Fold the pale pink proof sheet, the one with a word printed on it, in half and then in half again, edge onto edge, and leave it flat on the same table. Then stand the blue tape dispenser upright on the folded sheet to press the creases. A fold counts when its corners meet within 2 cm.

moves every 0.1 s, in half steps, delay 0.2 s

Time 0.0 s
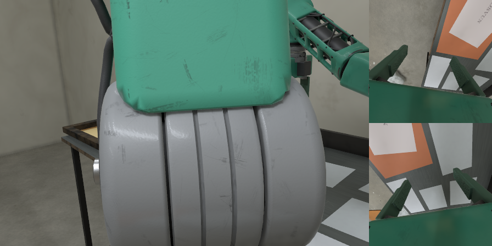C516 R567562474500600500579500561104e589531388 L489554430500600500579500561104e495523341

hold
R500494500 L500494500
R500482500e500482500 L500482500e500482500
R500466500e500466500 L500464500e500466500
R500450500e500454500 L500450500e500454500
R500446500e499452503 L500448500e500450500
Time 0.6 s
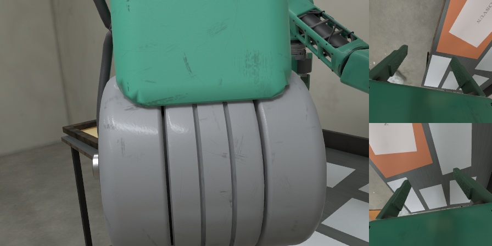C516 R567560474500600500579500561104e589530388 L489551429500600500579500561104e495521341

R500450500e500452500 L500450500e500450500
R500456500e500452500 L500456500e500452500
R500460500e500456500 L500460500e500458500
R500470500e500466500 L500472500e501466497
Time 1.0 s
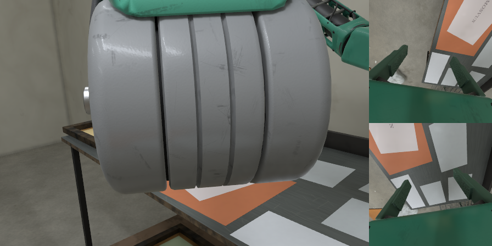C516 R567549474500600500579500561104e589520388 L489540430500600500579500561104e495511341

Re501482497 Le501484497
L500498500
hold
hold
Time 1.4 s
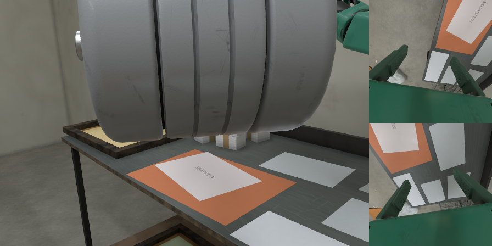C516 R567544474500600500579500561104e589513387 L489536430500600500579500561104e495504341

hold
hold
B502502497
B507505492
B512508485
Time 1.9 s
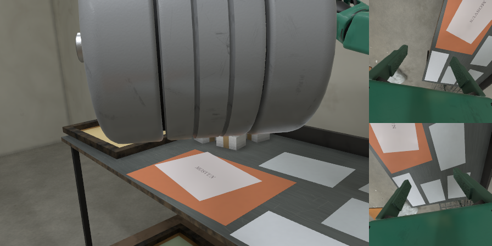C516 R567544474500600500579500561104e589513387 L489536430500600500579500561104e495504341

B516511480
B520514474
B524517469
B529520464
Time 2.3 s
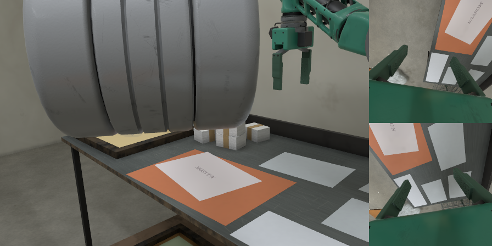C516 R567544474500600500582500558104e585513387 L487536434500600500582500557104e490504344

B533523459
B537525454
B540527449
L500500500 B544529445
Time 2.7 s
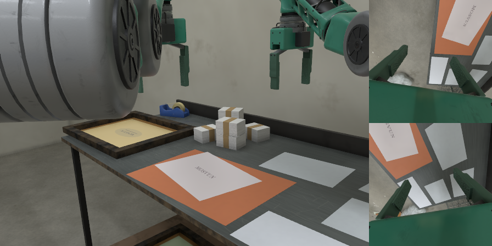C516 R566544476500600500588500548104e576513387 L483536445500600500588500548104e476504355

B547531442
B550533438
B552535434
B555536431
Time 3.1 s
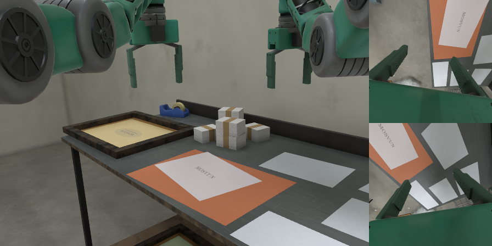C516 R566544478500600500595500533104e561513389 L479536462500600500595500533104e458504373

B558537428
B560538426
R501498503 B562539424
B562540424
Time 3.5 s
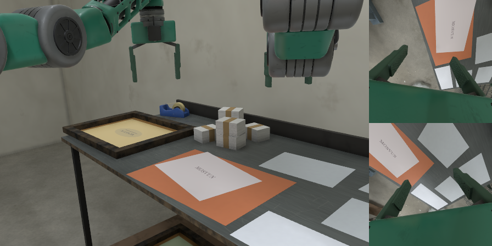C516 R567544481500600500599500512104e544513395 L478536483500600500599500512104e439504400

B563541422
B563541421
B563540422
B563540422
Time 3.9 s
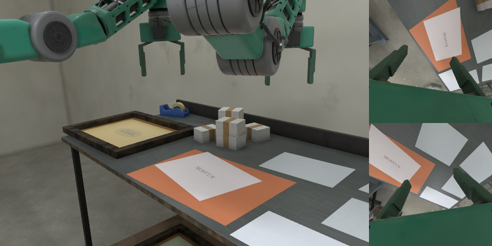C516 R568544484500600500599500489104e526513406 L481536507500600500599500489104e425504434

B563540423
B563540423
B561539425
B558537428
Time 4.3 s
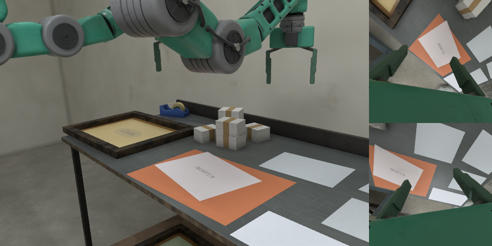C516 R570544487500600500594500466104e511513420 L491536529500600500594500466104e419504471

B556536430
B555535432
B552534436
B548532440
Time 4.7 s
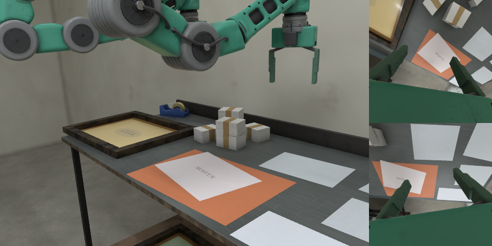C516 R572544489500600500585500447104e500513437 L504536546500600500585500447104e422504507

B546531442
B542528447
B539526451
B535524456
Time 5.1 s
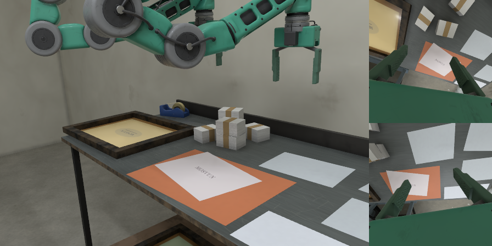C516 R575544491500600500574500433104e494513453 L518536559500600500574500433104e430504535

B530521461
B527519466
B523516471
B518513477
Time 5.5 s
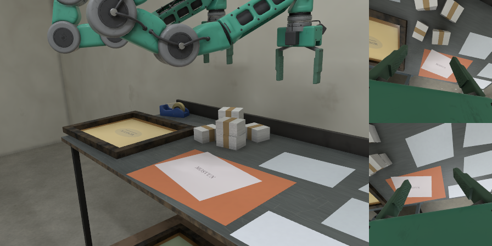C516 R576544491500600500565500424104e491513464 L529536567500600500565500424104e439504555

B513509483
B509506489
B504503494
hold
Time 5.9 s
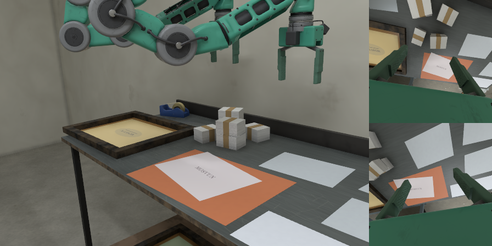C516 R577544491500600500560500420104e491513471 L535536570500600500560500420104e445504565

hold
hold
hold
R500500500500500500460 L492506517500492500480
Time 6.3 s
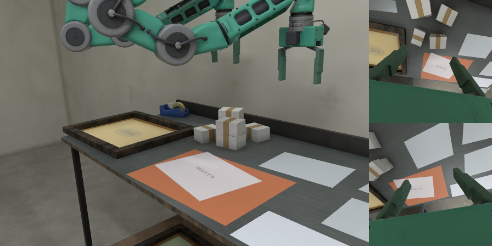C516 R577544491500600500559500419104e491513472 L535536569500600500559500419104e446504566

R500500500500500500460 L482512538500482500500e487516509
R498500501500500500460 L472520559500470500500e478524514
Re500502500 L468522571500464500500e477532515
R500500500500500500460 L462526577500462500500e475526516
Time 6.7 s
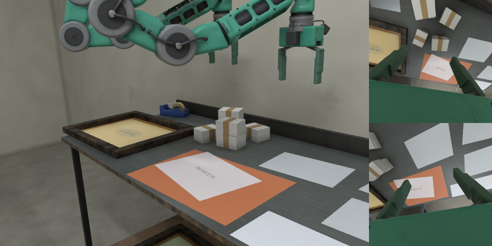C516 R577544491500600500559500419102e491513472 L533537575500600500566500425104e445505567

R500500500500500500460 L463526579500462500500e474518515
R500500500500500500460 L463526579501460502500e475516514
R500500500500500500460 L463524579501460502500
R502500499500500500460 L464526576500462500500
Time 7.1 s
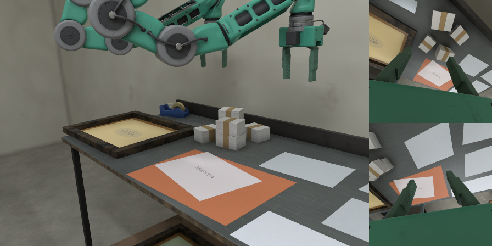C516 R577544491500600500559500419068e491513472 L525543591500600500584499446084e439511570

R500500500500500500460 L463526579500462500500
R500500500500500500460 L463526579501462502500
R500500500500500500460 L465524578501460502500
L463526579502460499500
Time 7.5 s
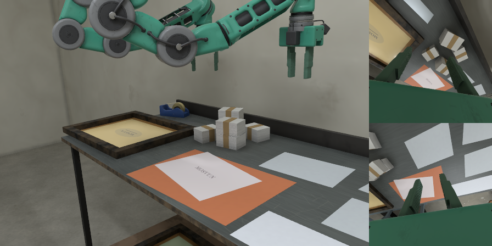C516 R577544491500600500559500419037e491514472 L517548607500600499596500472084e435514573

L462526577502462499500
L462526577500462500500
L465524578500462500500
L465526578501460502500
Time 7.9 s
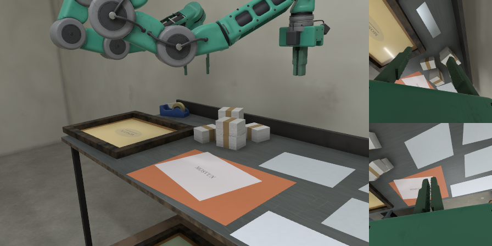C516 R577544491500600500559500419001e491514472 L510553624500600500600500500084e432515576

L463524579503460501500
Re500498500 L465524578502462499500e503512522
L463526579502462499500
L464524581500460500500
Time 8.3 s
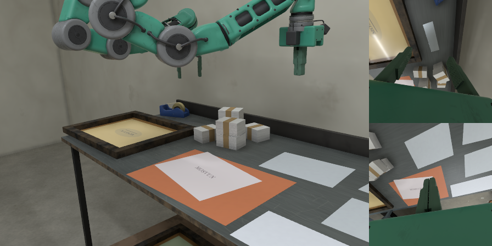C516 R577544491500600500559500419000e491514472 L502559640500600500596500529084e432516580

L463524579501460502500
L465524578503462501500
L464526576502462499500
L464526576502462499500
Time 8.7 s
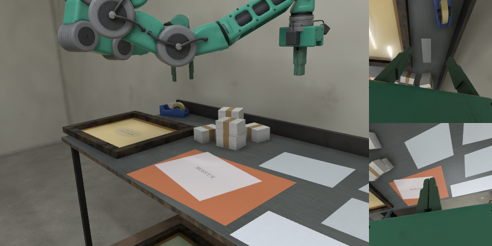C516 R577544491500600500559500419000e491513472 L494564657500600499584501555084e433517586

L463524579501462502500
L467522574501464502500
L472520564502468499500
L477516549502476499500
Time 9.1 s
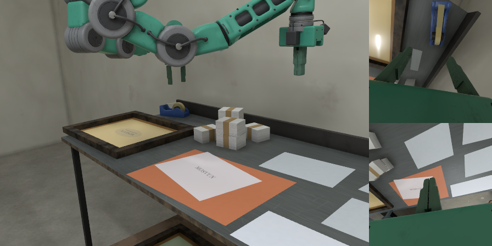C516 R577544491500600500559500419000e491513472 L486569673500600499565501576084e434516594

L482512535502482499500
L493506519
hold
L502500499501500502500
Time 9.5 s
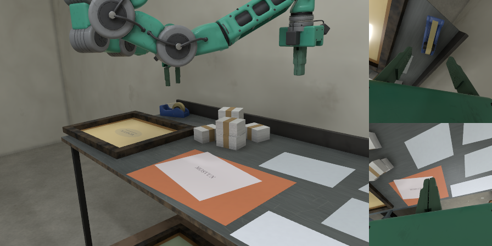C516 R577544491500600500559500419000e491513472 L482572682500600500552500586084e435515600

hold
hold
L498520501500500500496
L497544499
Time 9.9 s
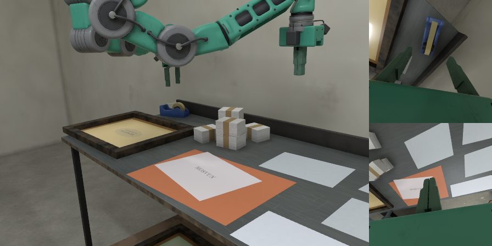C516 R577544491500600500559500419000e491513472 L482573682500600500551500586084e435515601

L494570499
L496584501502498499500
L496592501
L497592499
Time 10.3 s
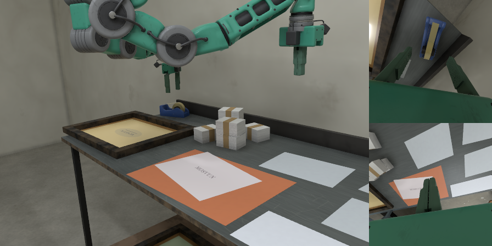C516 R577544491500600500559500419000e491513472 L481583682500600500551501586084e434517601

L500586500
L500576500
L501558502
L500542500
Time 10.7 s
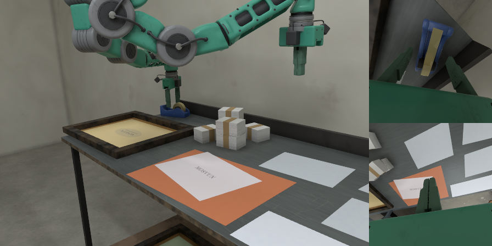C516 R577544491500600500559500419000e491513472 L481602682500600500551500586080e435522601

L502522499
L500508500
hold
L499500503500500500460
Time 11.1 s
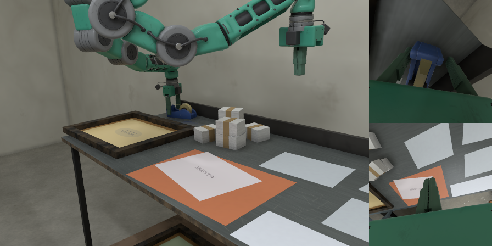C516 R577544491500600500559500419000e491513472 L481609682500600500551500586080e435523602

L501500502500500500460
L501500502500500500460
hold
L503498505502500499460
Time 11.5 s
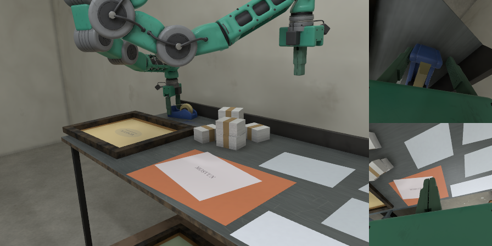C516 R577544491500600500559500419000e491513472 L481609682500600500551500586077e435523603

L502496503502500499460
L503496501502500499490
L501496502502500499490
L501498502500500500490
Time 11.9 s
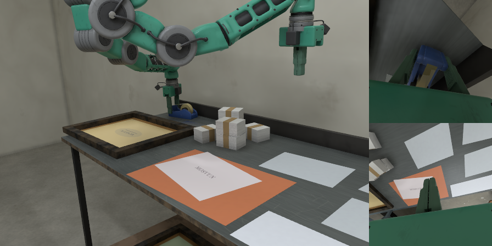C516 R577544491500600500559500419000e491513472 L481609682500600500551500586059e435523603

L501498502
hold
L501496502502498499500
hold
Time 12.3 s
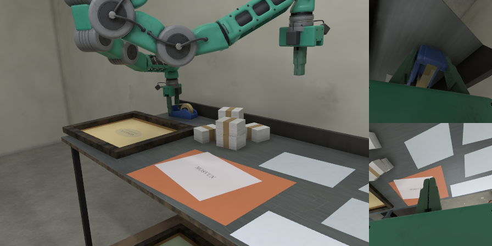C516 R577544491500600500559500419000e491513472 L481609682500600500551500586059e436523603

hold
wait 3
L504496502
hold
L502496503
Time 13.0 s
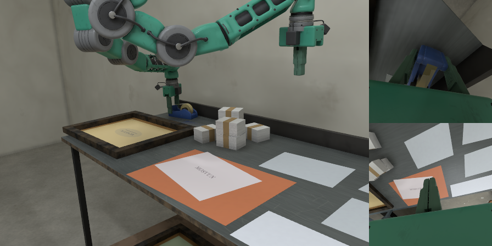C516 R577544491500600500559500419000e491513472 L481609682500600500551500586059e435523603

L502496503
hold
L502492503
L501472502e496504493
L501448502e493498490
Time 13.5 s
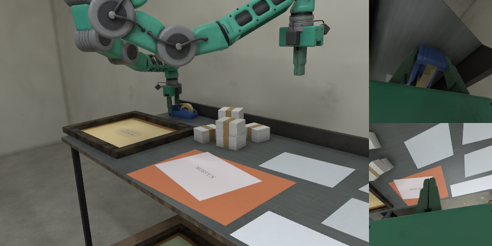C516 R577544491500600500559500419000e491513472 L481609682500600500551500586059e436523603

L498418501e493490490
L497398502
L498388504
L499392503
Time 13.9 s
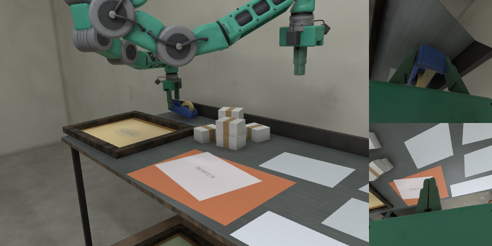C516 R577544491500600500559500419000e491513472 L481600682500600501551499586059e434523601

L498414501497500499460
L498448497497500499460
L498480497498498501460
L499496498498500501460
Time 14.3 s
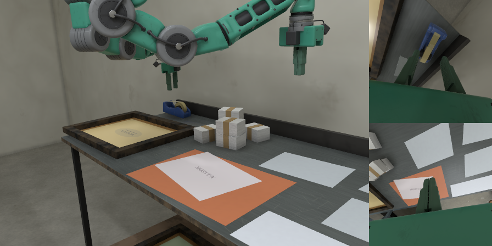C516 R577544491500600500559500419000e491513472 L481578683501600501550499586049e434517600

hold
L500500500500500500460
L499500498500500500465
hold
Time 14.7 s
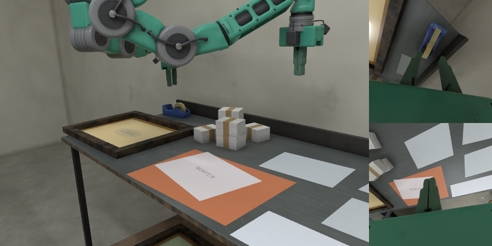C516 R577544491500600500559500419000e491513472 L481575683501600500550500586035e434516600

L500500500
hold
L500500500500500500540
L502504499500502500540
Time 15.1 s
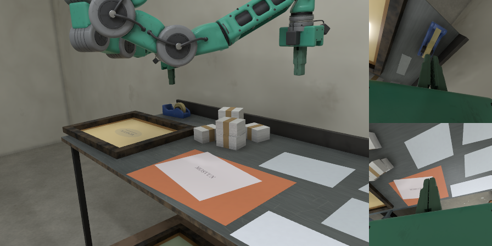C516 R577544491500600500559500419000e491513472 L481575683501600500550500586000e434516600

L503510498500504500540
L506518498500508500540
L508524497500510500540
L509528496500512500540
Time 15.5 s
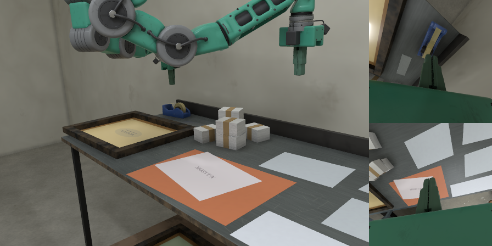C516 R577544491500600500559500419000e491513472 L481576682501600500552500586004e434517600

L508530495500512500540
L508528495500512500540
L507528496500514500540
L508528497500514500532
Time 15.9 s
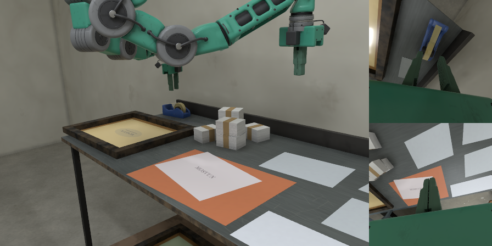C516 R577544491500600500559500419000e491513472 L483582682500600500558500581039e435518600

L507530496501512502500
L508544497500510500500
L503564498
L500578500
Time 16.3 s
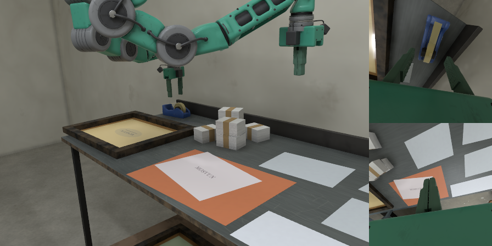C516 R577544491500600500559500419000e491513472 L484588681500600500566500575075e435520600

L500584500
L500572500
L500550500
L500528500
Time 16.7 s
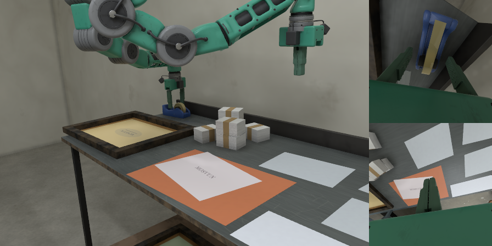C516 R577544491500600500559500419000e491513472 L485603681500600499568501574080e436523602

hold
hold
L500500500503500501460
L500500500500500500460
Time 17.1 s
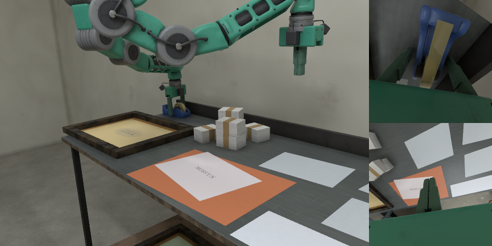C516 R577544491500600500559500419000e491513472 L485610681500600499567500574080e437524603

L500500500500500500460
hold
hold
L500500500500500500460
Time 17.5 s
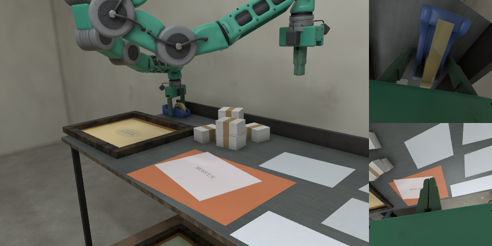C516 R577544491500600500559500419000e491513472 L485610681500600500567500574080e437524603

L500500500500500500460
L500500500500500500460
L501500502500500500490
L501500502500500500490
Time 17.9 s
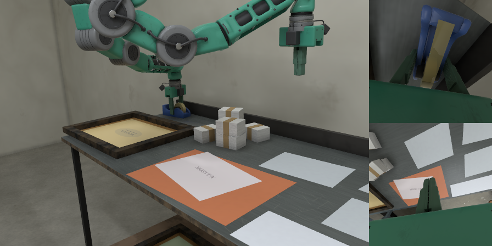C516 R577544491500600500559500419000e491513472 L485610680500600500568500574058e437524602

L501500502500500500490
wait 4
L501480502
L501458502
L503430505
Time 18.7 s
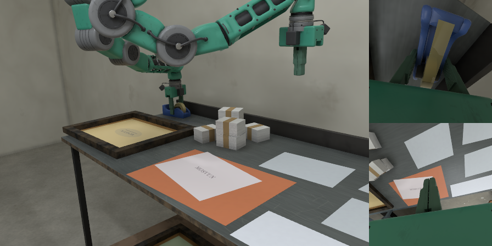C516 R577544491500600500559500419000e491513472 L485610680500600500568500574058e437524602

L503412505
L502402506
L502406506
L502414506
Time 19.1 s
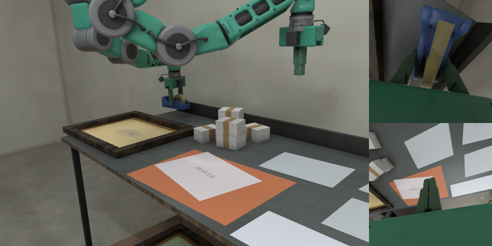C516 R577544491500600500559500419000e491513472 L485597680500600500568500574058e436522601

L503422505
L502436503
L501452502
L501472502e500498500
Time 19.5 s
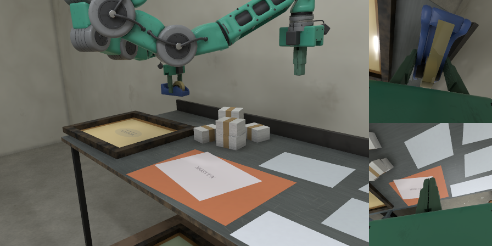C516 R577544491500600500559500419000e491513472 L485581681500600500568500574058e435518600

Le501502502
hold
hold
hold
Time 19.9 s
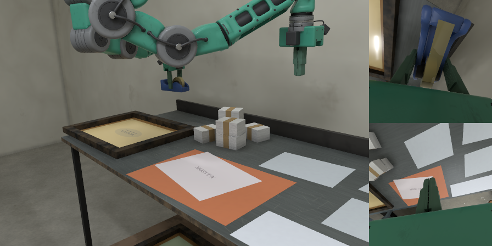C516 R577544491500600500559500420000e491514472 L485577680500600500568500574058e435517600

B498498495
B493496487
L502496499 B488493477
B483490467
B478487458
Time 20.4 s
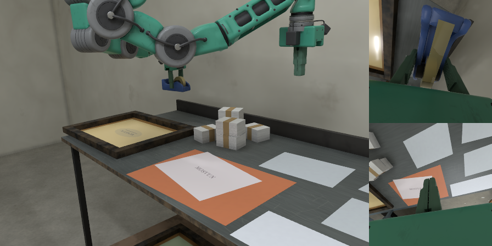C516 R577544488500600500558500419000e490513470 L487576679500600500569500573058e436517599

B473485450
B469483443
B465481436
B463479430
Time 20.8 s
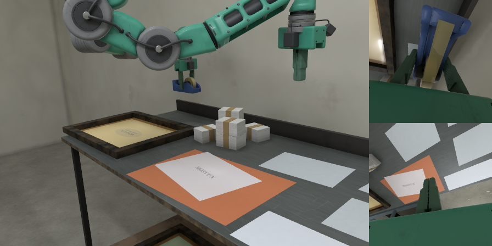C516 R568544464500600500548500412000e479513456 L502577664500600500577500564058e442517591

B460478425
B458478422
B457478420
B456477419
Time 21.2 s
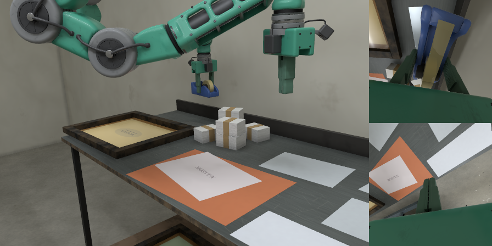C516 R546544424500600500529500404000e458514435 L522577634500600500588500547058e449517575

B456477418
B456477418
B458478421
B460478425
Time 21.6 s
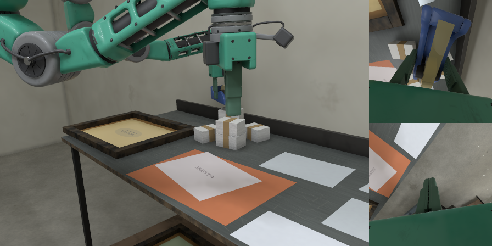C516 R510544385500600500505500400000e427514417 L538577594500600500597500524058e452517554

B462479429
B465481435
B468483441
B473485448
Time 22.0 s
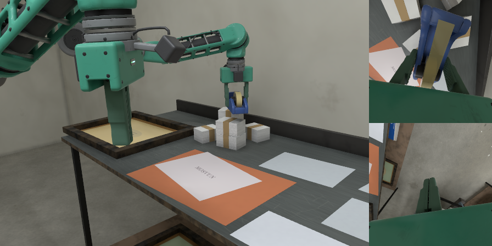C516 R469544357500600500482500402000e396514407 L544577554500600500600500502058e451517535

B477487456
B482489465
B487492475
B492495484
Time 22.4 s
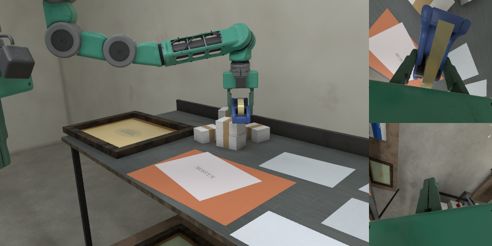C516 R437544343500600500467500406000e373514404 L542577527500600500599500486058e448517522

hold
hold
hold
B500500499 E506500
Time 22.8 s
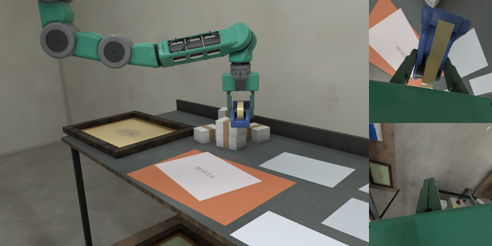C516 R426544340500600500462500408000e365514404 L540577517500600500598500480058e446517518

E525500
E554500
E586500
E616500
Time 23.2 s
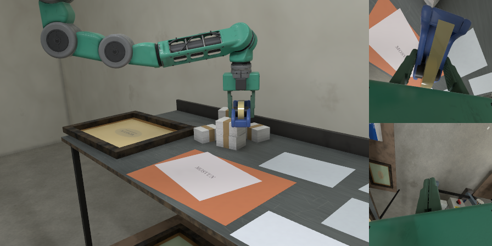C516 R426544340500600500462500408000e365513404 L541577517500600500598500480058e447517518

E638500
E653500
E660500
E656500
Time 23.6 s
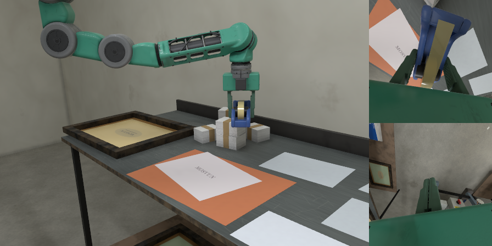C516 R426544340500600500462500408000e365513404 L541577517500600500598500480058e446517518

E643500
E621500
E591500
E556500
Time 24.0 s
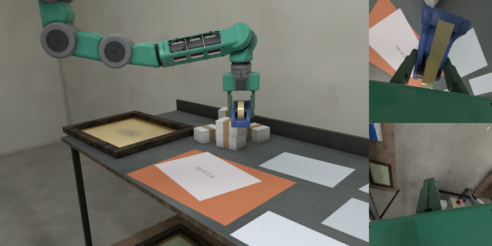C516 R426544340500600500462500408000e365513404 L541577517500600500598500480058e446517518

hold
hold
hold
hold
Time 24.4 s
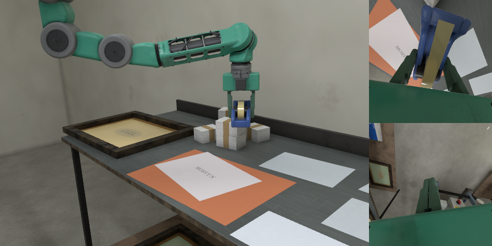C516 R426544340500600500462500408000e365513404 L541577517500600500598500480058e446517518

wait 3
R502500502
R509504509502496498500
R521510519503492495500
R533516530505486493500
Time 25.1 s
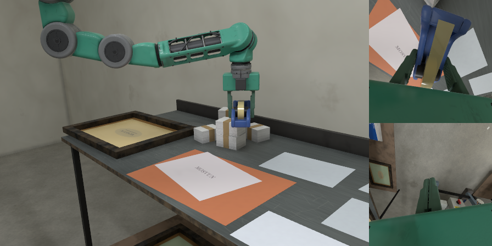C516 R427544340500600500462500407000e365513404 L541577517500600500598500480058e446517518

R544520540509482491500e499506504
R556524552510478486500e497504507
R564530563512474484500e495506509
R570534577512470482500e495508509
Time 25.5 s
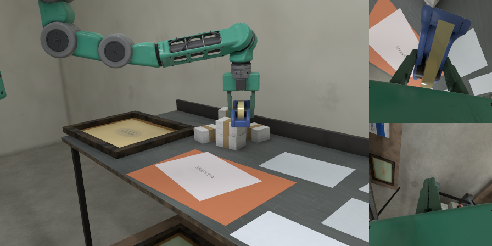C516 R434547347506600505473507404000e365515405 L541577517500600500598500480058e446517518

R576534590513464480500e495508509
R581536601513460476500e493510509
R583536611514460472500e491516509 Le500498500
R581538624514458470500e489514510
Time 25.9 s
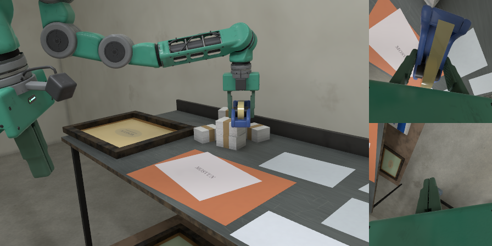C516 R449554364516597516497517402000e364516406 L541577517500600500598500480058e446517518

R578538636513456468500e487516510 Le500494500
R574538645511454464500e483516511 Le500494500
R569536652510454460500e481518509 Le500494500
R559536657508454458500
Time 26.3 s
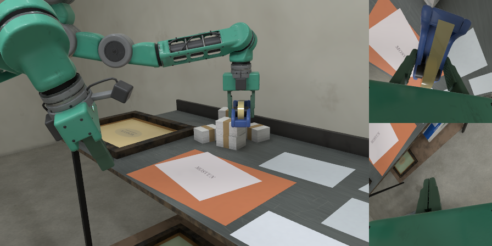C516 R465562390528591532531523408000e362519408 L541577517500600500598500480058e446517518

R547534657506456457500e479514505
R537532656506458455500e484500502 Le500508500
R524534654503460453500
R512534650499462452500
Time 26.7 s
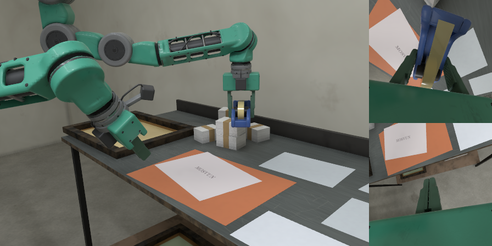C516 R476570423540579547564513425000e359523409 L541577517500600500598500480058e446516518

R501532643497464452500
R492530637495468450500e474514490
R480532626493470451500e472508486
R468534614489474451500e473510484 Le500498500
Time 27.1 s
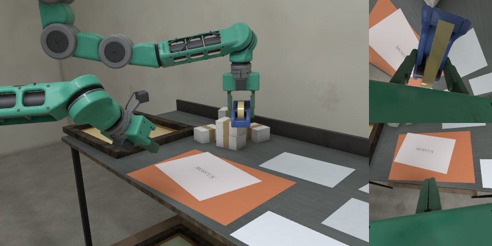C516 R478577454549565558583487445000e354526409 L541577517500600500598500480058e446517518

R460536603487476449500
R454532589485478452500e478508477
R448530576483480454500e480506475 Le500492500
R444530563481484454500e484504472
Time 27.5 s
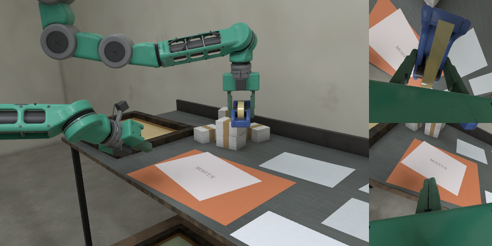C516 R471584477558551563581454463000e349529405 L541577517500600500598500480058e446517518

R442530549480486456500e484510470 Le500496500
R443528539478488459500
R444524530478488459500
R446522520480490462500 Le500508500
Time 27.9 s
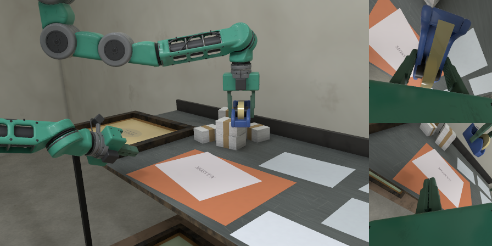C516 R460590489565541564565426481000e346529400 L541577517500600500598500480058e446516518

R449520513481492466500e498500474
R452518507481494468500e502498475 Le500496500
R458512502482496472500 Le500502500
R461514498482496474500
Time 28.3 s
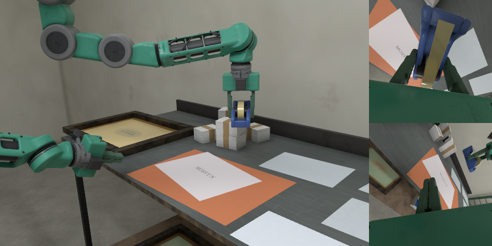C516 R448595492571533562544410497000e344531394 L541577517500600500598500480058e446517518

R467510497485498478500
R473510494487498482500
R479504495489498483500
R483506492492498487500
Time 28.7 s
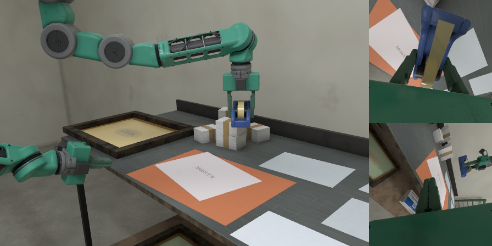C516 R440598491575527560528404509000e346529390 L541577517500600500598500480058e446517518

R489504496495500491500
R496502499
R498500502498500498500
hold
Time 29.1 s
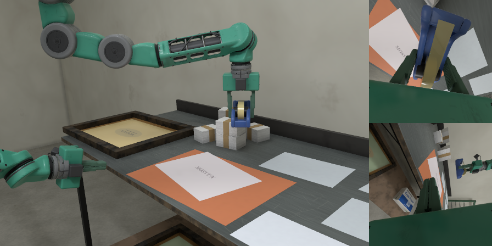C516 R437599490577524559519403514000e346528388 L541577517500600500598500480058e446517518

hold
R502500500
R507500503 L500496500
R534502523 L491496493500508500500
R566506549 L480498487500518500500
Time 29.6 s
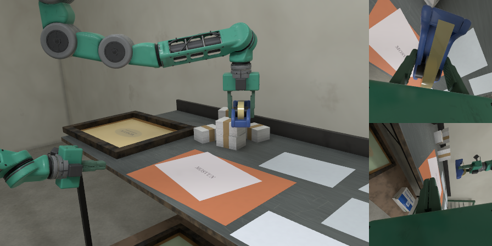C516 R437599490577524559519403515000e347528388 L541577517500600500598500480058e446517518

R584506567 L469498480502530500500
R582506565 L458500474502538500500
R554506541 L453500466500542500500
R522504513 L450504465500542502500
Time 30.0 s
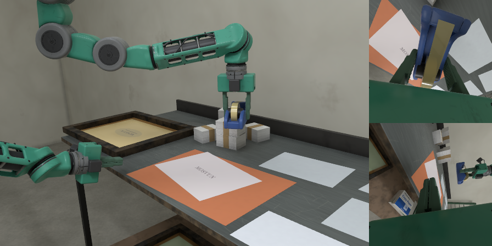C516 R450600501577524559519403515000e352533398 L536577514500600500594500465058e442519517

R501504496500500502500 L451502467500542502500
L451502467500542500500
L451500469500542500500
L453500468500542500500
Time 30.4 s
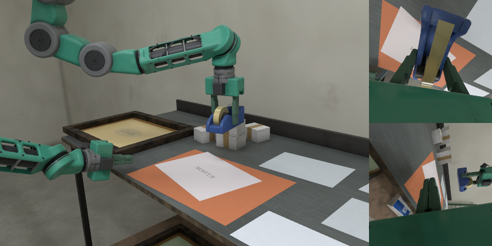C516 R455601504577524560519403514000e356535404 L525578507500600501579500438058e433522516

L455500470500540502500
R500500500 L460500474500536502500
L471498480500528500500
L480498485500520500500
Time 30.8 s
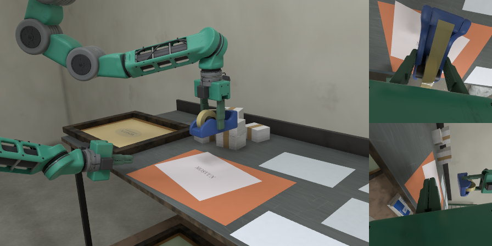C516 R455601504577524560519403514000e356535404 L515579500500600501557500418058e423525515

L489498492500510500500
hold
hold
hold
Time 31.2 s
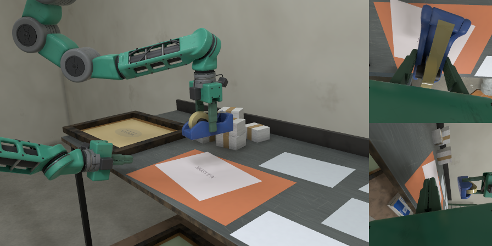C516 R455601504577524560519403514000e356535404 L511579497500600501546500411058e419526515

hold
hold
L500498500
hold
L500498502
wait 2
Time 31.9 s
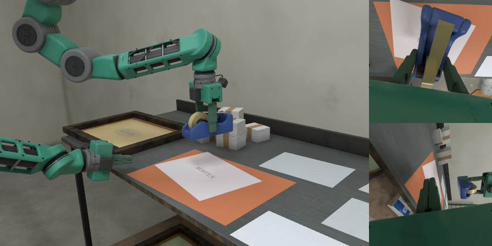C516 R455601504577524559519403514000e356535404 L511580497500600501546500411058e419526516

R500504502e505494507 L500516500e498494500
R500510502 L500540500
R498516502 L500566500
R498520502 L502580502498500500500
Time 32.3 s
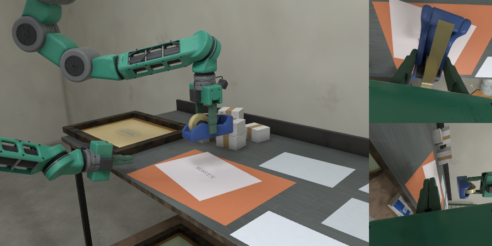C516 R455601504577524559519403515000e356534405 L511582498500600501546500411058e419525516

R500520502 L500588502
R502520502 L500586502
R500520502 L500566500
R500518500 L502544500
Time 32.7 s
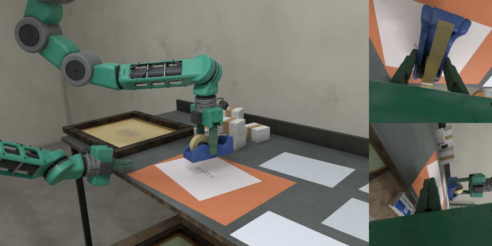C516 R455605504577524559519403514000e358535406 L511600498499600500546500411058e419529516

R502514500498498498500 L502524500
R502510500 L502516500
R502504500500500500500 L502504500
hold
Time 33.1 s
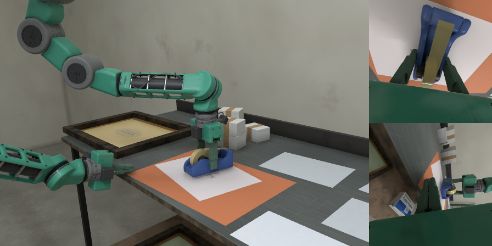C516 R455609504576524560519403515000e359537407 L511609498500600500546500411058e419531516

hold
hold
R500502500
R500508500
R500514502
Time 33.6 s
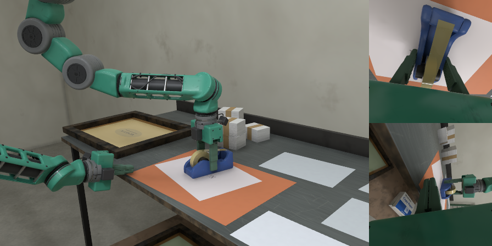C516 R455609504577524560519403515000e359537408 L511610498500600500546500411058e419531515

R502514502
R502516500
R500520498
R497522496
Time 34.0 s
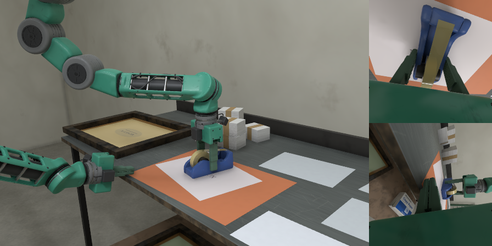C516 R455610505577523560518403514000e360538409 L511610498500600500546500411058e419531515

R495524495
R495524495 L502496502
hold
hold
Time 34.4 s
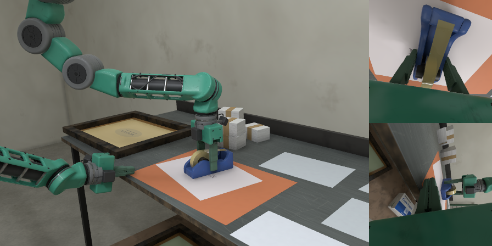C516 R455610505577522560517402513000e360538409 L511610498500600500546500411058e419531515

hold
hold
L502498500
hold
L500498502
L500498502
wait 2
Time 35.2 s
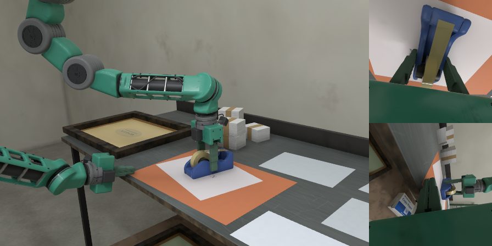C516 R455610505577521560517402513000e360538409 L511610498500600500547500411058e419531515

L497498496
L490498487500498500500
L482498476500496500500
L475498467500494500500
L472498462500494500500
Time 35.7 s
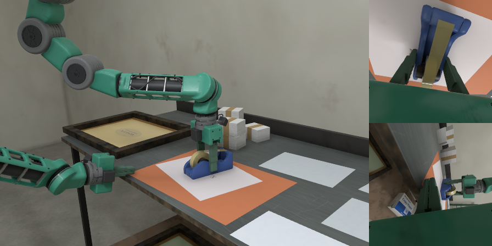C516 R455610505577521560517402513000e360538409 L510610497500600500547500412058e419531515

L472500460500494500500
L472498460498492500500
L470498460498492500500
L470498460500494500500
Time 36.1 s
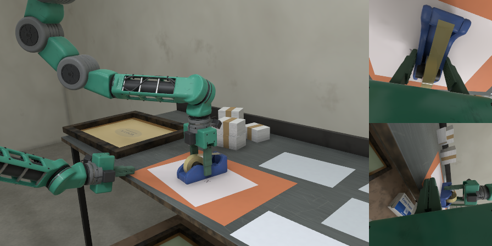C516 R455610505577521560517402513000e360538409 L505610489500600500551500414058e415531515

L470498460500494500500
L472498460500492500500
L470498460500492500500
L472498462498494500500
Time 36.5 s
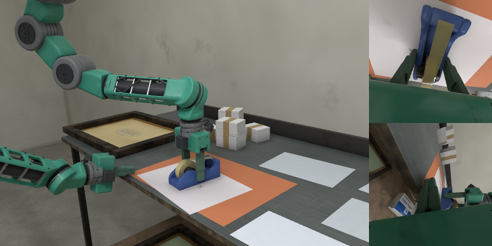C516 R455610505577521560517402513000e360538409 L499610481500600500555500417058e412531515

L475496465498494500500
L480496471500494500500
L484498476500496500500
L490498487
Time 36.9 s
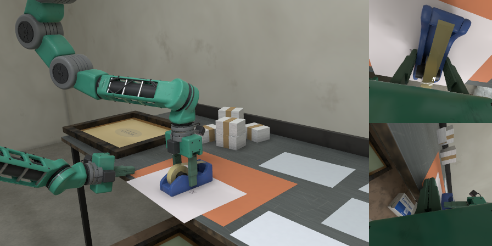C516 R455610505577521560517402513000e360538409 L493610473500600500559500420058e410530516

L495498495
hold
hold
R495516495 L500476500
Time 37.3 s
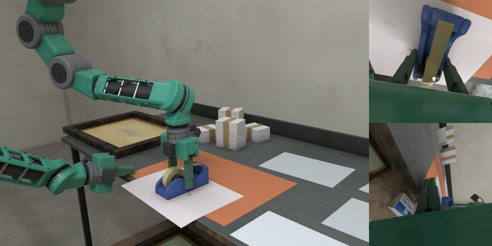C516 R455610505577521560517402513000e360538409 L490610470500600500561500421058e409530516

R495508495 L502450500
R495500495 L505422495
R493492493 L509408491
R484488486502500498500 L519402479
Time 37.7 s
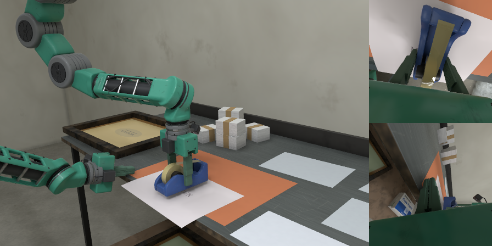C516 R455610505577523560518403514000e360538409 L490606470500600500561500421058e409529516

R473490478503500495536 L528408470500498500500
R463498469505500493500 L535418461
R463496467507500493500 L532432459
R465500469505500493500 L527448466
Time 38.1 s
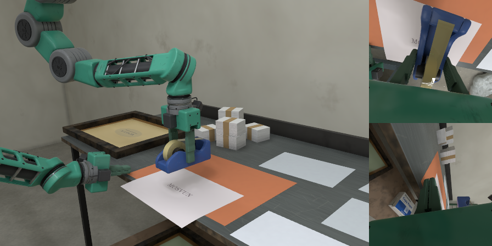C516 R452609502577522560517402514000e357537405 L493588466500600500561500421058e412525514

R471504470505500493500 L519462477
R486516472 L510478488
R501524478 L504490497
R510522486
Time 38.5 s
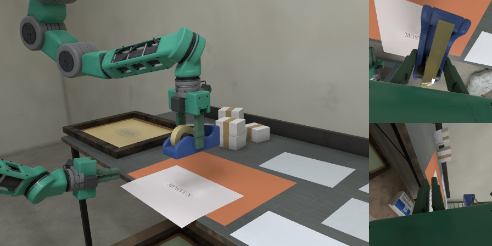C516 R444609495578516561513401510011e353537399 L498577459500600500562500421058e419521510

R510520488
L502496500
hold
hold
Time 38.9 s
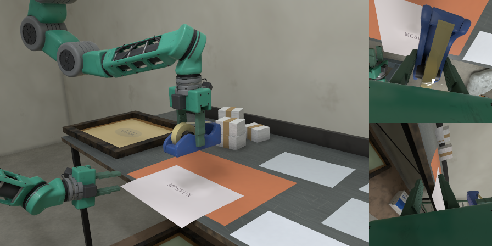C516 R445613492578515561512401509036e353538400 L499576459500600500562500421058e419521509

hold
R509500495500500498500
R516498488
R525496480502500498500
R531494477
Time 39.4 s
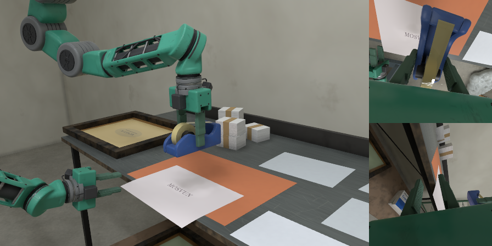C516 R446614491578515561512401509036e353539400 L499576459500600500562500421058e419521509

R535494477502500498500
R535494477502500498500
R527496480
R518496487
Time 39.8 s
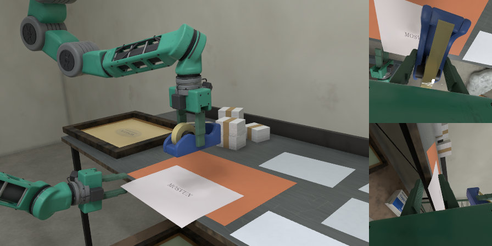C516 R452612487578513561510401508036e352539401 L499576459500600500562500421058e419521509

R509498495
hold
hold
R500500500502502498464
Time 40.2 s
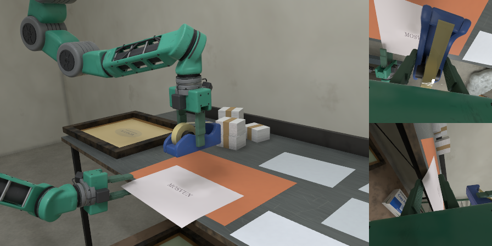C516 R456612484578512561510401508036e352539403 L499576459500600500562500421058e419521509

hold
R502500500500500500500
hold
hold
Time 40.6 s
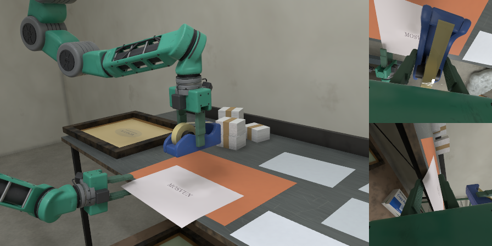C516 R455612484579511561509401507035e352540403 L499576459500600500562500421058e419521509

R500500500
hold
hold
hold
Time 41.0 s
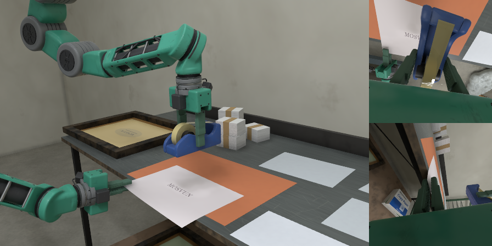C516 R456612484579512561509401508002e352540403 L499576459500600500562500421058e419521509

hold
hold
hold
R500496500507500505500
R500492498516500512500
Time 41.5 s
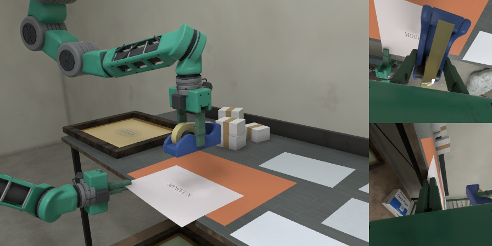C516 R456612484579512561509401508001e352540403 L499576459500600500562500421058e419521509

R502488498523500517500
R502488498529500520500
R502486500531502522500
R502486500531502522500
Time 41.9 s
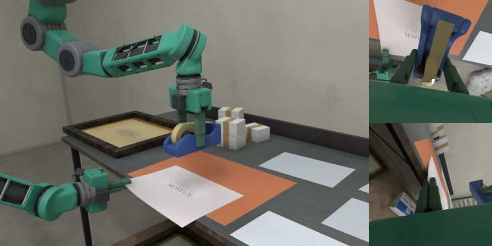C516 R456610484577511562518402495001e351539402 L499576459500600500562500421058e419521509

R504484497533500519500
R504486497533500519500
R504486497533502519500
R504484497533504519500
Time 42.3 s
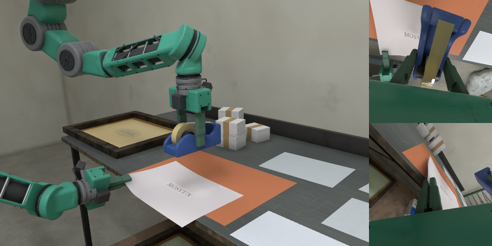C516 R456607483576508564533410473001e350539402 L499576459500600500562500421058e419521509

R503484495533504519500
R503484495533504519500
R505486495533504519500
R505486495533502519500
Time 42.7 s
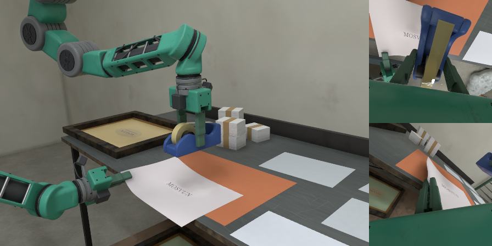C516 R457604482577504564544424452001e350538402 L499576459500600500562500421058e419521509

R505486493531502522500
R505486493531504522500
R507486493531504522500
R507488493531502522500
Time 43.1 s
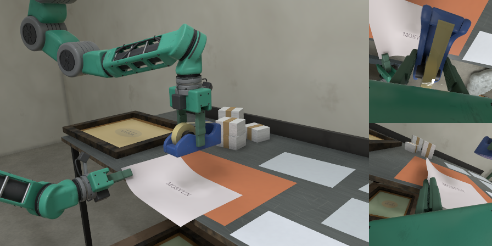C516 R457601481578501563553445435001e349538402 L499576459500600500562500421058e419521509

R507486491531502522500 L502496500
R507488491530502524500e496492501
R509488491530500524500e496490503
R509488491532500524500e496492503
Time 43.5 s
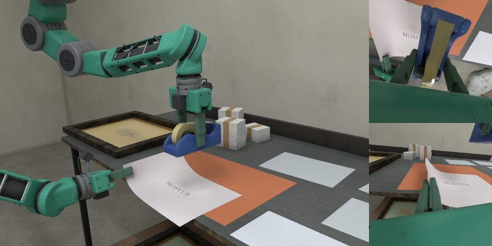C516 R459598480579500561558471424001e348537401 L499576459500600500562500421058e419521509

R509490491531500522500e496496503
R509490491529500522500e498494502 Le500500500
R508490489530500524500
R510492488532500524500
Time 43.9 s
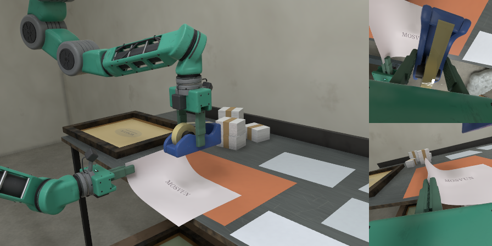C516 R460596478579500561561498421001e348536402 L499576459500600500562500421058e419520509

R510492488532500524500
R512490488530502524500
R512492486530502524500
R510494484530502524500
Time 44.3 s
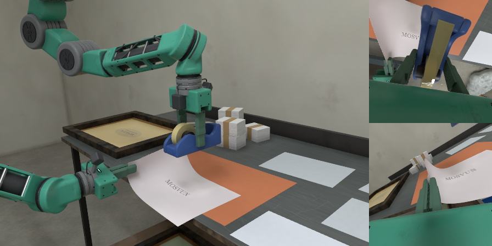C516 R462594475579500561559527424001e348535402 L499576459500600500562500421058e419520509

R512496484530502524500
R514496484530502524500
R516496482530504524500
R515496480528504526500
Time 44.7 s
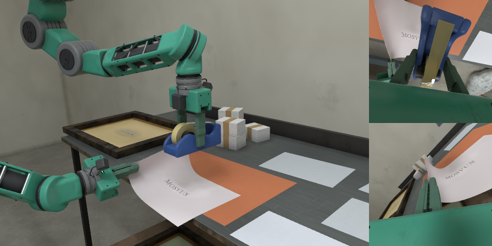C516 R464593472580501560551552431001e347533403 L499576459500600500562500421058e419520509

R515496480528504526500
R517498479528504526500
R519500477528504526500
R521500475528504526500
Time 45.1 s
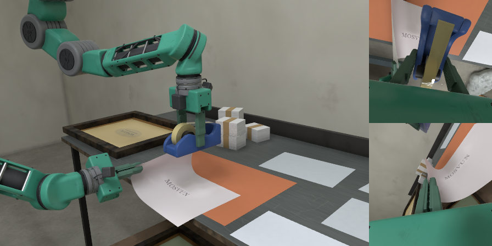C516 R467592468581504558538573443001e347532404 L499576459500600500562500421058e419520509

R522502473528502526500
R524502470528502528500
R529502463528502528500
R534504457528502526500
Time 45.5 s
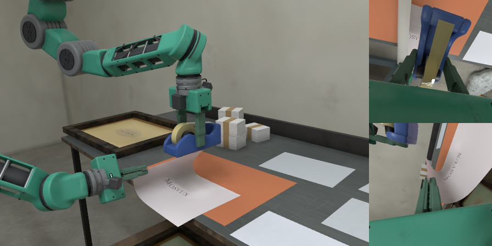C516 R472593463581507558521589459001e348530406 L499576459500600500562500421058e419520509

R544506443526502525500
R553508434526502523500
R556510429523500521500
R554512429518500516500
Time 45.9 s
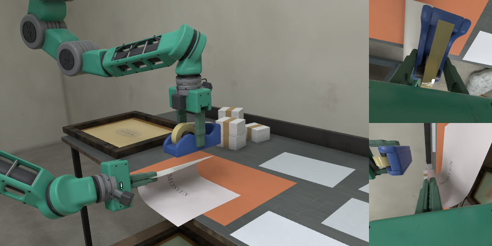C516 R479593453580511559503597477001e353528408 L499576459500600500562500421058e419520509

R551510434512500512500
R546510443509500509500
R536508456507502507500
R526506468
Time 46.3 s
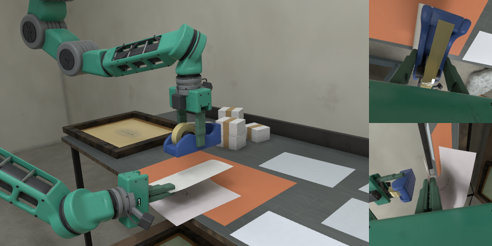C516 R490596438579512561493599490001e366529409 L499576459500600500562500421058e419520509

R514504482
R505502493500500500500
hold
hold
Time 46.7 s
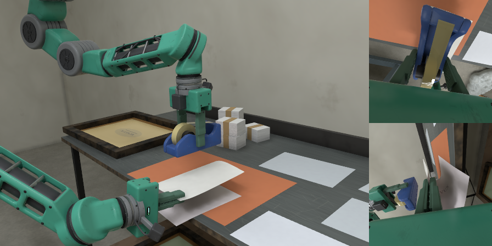C516 R495597433579512560490599492001e373529407 L499576459500600500562500421058e419520509

hold
hold
hold
hold
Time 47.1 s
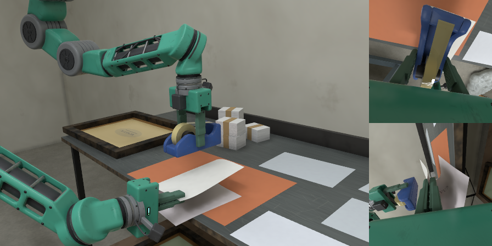C516 R495597433579512560490599492001e373529407 L499576459500600500562500421058e419520509

hold
R498500502 L500508500500502500500
R495500505502504500500 L500522500
R491500507502506502500 L498538502502504500500
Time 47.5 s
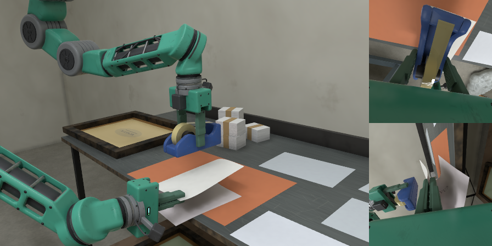C516 R495597433579512560491599492001e373529407 L499576459500600500561500421058e419520509

R487500508500508502500 L498544502502506498500
R491500505500506500500 L498548502500508498500
R495500505 L496546503500506500500
R500500502 L488544518500504500500
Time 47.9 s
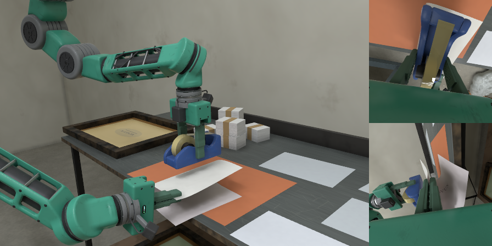C516 R493597434581513557489599493001e369529408 L498585459500600500559500419058e419522510

R500504500 L480540531
R498518500 L475536538
R498528502498502502500 L477534536e471518520
R504530499497502505500e514504498 L485528524
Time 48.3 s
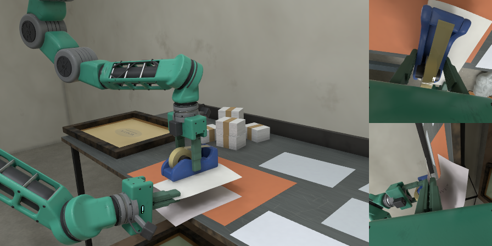C516 R492598434581512557490599493001e368529408 L495595463500600500556500417058e416525512

R502530500495500507500e518498497 L490526516
R502530498495500507500 L497524507
R500530500497500507500 L499524504
R500526500499500504500 L500520500
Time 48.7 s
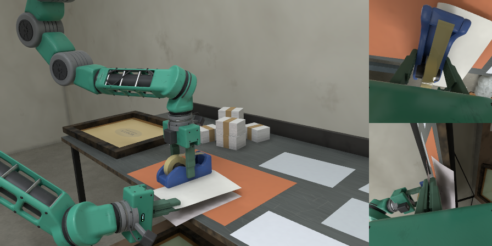C516 R492604435581516556487599491001e371530408 L492602468500600500557500417058e411528515

R502520500498500502500 L500518500
R502514500 L502514500
R500506500 L502510500
hold
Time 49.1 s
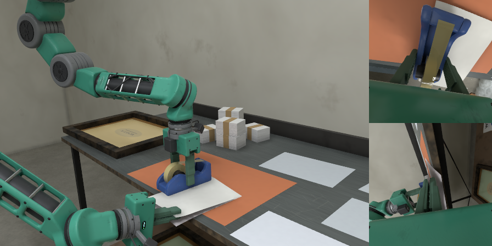C516 R492609435581519556484598490001e374531408 L492607468500600500557500418058e411529515

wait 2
L502496500
hold
L502500500
L502502500
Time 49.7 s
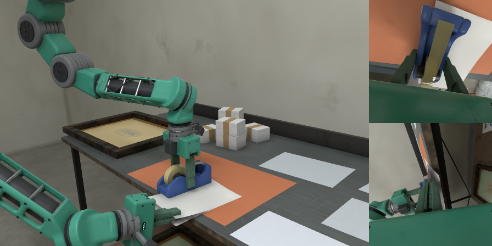C516 R492610435581519556484598490001e374531407 L492608468500600500556500417058e411529515

L502504500
L502504500
L500504500
L500502500
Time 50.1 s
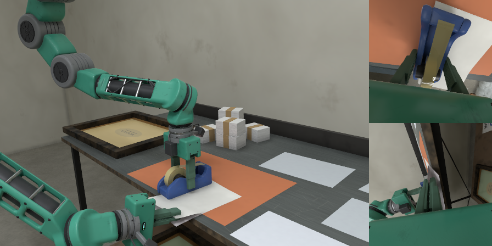C516 R492610435581519556484598490001e374531408 L492609468500600500557500417058e411530515

L500502502
hold
hold
hold
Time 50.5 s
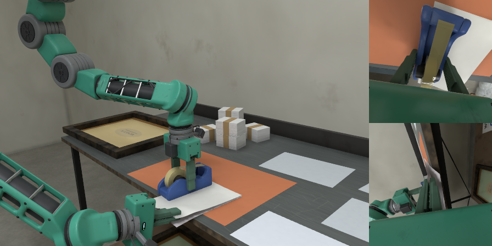C516 R492610435581519556484598490001e374531408 L492610468500600500557500418058e411530515

hold
hold
R502500500500500500514
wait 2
R500498500
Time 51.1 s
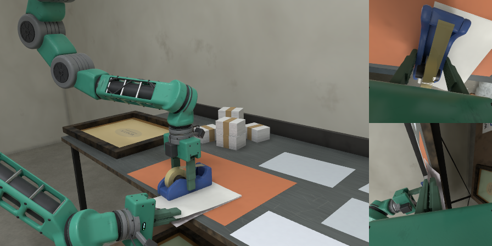C516 R492610435581519556484598490001e374531407 L492610468500600500557500418058e411530515

hold
hold
R498500500
R471496482498500498500
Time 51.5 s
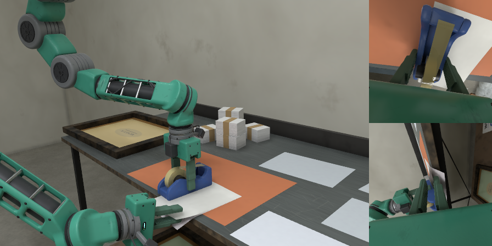C516 R492610434581519556484598490015e374531407 L492610468500600500556500417058e411530515

R433490459493500495500
R417490482473500478500
R426488535447498455484
R438488574435494439500
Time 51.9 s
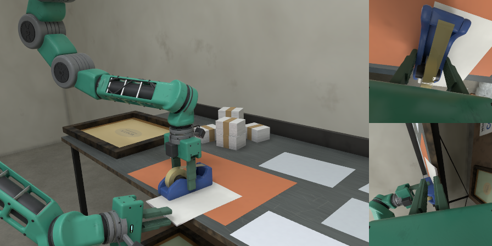C516 R484608429582519555487598485015e368530408 L492610468500600500557500417058e411530515

R439488582432490433500
R439488578430488433500
R437488582428484434500
R437490582428486438500
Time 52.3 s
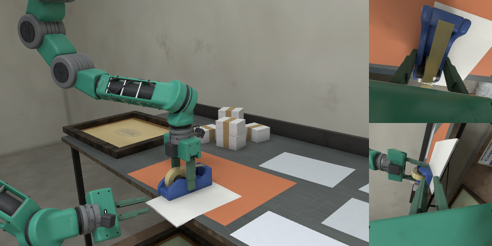C516 R470606443585508552528578443014e352533409 L492610468500600500556500417058e411530515

R437490582424488438500
R439490578425492442500
R442490573427494446500
R448492574430494448500
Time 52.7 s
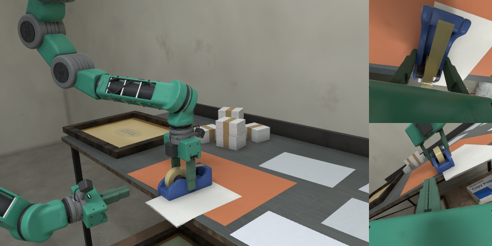C516 R457604460582500558557520420000e344535405 L492610468500600500556500417058e411530515

R452494576425492446500
R464496572422490449500
R477500564418486451500
R490500554414482454500
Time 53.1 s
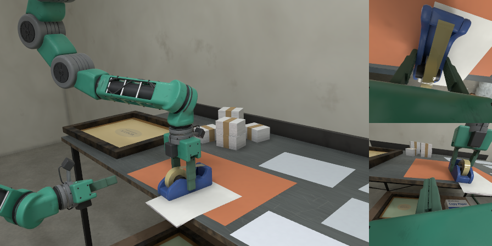C516 R447602475579501561556457429000e342535397 L492610468500600500557500418058e411530515

R498504543413484458500
R505502532420488461500
R506504525431492468500
R509502523441494470500
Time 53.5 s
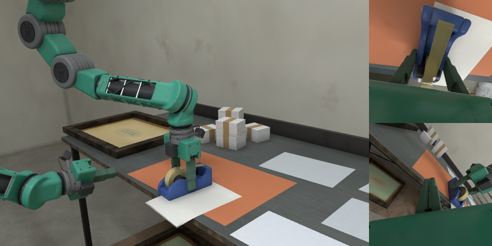C516 R445603486575515565539411476000e344534394 L492610468500600500557500418058e411530515

R517506532454496474500
R538508553476500485500
R550506567
R547504560498500498500
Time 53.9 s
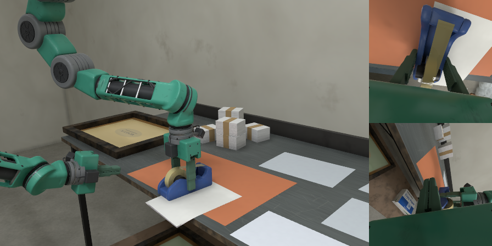C516 R448604492576524560520403514000e348532396 L492610468500600500557500418058e411530515

R530508538
R514514516
R503522504500500502500
R498524498
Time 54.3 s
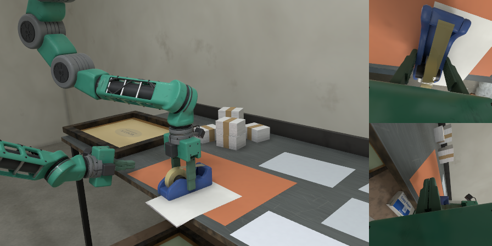C516 R457605503577524559518403515000e358535406 L492610468500600500557500417058e411530515

R498518500
R500510500
hold
hold
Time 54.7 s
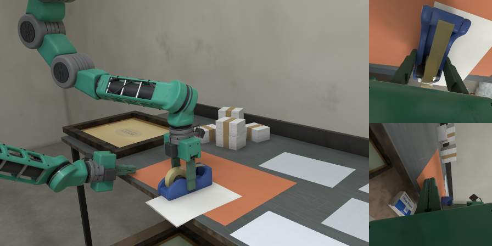C516 R457609503577524560519403515000e359536408 L492610468500600500557500417058e411530515

hold
hold
hold
R498500500
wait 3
R498504500
R498508500
R500512500
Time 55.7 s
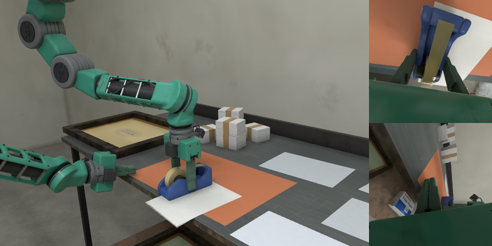C516 R457609503577524559519403515000e359536408 L492610468500600500556500417058e411530515

R500514502
R500516500
R498520498
R495522497
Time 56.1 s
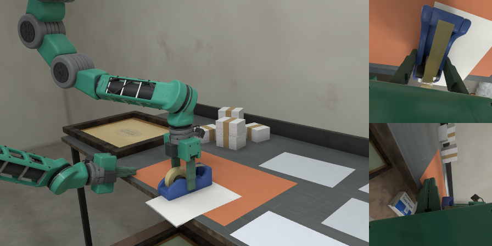C516 R457610503577523560518403514000e360537409 L492610468500600500556500417058e411530515

R495524497
hold
hold
L498500500
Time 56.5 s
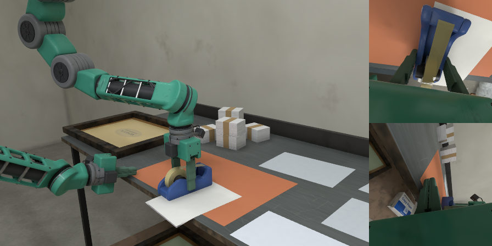C516 R457610503577522560517402513000e361537410 L492610468500600500556500417058e411530515

L498498500
R495522497
L500496500
L500496502500502500500
L501494504500510500500
L503496508500520500500
L504496514500530500500
L504496516500534500500
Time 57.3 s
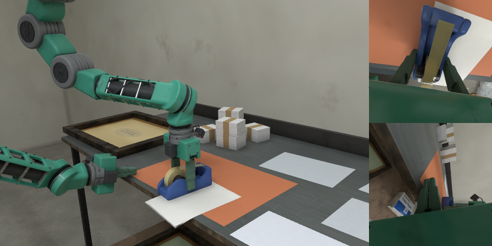C516 R457610503577522560517402513000e361537410 L492610468500600500554500416058e411530515

L504496516500536500500
L504496516502538500500
L505498518502538500500
L502498516500536500500
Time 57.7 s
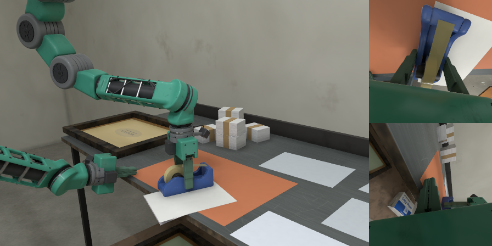C516 R457610503577522559517402513000e361537410 L492610471500600500533500406058e410530515

L503498518500536500500
L502498516500536500500
L503500518500536500500
L503500518500536500500
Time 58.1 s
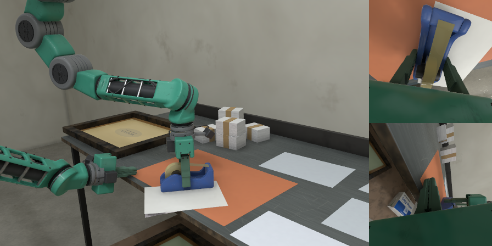C516 R457610503577522560517402513000e361537410 L493610474500600500507500400058e409531516

L503498518502538500500
L503498518502538500500
L503498518500536500500
L502498516500534500500
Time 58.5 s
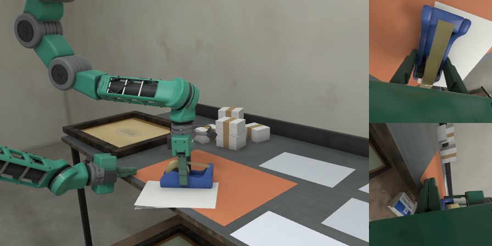C516 R457610503577522560517402513000e361537410 L493610478500600500480500402058e409531517

L502498514500532500500
L504498514502528500500
L502498512502522500500
L501498508500516500500
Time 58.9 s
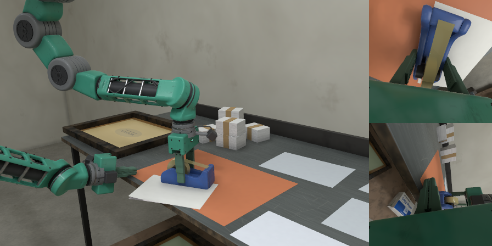C516 R457610503577522560517402513000e361537410 L494610480500600499456499410058e408532517

hold
hold
hold
R498502498498500502500 L500498502
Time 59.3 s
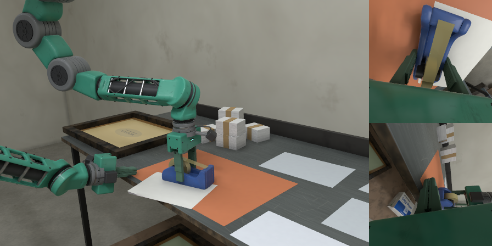C516 R457610503577522560517402513000e361537410 L494610482500600499445499416058e408532517

R495502497496498503500
R496496499
R495488497498498502500
R482486490502490500500
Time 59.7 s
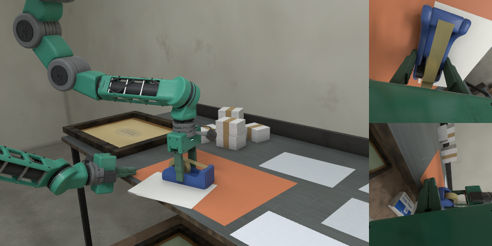C516 R457610503577523560518403515000e360537409 L494610482500600500445499416058e408532517

R467492483506480497500
R456498474505476495500
R456498476505476495538
R458496478507474495500
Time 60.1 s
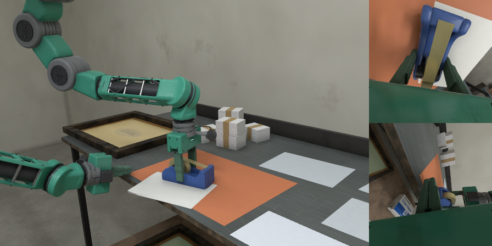C516 R452608500571522567516402514000e356537404 L494610482500600500445500416058e407532517

R454498476507472495500
R461504471505476495500
R481510466504482497500
R507514463502488498500
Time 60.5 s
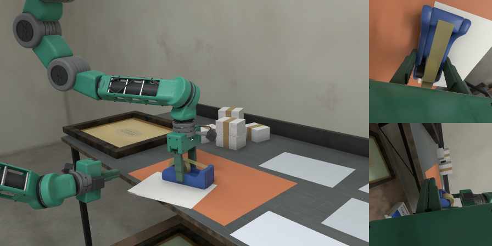C516 R443608495559516579510401513000e349537400 L494610482500600500445500416058e407532517

R521518463
R527518464
R527516466
R522514473
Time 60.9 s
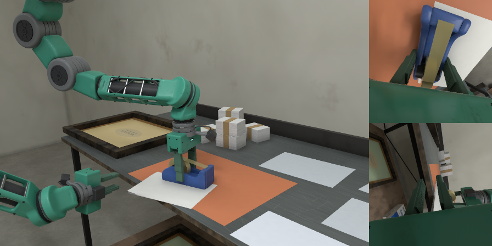C516 R444611487553515584508401512031e348537403 L494610482500600500445500416058e407532517

R517512479
R510508486
hold
hold
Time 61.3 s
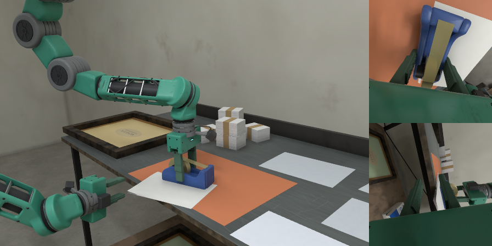C516 R448613482553514584508401512038e351538406 L494610482500600500445500416058e407532517

hold
hold
R502500500
R504500501
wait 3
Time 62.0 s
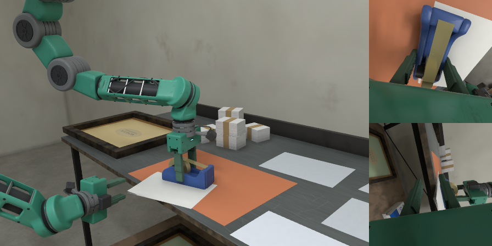C516 R449613481553515583508401512038e351538406 L494610482500600500445500416058e407532517

R509500495502500500500
R521498489
R532496483
R538496480502502498500
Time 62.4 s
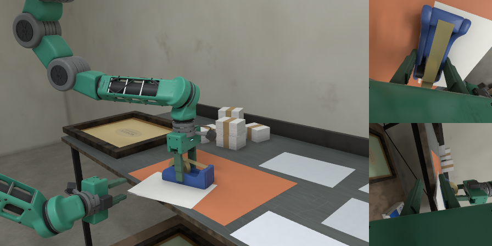C516 R450614481553514584508401511038e352538406 L494610482500600500445500416058e407532517

R540498480
R540498480
R532498483
R521498489502500500500
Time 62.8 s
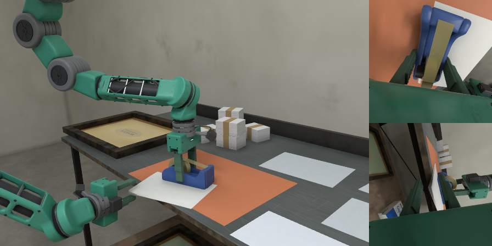C516 R458613477554512583507401510038e357539408 L494610482500600500445500416058e407532517

R509500495
hold
hold
R500500500500500500462
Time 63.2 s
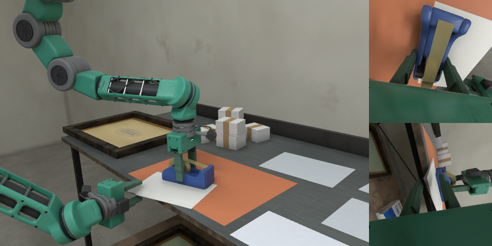C516 R462613475554512583507401509038e361540409 L494610482500600500445500416058e407532517

hold
hold
hold
hold
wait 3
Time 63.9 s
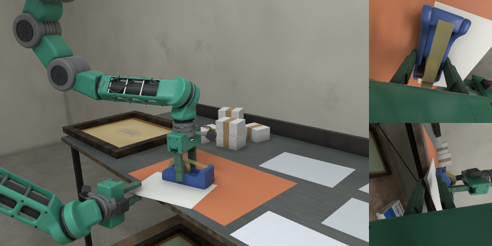C516 R462613475554512583507401509024e361540409 L494610482500600500445500416058e407532517

hold
hold
hold
hold
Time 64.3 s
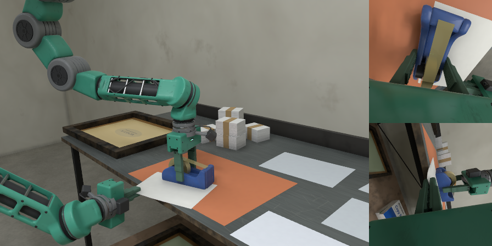C516 R462613475554512583507401509002e361540409 L494610482500600500445500416058e407532517

L502492500
L502486500500502500500
L506486501500508500500
L508492503500518500500
L512496502500528500500
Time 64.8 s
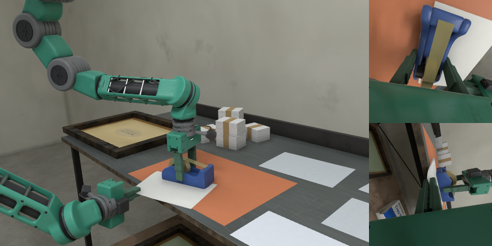C516 R461613475554512583507401509001e361540409 L494609482500600500445500416058e408532517

L516496502500536500500
L519494503500538498500
L517494506500540498500
L515496506500540500500
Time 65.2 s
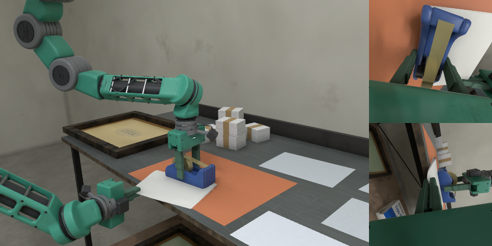C516 R461613475554512583507401509001e360540409 L496609483499600500430499428058e409532517

L515498504500540500500
L519496503500538500500
L519496503500540500500
L517496504500540500500
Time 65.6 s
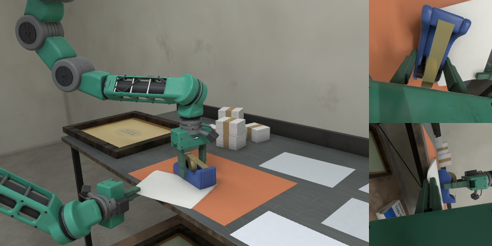C516 R461613475554512583507401509001e361540409 L499609484499600500413499451058e412533516

L515496504500540500500
L517496504500538498500
L517496506500538498500
L517496506500538500500
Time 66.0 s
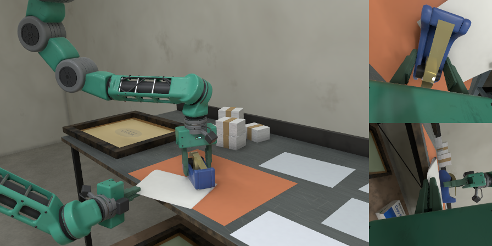C516 R461613475554512583507401509001e361540409 L503609485499600500402499479058e415533515

L517494504500540500500
L519496503500540500500
L517496504500540500500
L517496504500538500500
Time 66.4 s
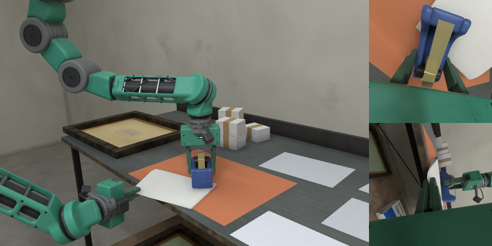C516 R461613475554512583507401509001e361540409 L506609486500600500400499508058e417533514

L517494504500538500500
L517496504500536500500
L515496504498532500500
L510496503498526498500
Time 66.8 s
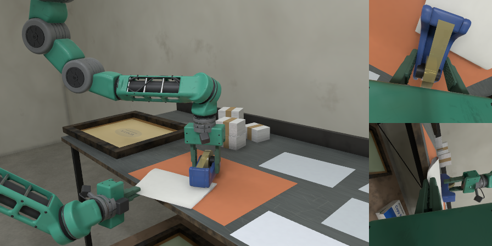C516 R461613475554512583507401509001e361540409 L509609486499600501407499536058e420534514

L508496503500518498500
L504502501500510500500
L502504500
L500502500
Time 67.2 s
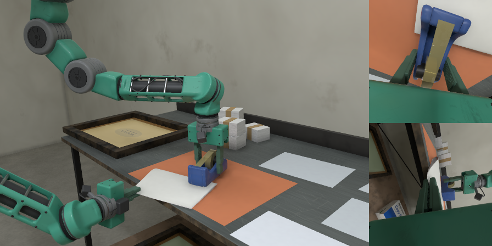C516 R461613475554512583507401509001e361540409 L511609487500600500415500553058e421534513

hold
hold
L502496500
L502498500
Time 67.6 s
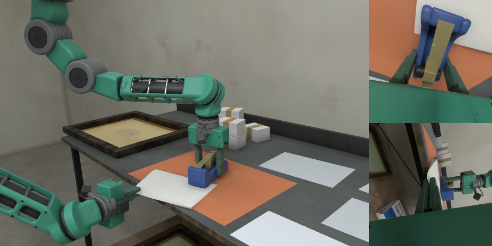C516 R461613475554512583507401509001e361540409 L511610487500600500416500554058e422534513

L502500500
L502502500
L500506500
L500508500
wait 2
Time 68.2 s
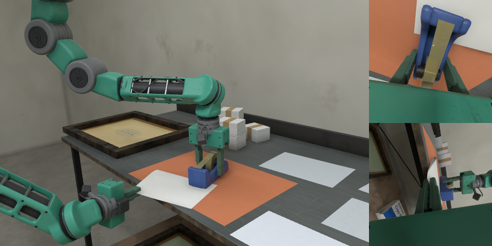C516 R462613475554512583507401509001e361539409 L512610487500600500416500555058e422534513

hold
L498506500
R500494500501500504500
R500482498506500511500 L498504500
R500472498511500519500
R504466497518500524500
R505466495520500527500
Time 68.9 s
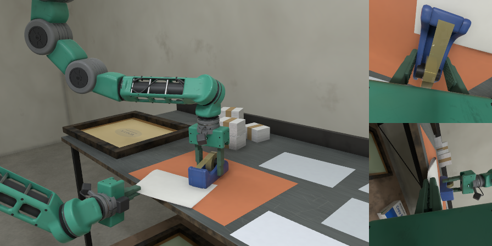C516 R462611475554512584510401508001e359539409 L512610487500600500416500555058e422534513

R507464493522500529500
R509466493524502529500
R509466493524502529500
R511468490524502529500
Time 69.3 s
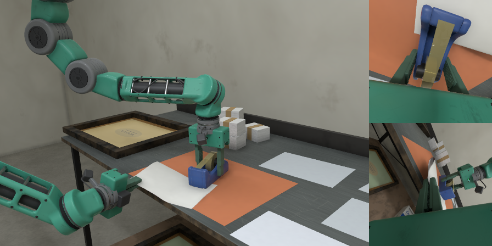C516 R463604474551511585529404495001e358537409 L512610487500600500416500555058e422534513

R515468490524502529500
R512472488522502527500
R512474488520502525500
R511480490517502522500
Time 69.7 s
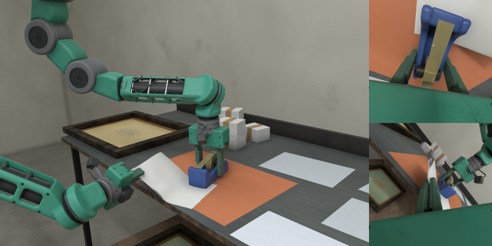C516 R465597473551507586548415478001e358535409 L512610487500600500416500555058e422534513

R509484493514502516500
R505490495509502509500
hold
R500496498
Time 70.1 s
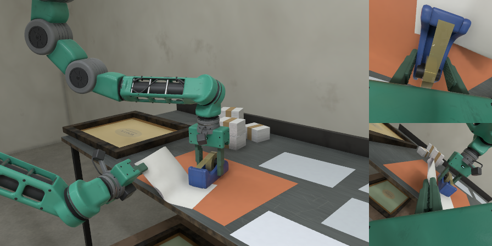C516 R468593471551504586561428467001e359535409 L512610487500600500416500554058e422534513

R500498498500500500500
hold
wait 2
R502496498505500505500
R507492495512502512500
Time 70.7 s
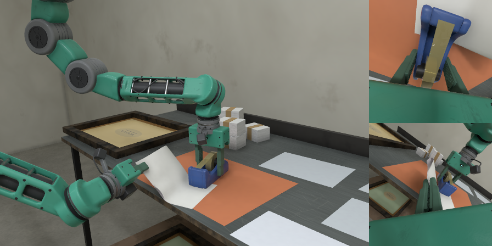C516 R468592470552504585562429465001e359534409 L512610487500600500416500554058e422534513

R515484490519502521500
R520480485522502529500
R526480482523502531500
R526482482523502531500
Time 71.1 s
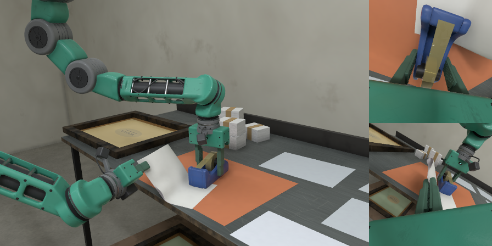C516 R470591469553502585567438460001e360534409 L512610487500600500416500554058e422534513

R528482482523502533500
R529486480523502533500
R531488479521502533500
R529490480521502533500
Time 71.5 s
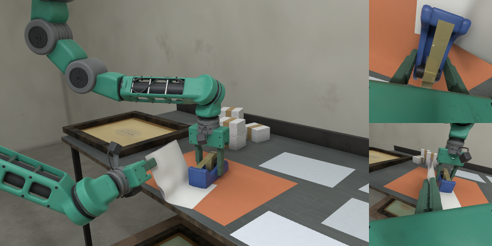C516 R475587466554500584578463450001e364533409 L512610487500600500416500554058e422534513

R531494479521500533500
R531498479523500533500
R529500480523500533500
R522504485521500533500
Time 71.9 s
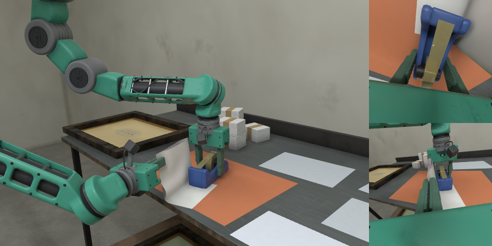C516 R482585462554500584584491446001e369532409 L512610487500600500416500554058e422534513

R518506487521500533500
R517506489521502533500
R513508490519502532500
R511508492516502528500 L498504500
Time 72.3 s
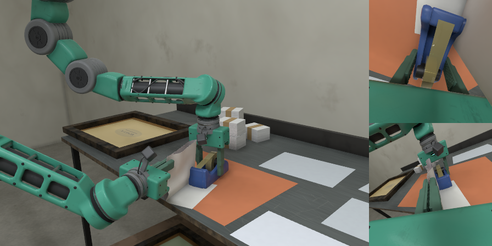C516 R487586458554500584582520447001e376531408 L512610487500600500416500554058e422534513

R509506493513500522500
R505506495510500515500
R504504497505500509500
hold
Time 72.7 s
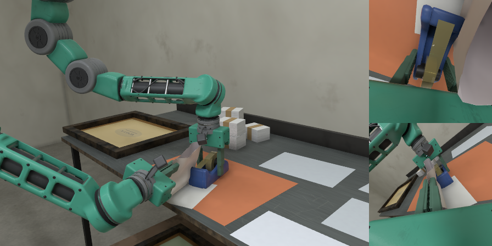C516 R490587457555500584575543450001e379530408 L512610487500600500416500554058e422534513

hold
hold
hold
R496498501495500493500
R494496503489500483500
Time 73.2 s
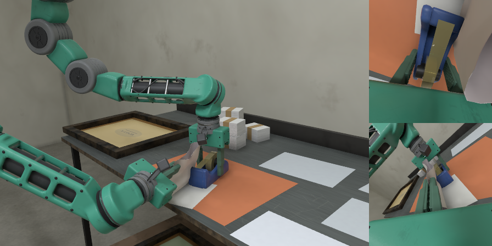C516 R490587456555500584574547451001e380530408 L512610487500600500416500554058e422534513

R491494505484500476500
R487494508482500470500
R483492511479498469500
R481492511479498469500
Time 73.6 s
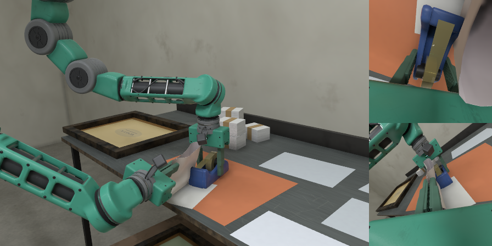C516 R490587457555500583578536448001e378530408 L512610487500600500416500554058e422534513

R483492511479500469500
R481494511479500469500
R478496513479500467500
R472498516481500466500
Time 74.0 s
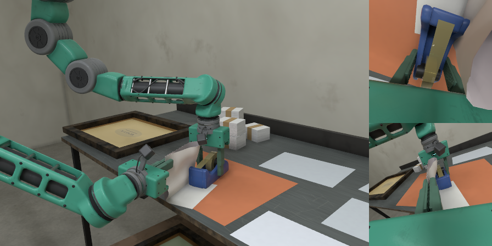C516 R486585459555501584583509446001e373531409 L512610487500600500416500554058e422534513

R468502519481500466500
R468504519481498466500
R470508518479498469500
R472510518479498469500
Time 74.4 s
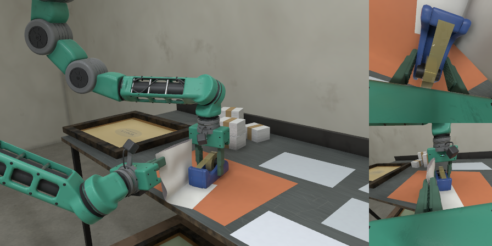C516 R480585463555500584582481446001e367532409 L512610487500600500416500554058e422534513

R470514516479498469500
R470518516479498469500
R472520516477496469500
R474522516477496469500
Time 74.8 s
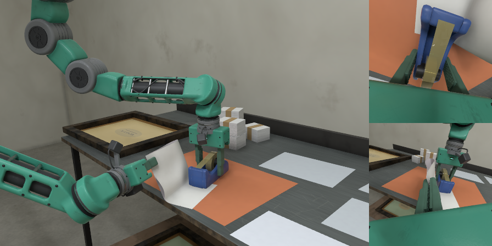C516 R475588467554501584575455452001e362534409 L512610487500600500416500554058e422534513

R476524516477496469500
R476526514478496471500
R480526513478496471500
R480528513476496471500
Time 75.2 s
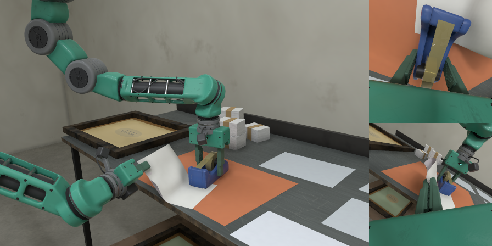C516 R469592470552503585563432463001e359535409 L512610487500600500416500554058e422534513

R481530511476496471500
R483532511476498471500
R487534510476498471500
R487536508476498471500
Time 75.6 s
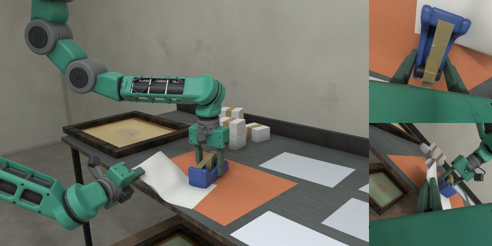C516 R465598473551507586548415478001e358537409 L512610487500600500416500555058e422534513

R491534505476498471500
R493534505475498469500
R494534503478500471500
R496532503482500474500
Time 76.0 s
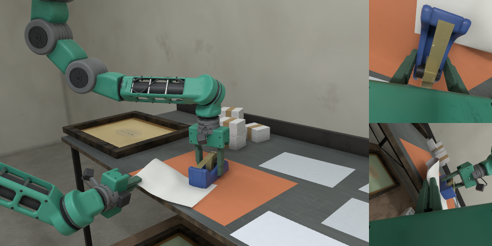C516 R463605474552510585528404495001e358538409 L512610487500600500416500554058e422534513

R496524503487500482500
R498516500490500487500
R498510500493500493500
R500504500
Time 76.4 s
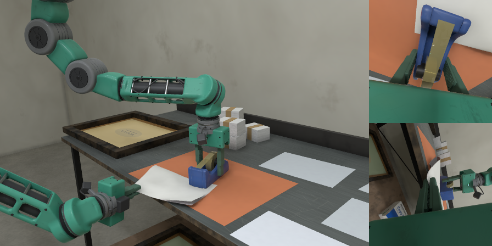C516 R462611475554512584510401508001e359540409 L512610487500600500416500555058e422534513

hold
hold
hold
L498496500
L498488500
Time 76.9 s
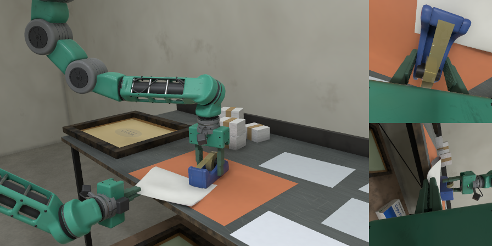C516 R462613475554513583507401511001e359540409 L512610487500600500416500555058e422534513

L497486510
L499488520
L498494529
L498496527502500500500
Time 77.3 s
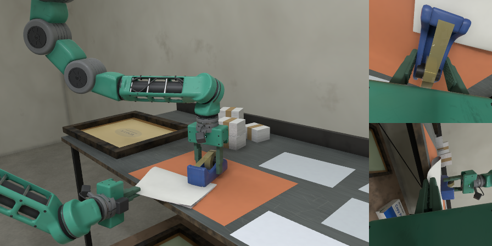C516 R461613475554513583507401511001e359540409 L511609488500600500416500554058e421534514

L498500516
L501504506
hold
hold
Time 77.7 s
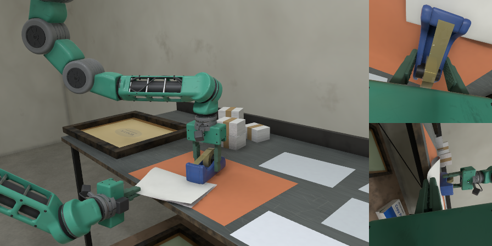C516 R461612475554513583507401511001e359540409 L510610493500600501416499554058e420534515

L502498500
hold
hold
hold
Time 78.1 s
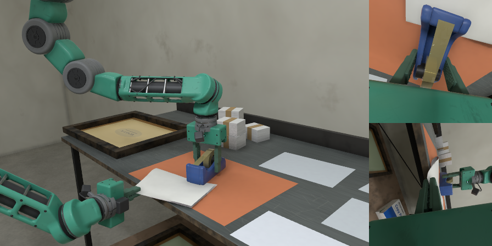C516 R462612475554513583507401511001e359540409 L510610493500600501416499555058e420534515

L500500500500498498500
L500502500
L500504500
L502506500
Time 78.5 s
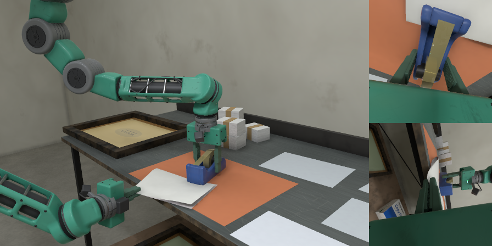C516 R462612475554513583507401511001e359540409 L510610493500600500416500554058e420534515

L500506500502500500500
hold
hold
hold
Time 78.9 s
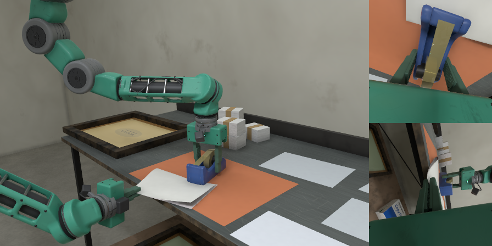C516 R462613475554513583507401511001e359540409 L511610493500600500416500554058e420534515

L498504500
hold
hold
hold
hold
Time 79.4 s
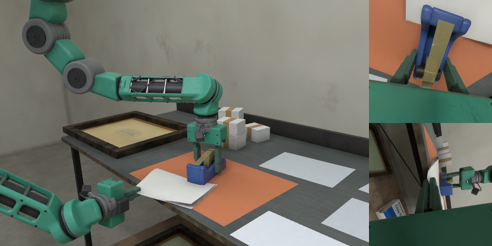C516 R462613475554513583507401511001e359540409 L511610493500600500416500554058e420534515

R500494500505500505500
R500486500512500512500
R500478498517500522500
R502474498520500527500
R503474495522500529500
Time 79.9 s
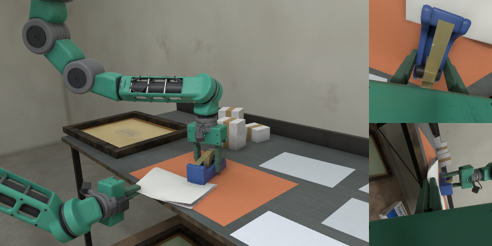C516 R462611475553511584513401505001e359540409 L511610493500600500416500554058e420534515

R505474495522500529500
R505474495522500529500 L498504498
R507472493524500529500
R509476493524502529500
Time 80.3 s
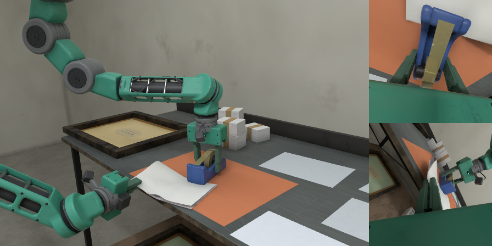C516 R463605474551509585533406490001e358539409 L511610493500600500416500554058e420534515

R511476492524502529500
R511476490524502529500
R512476488524502529500e508492501
R514480488524502529500e512490502 Le498498500
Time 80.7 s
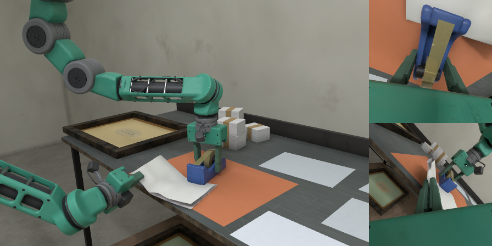C516 R465600473551505586552419474001e359538409 L511610493500600500416500554058e420534515

R515480490524502527500e512490500 Le498502500
R515482490520502525500
R515484490518502524500
R511490490515502520500
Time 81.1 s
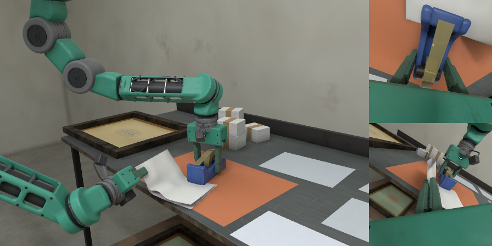C516 R468595471552501585566436460001e361536409 L511610493500600500416500554058e420534515

R507492493512502514500
R503496495
hold
hold
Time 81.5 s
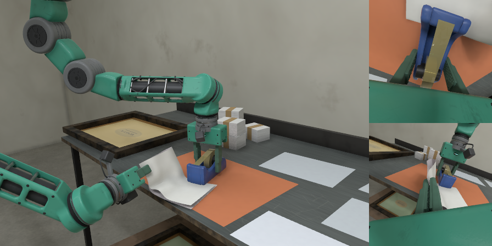C516 R470594469553500585573450454001e362535409 L511610493500600500416500554058e420534515

hold
hold
R498498498
R496498499
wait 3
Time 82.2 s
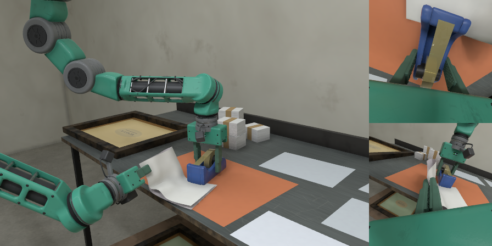C516 R470594469553500585573450454001e362535409 L511610493500600500416500554058e420534515

hold
R494502501497498494500
R490506503490498487500
R485512508485496478500
R481516511480496473500
R481518511480496471500
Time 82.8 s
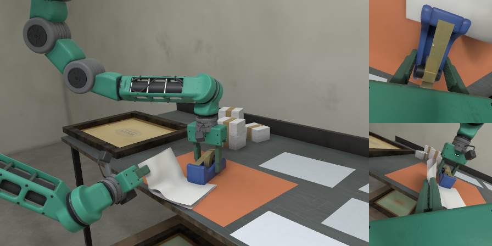C516 R469594470553501585570443457001e362535409 L511610493500600500416500554058e420534515

R483520511478496471500
R483520511478496471500
R485520508478496471500
R487524508478496471500
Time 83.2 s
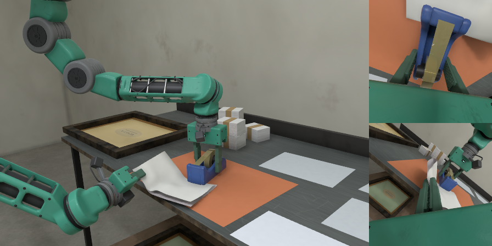C516 R466598472551504586557424470001e360536409 L511610493500600500416500554058e420534515

R489524508478498471500 L498502498
R491526505476498471500
R491526505476498471500 L498504498
R493526505476498471500
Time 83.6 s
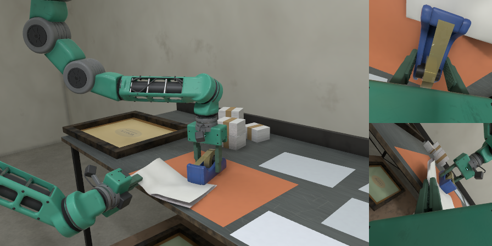C516 R463603474551507586540410484001e359537409 L511610493500600500416500554058e420534515

R494526503478500473500
R496526503480500473500
R498522502482500476500
R500518500487500482500
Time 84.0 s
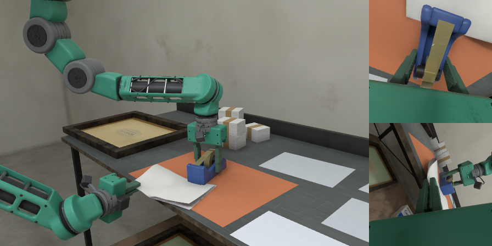C516 R461609475552511585520402501001e359539409 L511610493500600500416500554058e420534515

R500514500490500485500
hold
hold
hold
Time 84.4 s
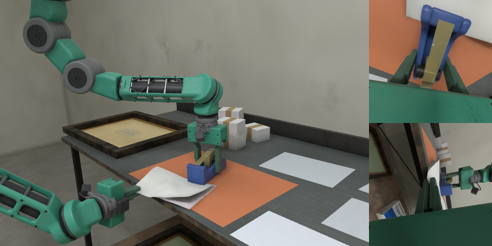C516 R461612475554512584507401510001e360540409 L511610493500600500416500554058e420534515

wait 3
L496504499
hold
L496500499
L496490499
L495482495
L492482485
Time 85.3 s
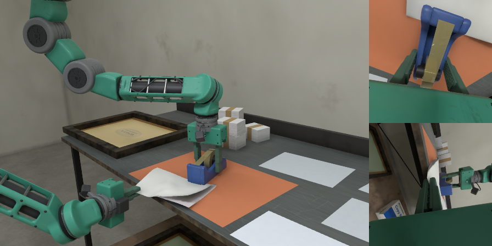C516 R461612475554512583507401510001e359540409 L511610493500600500416500554058e420534515

R502500500 L484488474
L472494462
L465496453
L462498449
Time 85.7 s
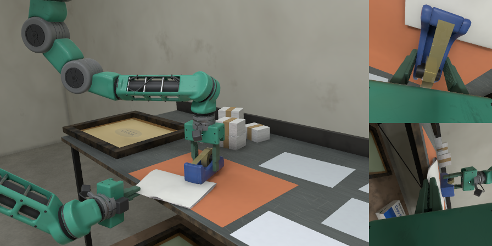C516 R461612475554512584507401510001e360540409 L508608490500600501416500554058e418534515

L464496449
L467496452
L470496460
L477496469
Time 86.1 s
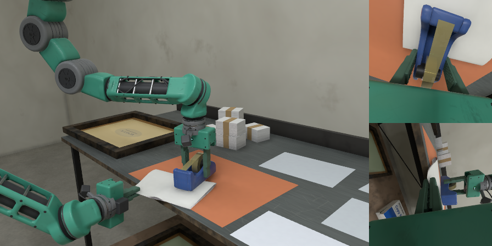C516 R461612475554512584507401510001e360540409 L501608480500600501416500554058e414534515

L485498480
L493508491
L499512496
L500508500
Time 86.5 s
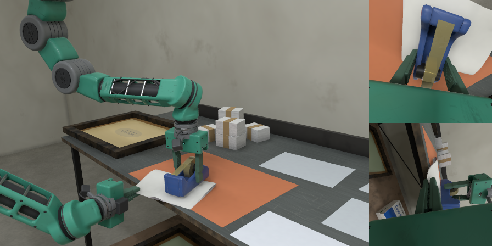C516 R461612475554512584507401510001e360540409 L495608473500600501416500554058e412534515

hold
hold
hold
L502500500
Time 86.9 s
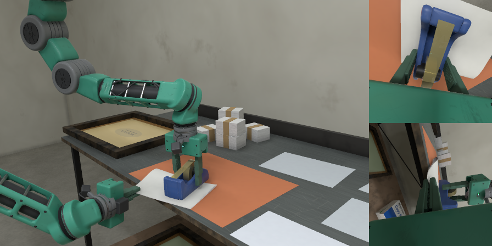C516 R461612475554512584507401510001e360540409 L495610473500600500416500554058e412534515

L500504500
L500506500
L500508500
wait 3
L500506500
hold
hold
R500494500503500506500
R502486502508500515500
R502478500515500522500
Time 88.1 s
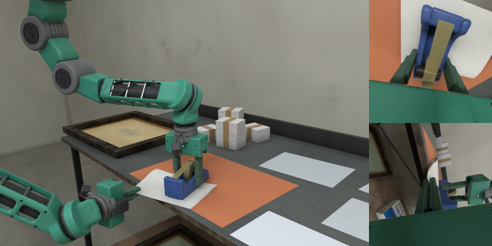C516 R461612475554512583507401510001e360540409 L495610473500600500416500554058e412534515

R504474499520500527500
R506474497522500529500 L498506500
R508472497522500529500
R508472497522500529500
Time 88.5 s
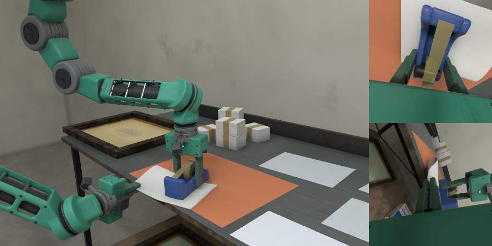C516 R462608475553512584521402500001e358539409 L495610473500600500416500554058e412534515

R509474495524500529500
R511476494524502527500
R513476494524502527500
R513476492524502527500
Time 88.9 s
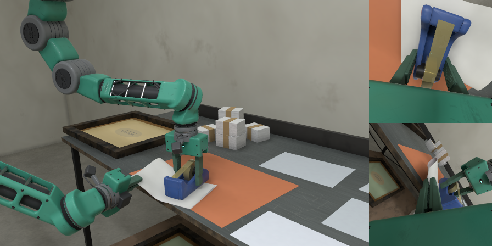C516 R463603474551509586542410484001e359538409 L495610473500600500416500554058e412534515

R515476492524502529500
R517478491522504529500 L498508500
R517480491522504527500
R515482490522502525500
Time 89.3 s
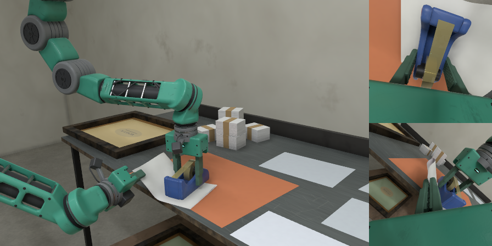C516 R466598472551504586558425469001e360537409 L495610473500600500416500554058e412534515

R515484492520502523500
R513488492515502520500
R509492495510500513500 L498506498
R504494497505500507500
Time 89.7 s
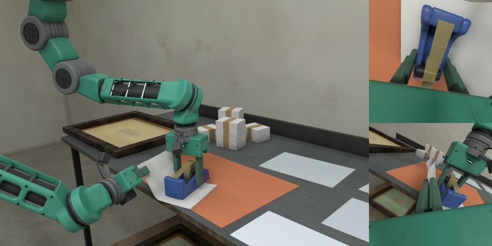C516 R469595470553502585570443457001e361536409 L496610473500600500416500555058e412534515

R502496500502500502500
hold
hold
hold
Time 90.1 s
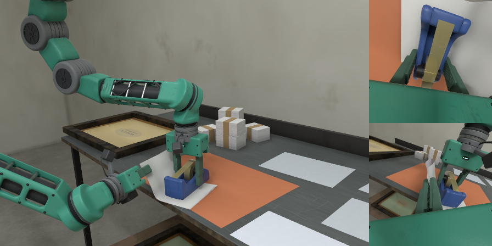C516 R471594469553501585574450455001e362536409 L496610473500600500416500555058e412534515

L496500499
L498494500
L513492504
L532492512
L551494519
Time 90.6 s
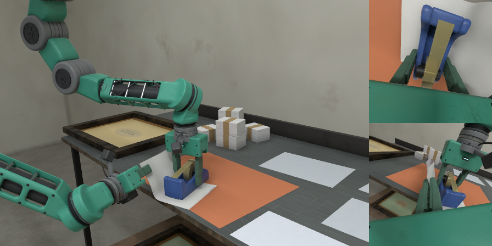C516 R471593469553501585573449455001e362536409 L495610473500600501416499554058e412534515

L560496524
L564494525
L562494523
L560494522
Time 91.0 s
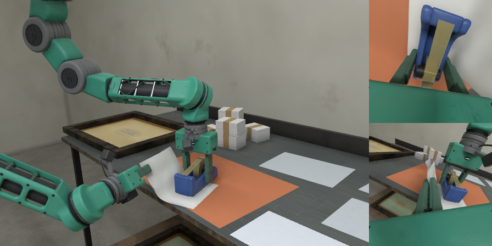C516 R470593469553501585573449455001e362536409 L504610476500600501416499554058e418534513

L554496521500498498500
L541496516
L530496512
L515500506
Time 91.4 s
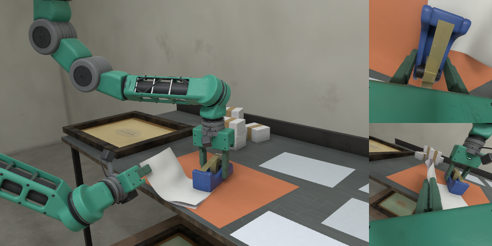C516 R471593469553501585573449455001e362536409 L516610481500600500416500554058e427532511

L508500503
L502500500
L500498500
hold
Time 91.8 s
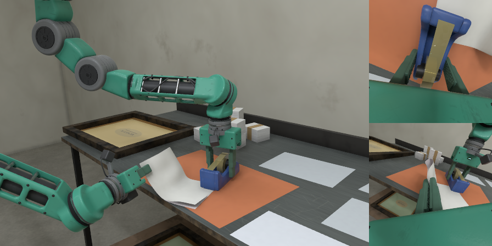C516 R470593469553501585573449455001e362536409 L520610483500600500416500554058e430532510

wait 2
L502502500
L502504500
L500508500
hold
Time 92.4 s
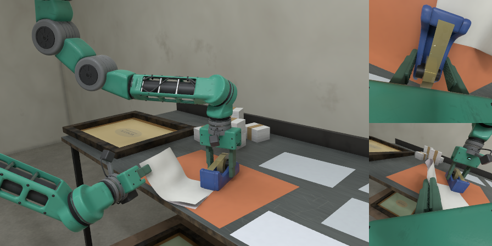C516 R470593469553501585573449455001e362536409 L520610483500600500416500554058e431532510

hold
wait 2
R505498495505502507500 L498506500
R511494490510502515500
R516492488515500522500
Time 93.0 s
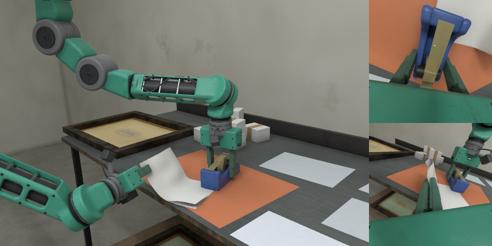C516 R471594469553501585574450454001e362536409 L520610483500600500416500554058e431532510

R522490485518500528500 L498504498
R524492484519500532500
R522494485519498532500 L498506498
R524496484521498531500
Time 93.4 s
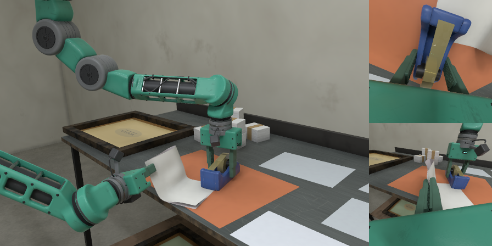C516 R475592467553500585580469449001e365535409 L520610483500600500416500554058e431532510

R526496482519498532500
R524498482519498532500
R522502485519498532500
R524504484519498532500
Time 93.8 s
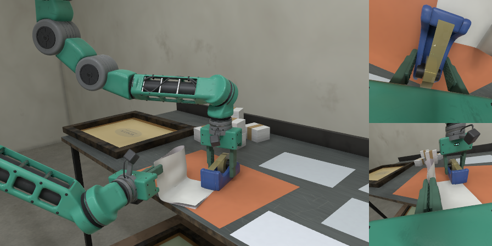C516 R480591464552500585585496448001e370534409 L520610483500600500416500554058e431532510

R524504484519498532500
R524506486519498532500e542486496 Le496504501
R520510487517500532500
R519508489516500530500
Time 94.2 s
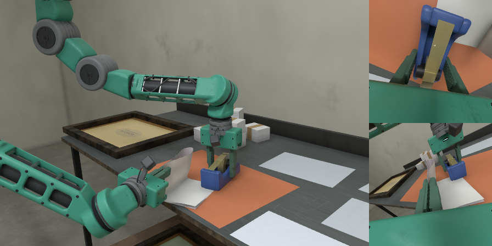C516 R485592461551500586584523451001e377533409 L520610483500600500416500554058e431532510

R513508492514500528500
R509504495511500521500
R505502495508500515500
R504502497
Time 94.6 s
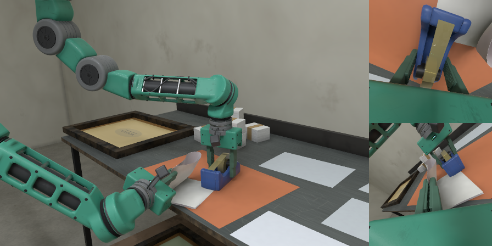C516 R488593459551501586577545455001e384531408 L520610483500600500416500554058e431532510

hold
hold
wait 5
R499502496503500508500 L496506499
R501504492509500517500
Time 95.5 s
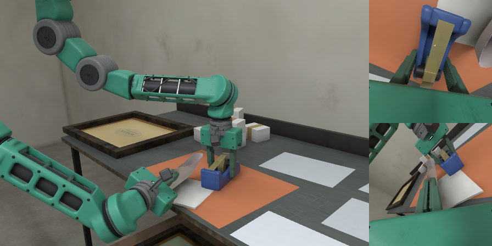C516 R489593458550501586575550456001e386531408 L520610483500600500416500554058e431532510

R506506489512502525500e504506497
R511508490514502530500e506506497
R511510492515502534500
R511510492515502534500e510498499
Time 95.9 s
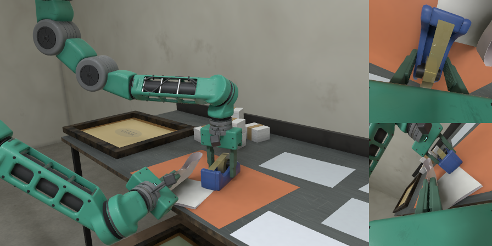C516 R490594457551502586567562459001e386531407 L520610483500600500416500554058e431532510

R511512490513504534500e508502499
R509512493513504534500e508500499
R509510493513502534500e512496498
R509512493513502534500e512500498
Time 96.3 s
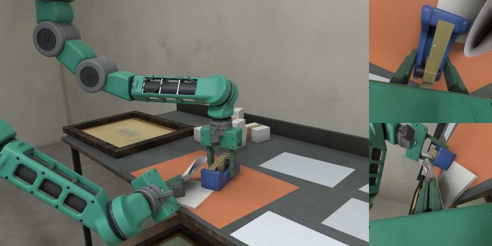C516 R492597456552505585548581466001e388531407 L520610483500600500415500553058e431533510

R509514493515502534500e510502499 Le498494500
R507516495515502534500e514500498
R507514495515500534500e516502498 Le498496500
R507514493513500534500
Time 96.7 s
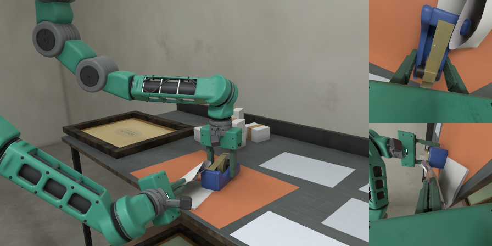C516 R494599455551509585526593475001e390531407 L520610483500600500415500553058e431533510

R505514493513500531500
R505512495512500527500
R504510497511500523500
R504506497509502517500
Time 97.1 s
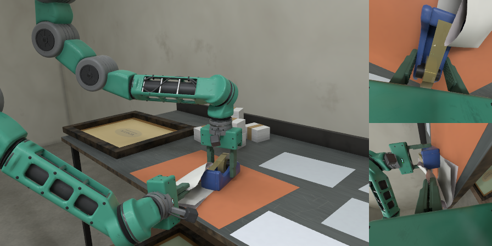C516 R496602454549512586504599484002e395531406 L520610483500600500415500553058e431532510

hold
R500504498
hold
hold
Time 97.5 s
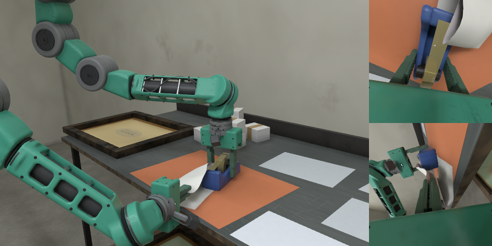C516 R497603453548512587494599489002e398530405 L520610483500600500415500553058e431532510

hold
R507512491495502505500e498502498
R512522484491504505500e498510498 Le496504501
R512530486491504505500
R505532493493504505500
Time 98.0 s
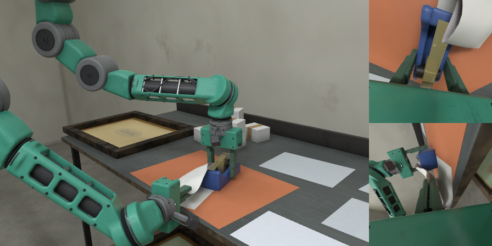C516 R497604453548514586493599488002e398530405 L521610483500600500415500553058e431532510

R502522498
hold
hold
hold
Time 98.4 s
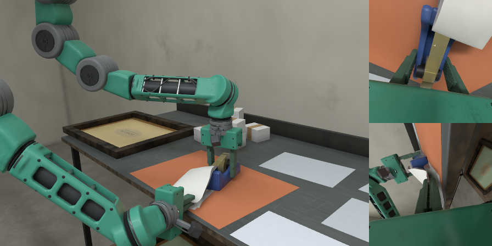C516 R499609451550519585490598484002e400531405 L520610483500600500415500553058e431532510

hold
hold
R500502498
R500504498
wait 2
R500502498
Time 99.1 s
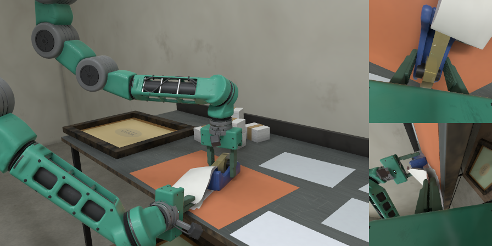C516 R499610451550519585490598484002e400531405 L521610483500600500415500553058e431532510

hold
hold
L496500501
R498502500 L496494503
R498504500 L504490512
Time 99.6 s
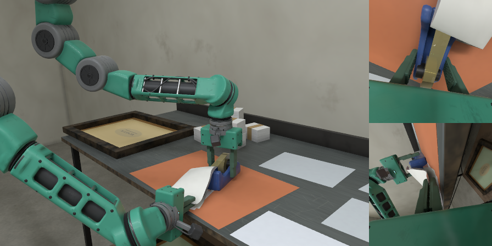C516 R499610451550519585490598484002e401531405 L521610483500600500415500553058e431532510

L516486526
L528482538
L533476544
L530464542
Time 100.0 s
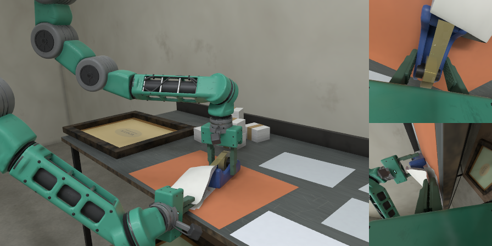C516 R499610451550519585490598484002e401531405 L522609486500600501415500553058e431532511

L526450539
L520430527
L512418516
L505426503
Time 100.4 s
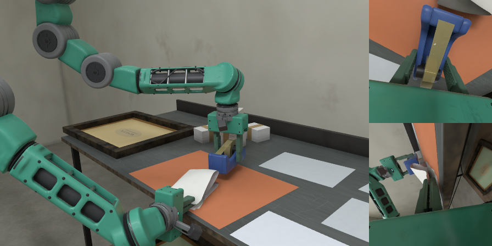C516 R499610451550519585490598484002e401531405 L527601495500600500416500554058e434531512

L497444496
L497470494
L499486496
hold
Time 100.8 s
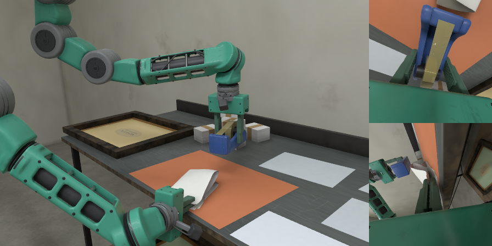C516 R499610451550519585490598484002e401531405 L528588495501600500415500553058e435527513

hold
L486496488
L468496472500498500500
L449498457500494500500
L440498446500492500500
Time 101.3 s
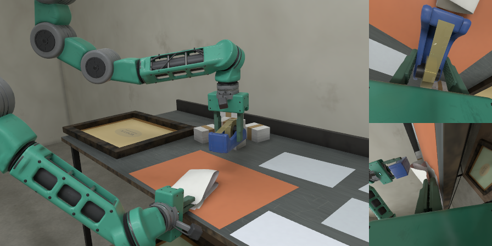C516 R499610451550519585490598484002e401531405 L527588494501600500415500553058e434527513

L433496441498494502500
L431496441498494502500
L431496441498492500500
L435502443500492500500
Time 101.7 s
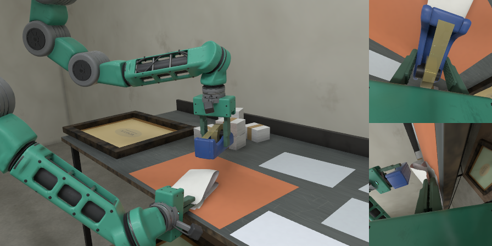C516 R499610451550519585490598484002e401531405 L515588484501600501413500550058e424529512

L449524453
R500506500 L469546466498498502500
L487550482498498502500
R498504500 L499540492
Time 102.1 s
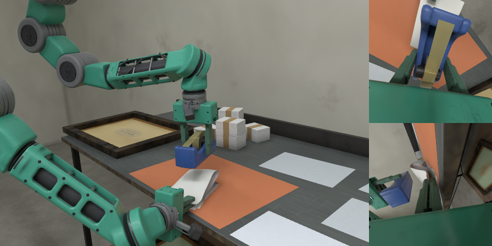C516 R499610451550519585490598484002e401531405 L502590473501600501411500546058e416529513

L504530497
L502528500
L502524500
L502522500
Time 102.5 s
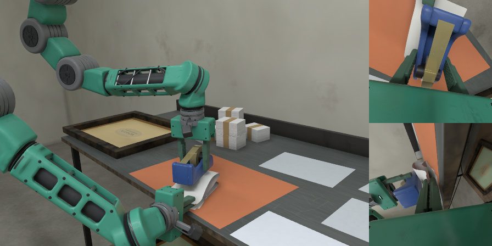C516 R499610451550519585490598484002e401531405 L500600470500600500411500545058e416531513

L502516500
L498514500
L498512500
L500510498
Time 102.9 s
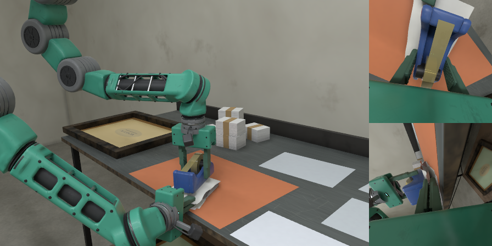C516 R499610451550519585490598484001e401531405 L500605470500600500411500545058e416532512

L502504498
hold
hold
hold
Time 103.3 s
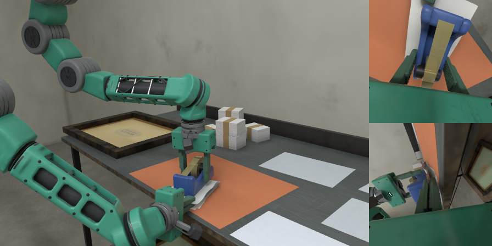C516 R499610451550519584490598484001e401531405 L500607470500600500411500545058e417533512

hold
R498502500
L500498498
R498504500
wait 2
R498498500500500500511
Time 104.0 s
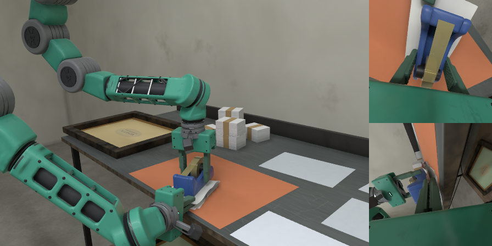C516 R499610451550519584490598484001e401531405 L500607470500600500411500545058e417533512

R498494500
R498492500e488506502 Le500498500
R502490500e488508502 Le500496500
Re492506501
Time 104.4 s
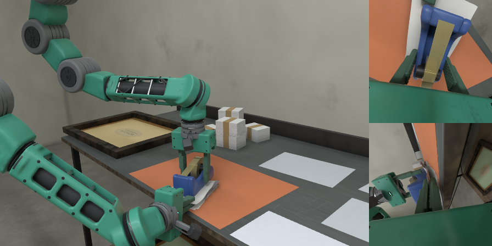C516 R498610451550519584490598483001e400531405 L500607470499600500411499545058e417533512

R500496498
R489500483
R479500467
R470496448
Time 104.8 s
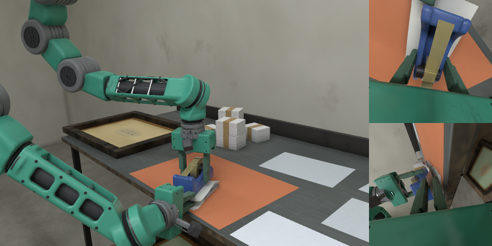C516 R499608451550519584490598484013e398532405 L500607470500600500411500545058e417533512

R462490435
R462478431 L502500500
R462470435 L502502500
R465466440 L500504500
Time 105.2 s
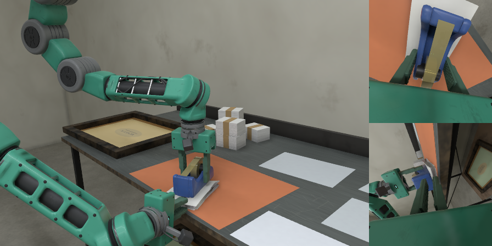C516 R493607441550519584490598483013e391533402 L500607470500600500411500545058e417533512

R470470448 L502504500
R478476459
R486482470
R492490485
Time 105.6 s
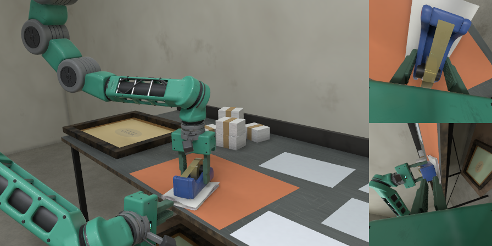C516 R485601428550519584490598483013e382533401 L500609470499600500411499545058e417533512

R497496494
hold
hold
hold
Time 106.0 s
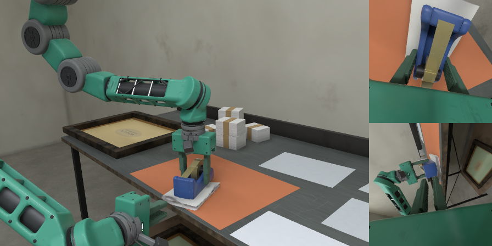C516 R483599424550519584490598484013e380532401 L500609470499600500411499545058e417533512

hold
R502500502
hold
hold
hold
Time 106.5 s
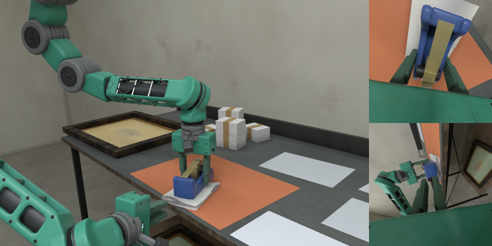C516 R483599424550519585490598484013e380532401 L500609470499600500411499545058e417533512

hold
L502502498
L502504498
L500504500
L500504500
L500506500
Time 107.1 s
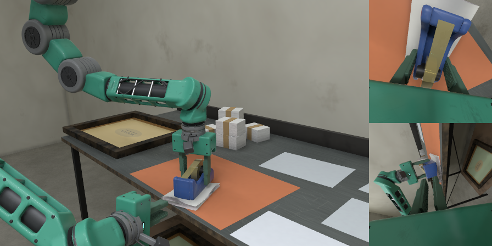C516 R483599424550519585490598484013e380532401 L500609470499600500411499545058e417533512

hold
hold
L500504500
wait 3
L504504501
L507504505
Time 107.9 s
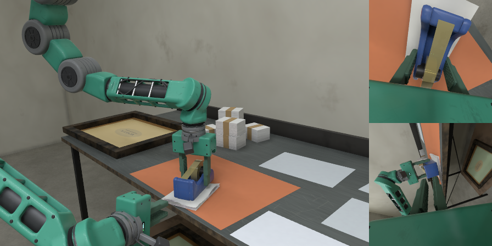C516 R483599424550519585490598484013e380532401 L500610470499600500411499545058e417533512

L511504508
L514502512
L516502514
L516502514
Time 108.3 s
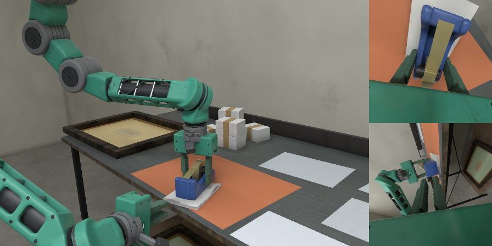C516 R483599424550519585490598484013e380532401 L502610471499600500411499545058e418533512

L512502512
L507502509
hold
L503502504502500498518
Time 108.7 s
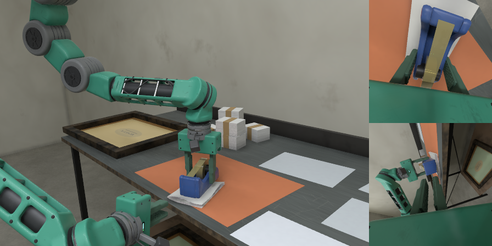C516 R483599424550519585490598484013e380532401 L504609473499600500411499545058e419533512

hold
hold
hold
L500502502500500498500
hold
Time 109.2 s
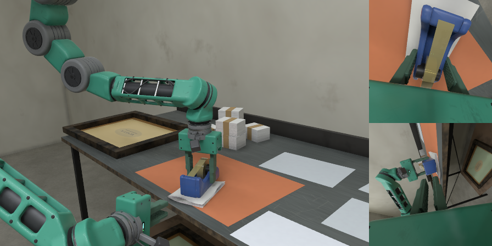C516 R483599424550519585490598484013e380532401 L505609473499600500410499545059e420533512

hold
hold
hold
hold
Re510488497 L500478500500500500510e500486500
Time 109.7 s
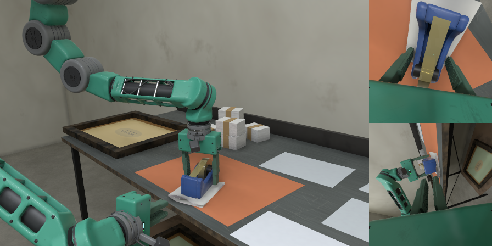C516 R483599424550519585490598484013e380532401 L505610473500600500410500545076e419533512

L500452500
R502500500 L504422497
L500410500
L500398500
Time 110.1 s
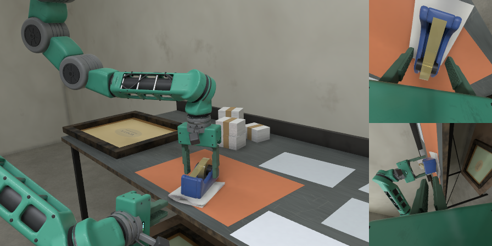C516 R483599424550519585490598484013e381531400 L505603473500600500410500545076e419531512

L500398500
L500406500
L500416500
L500434500
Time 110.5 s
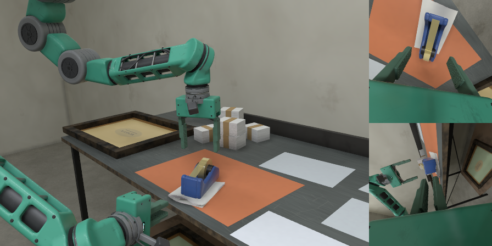C516 R483599424550519585490598484013e381531400 L505582473501600500410501545086e418526512

L500452500
L500476500
L500492500
hold
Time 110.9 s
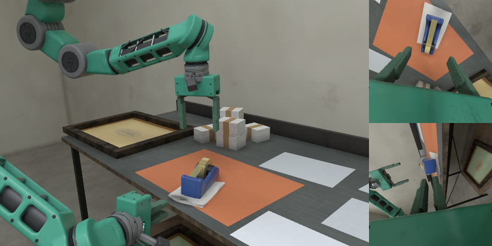C516 R483599424550519585490598484013e381531400 L505570473500600500410501545086e419522512

hold
hold
hold
hold
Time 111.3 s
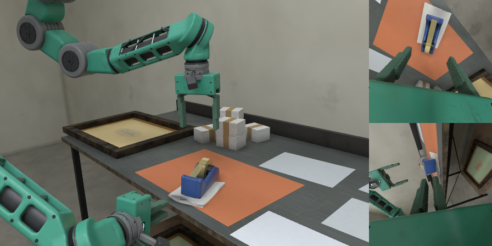C516 R483599424550519585490598484013e381531400 L505570473500600500410500545086e420522512

hold
hold
hold
hold
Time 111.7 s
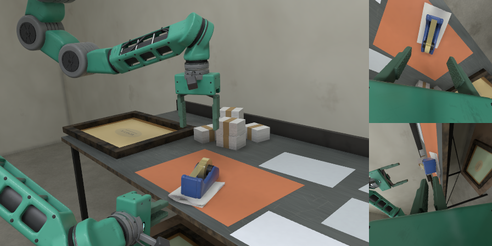C516 R483599424550519585490598484013e381531400 L505570473500600500410500545086e420522512

done
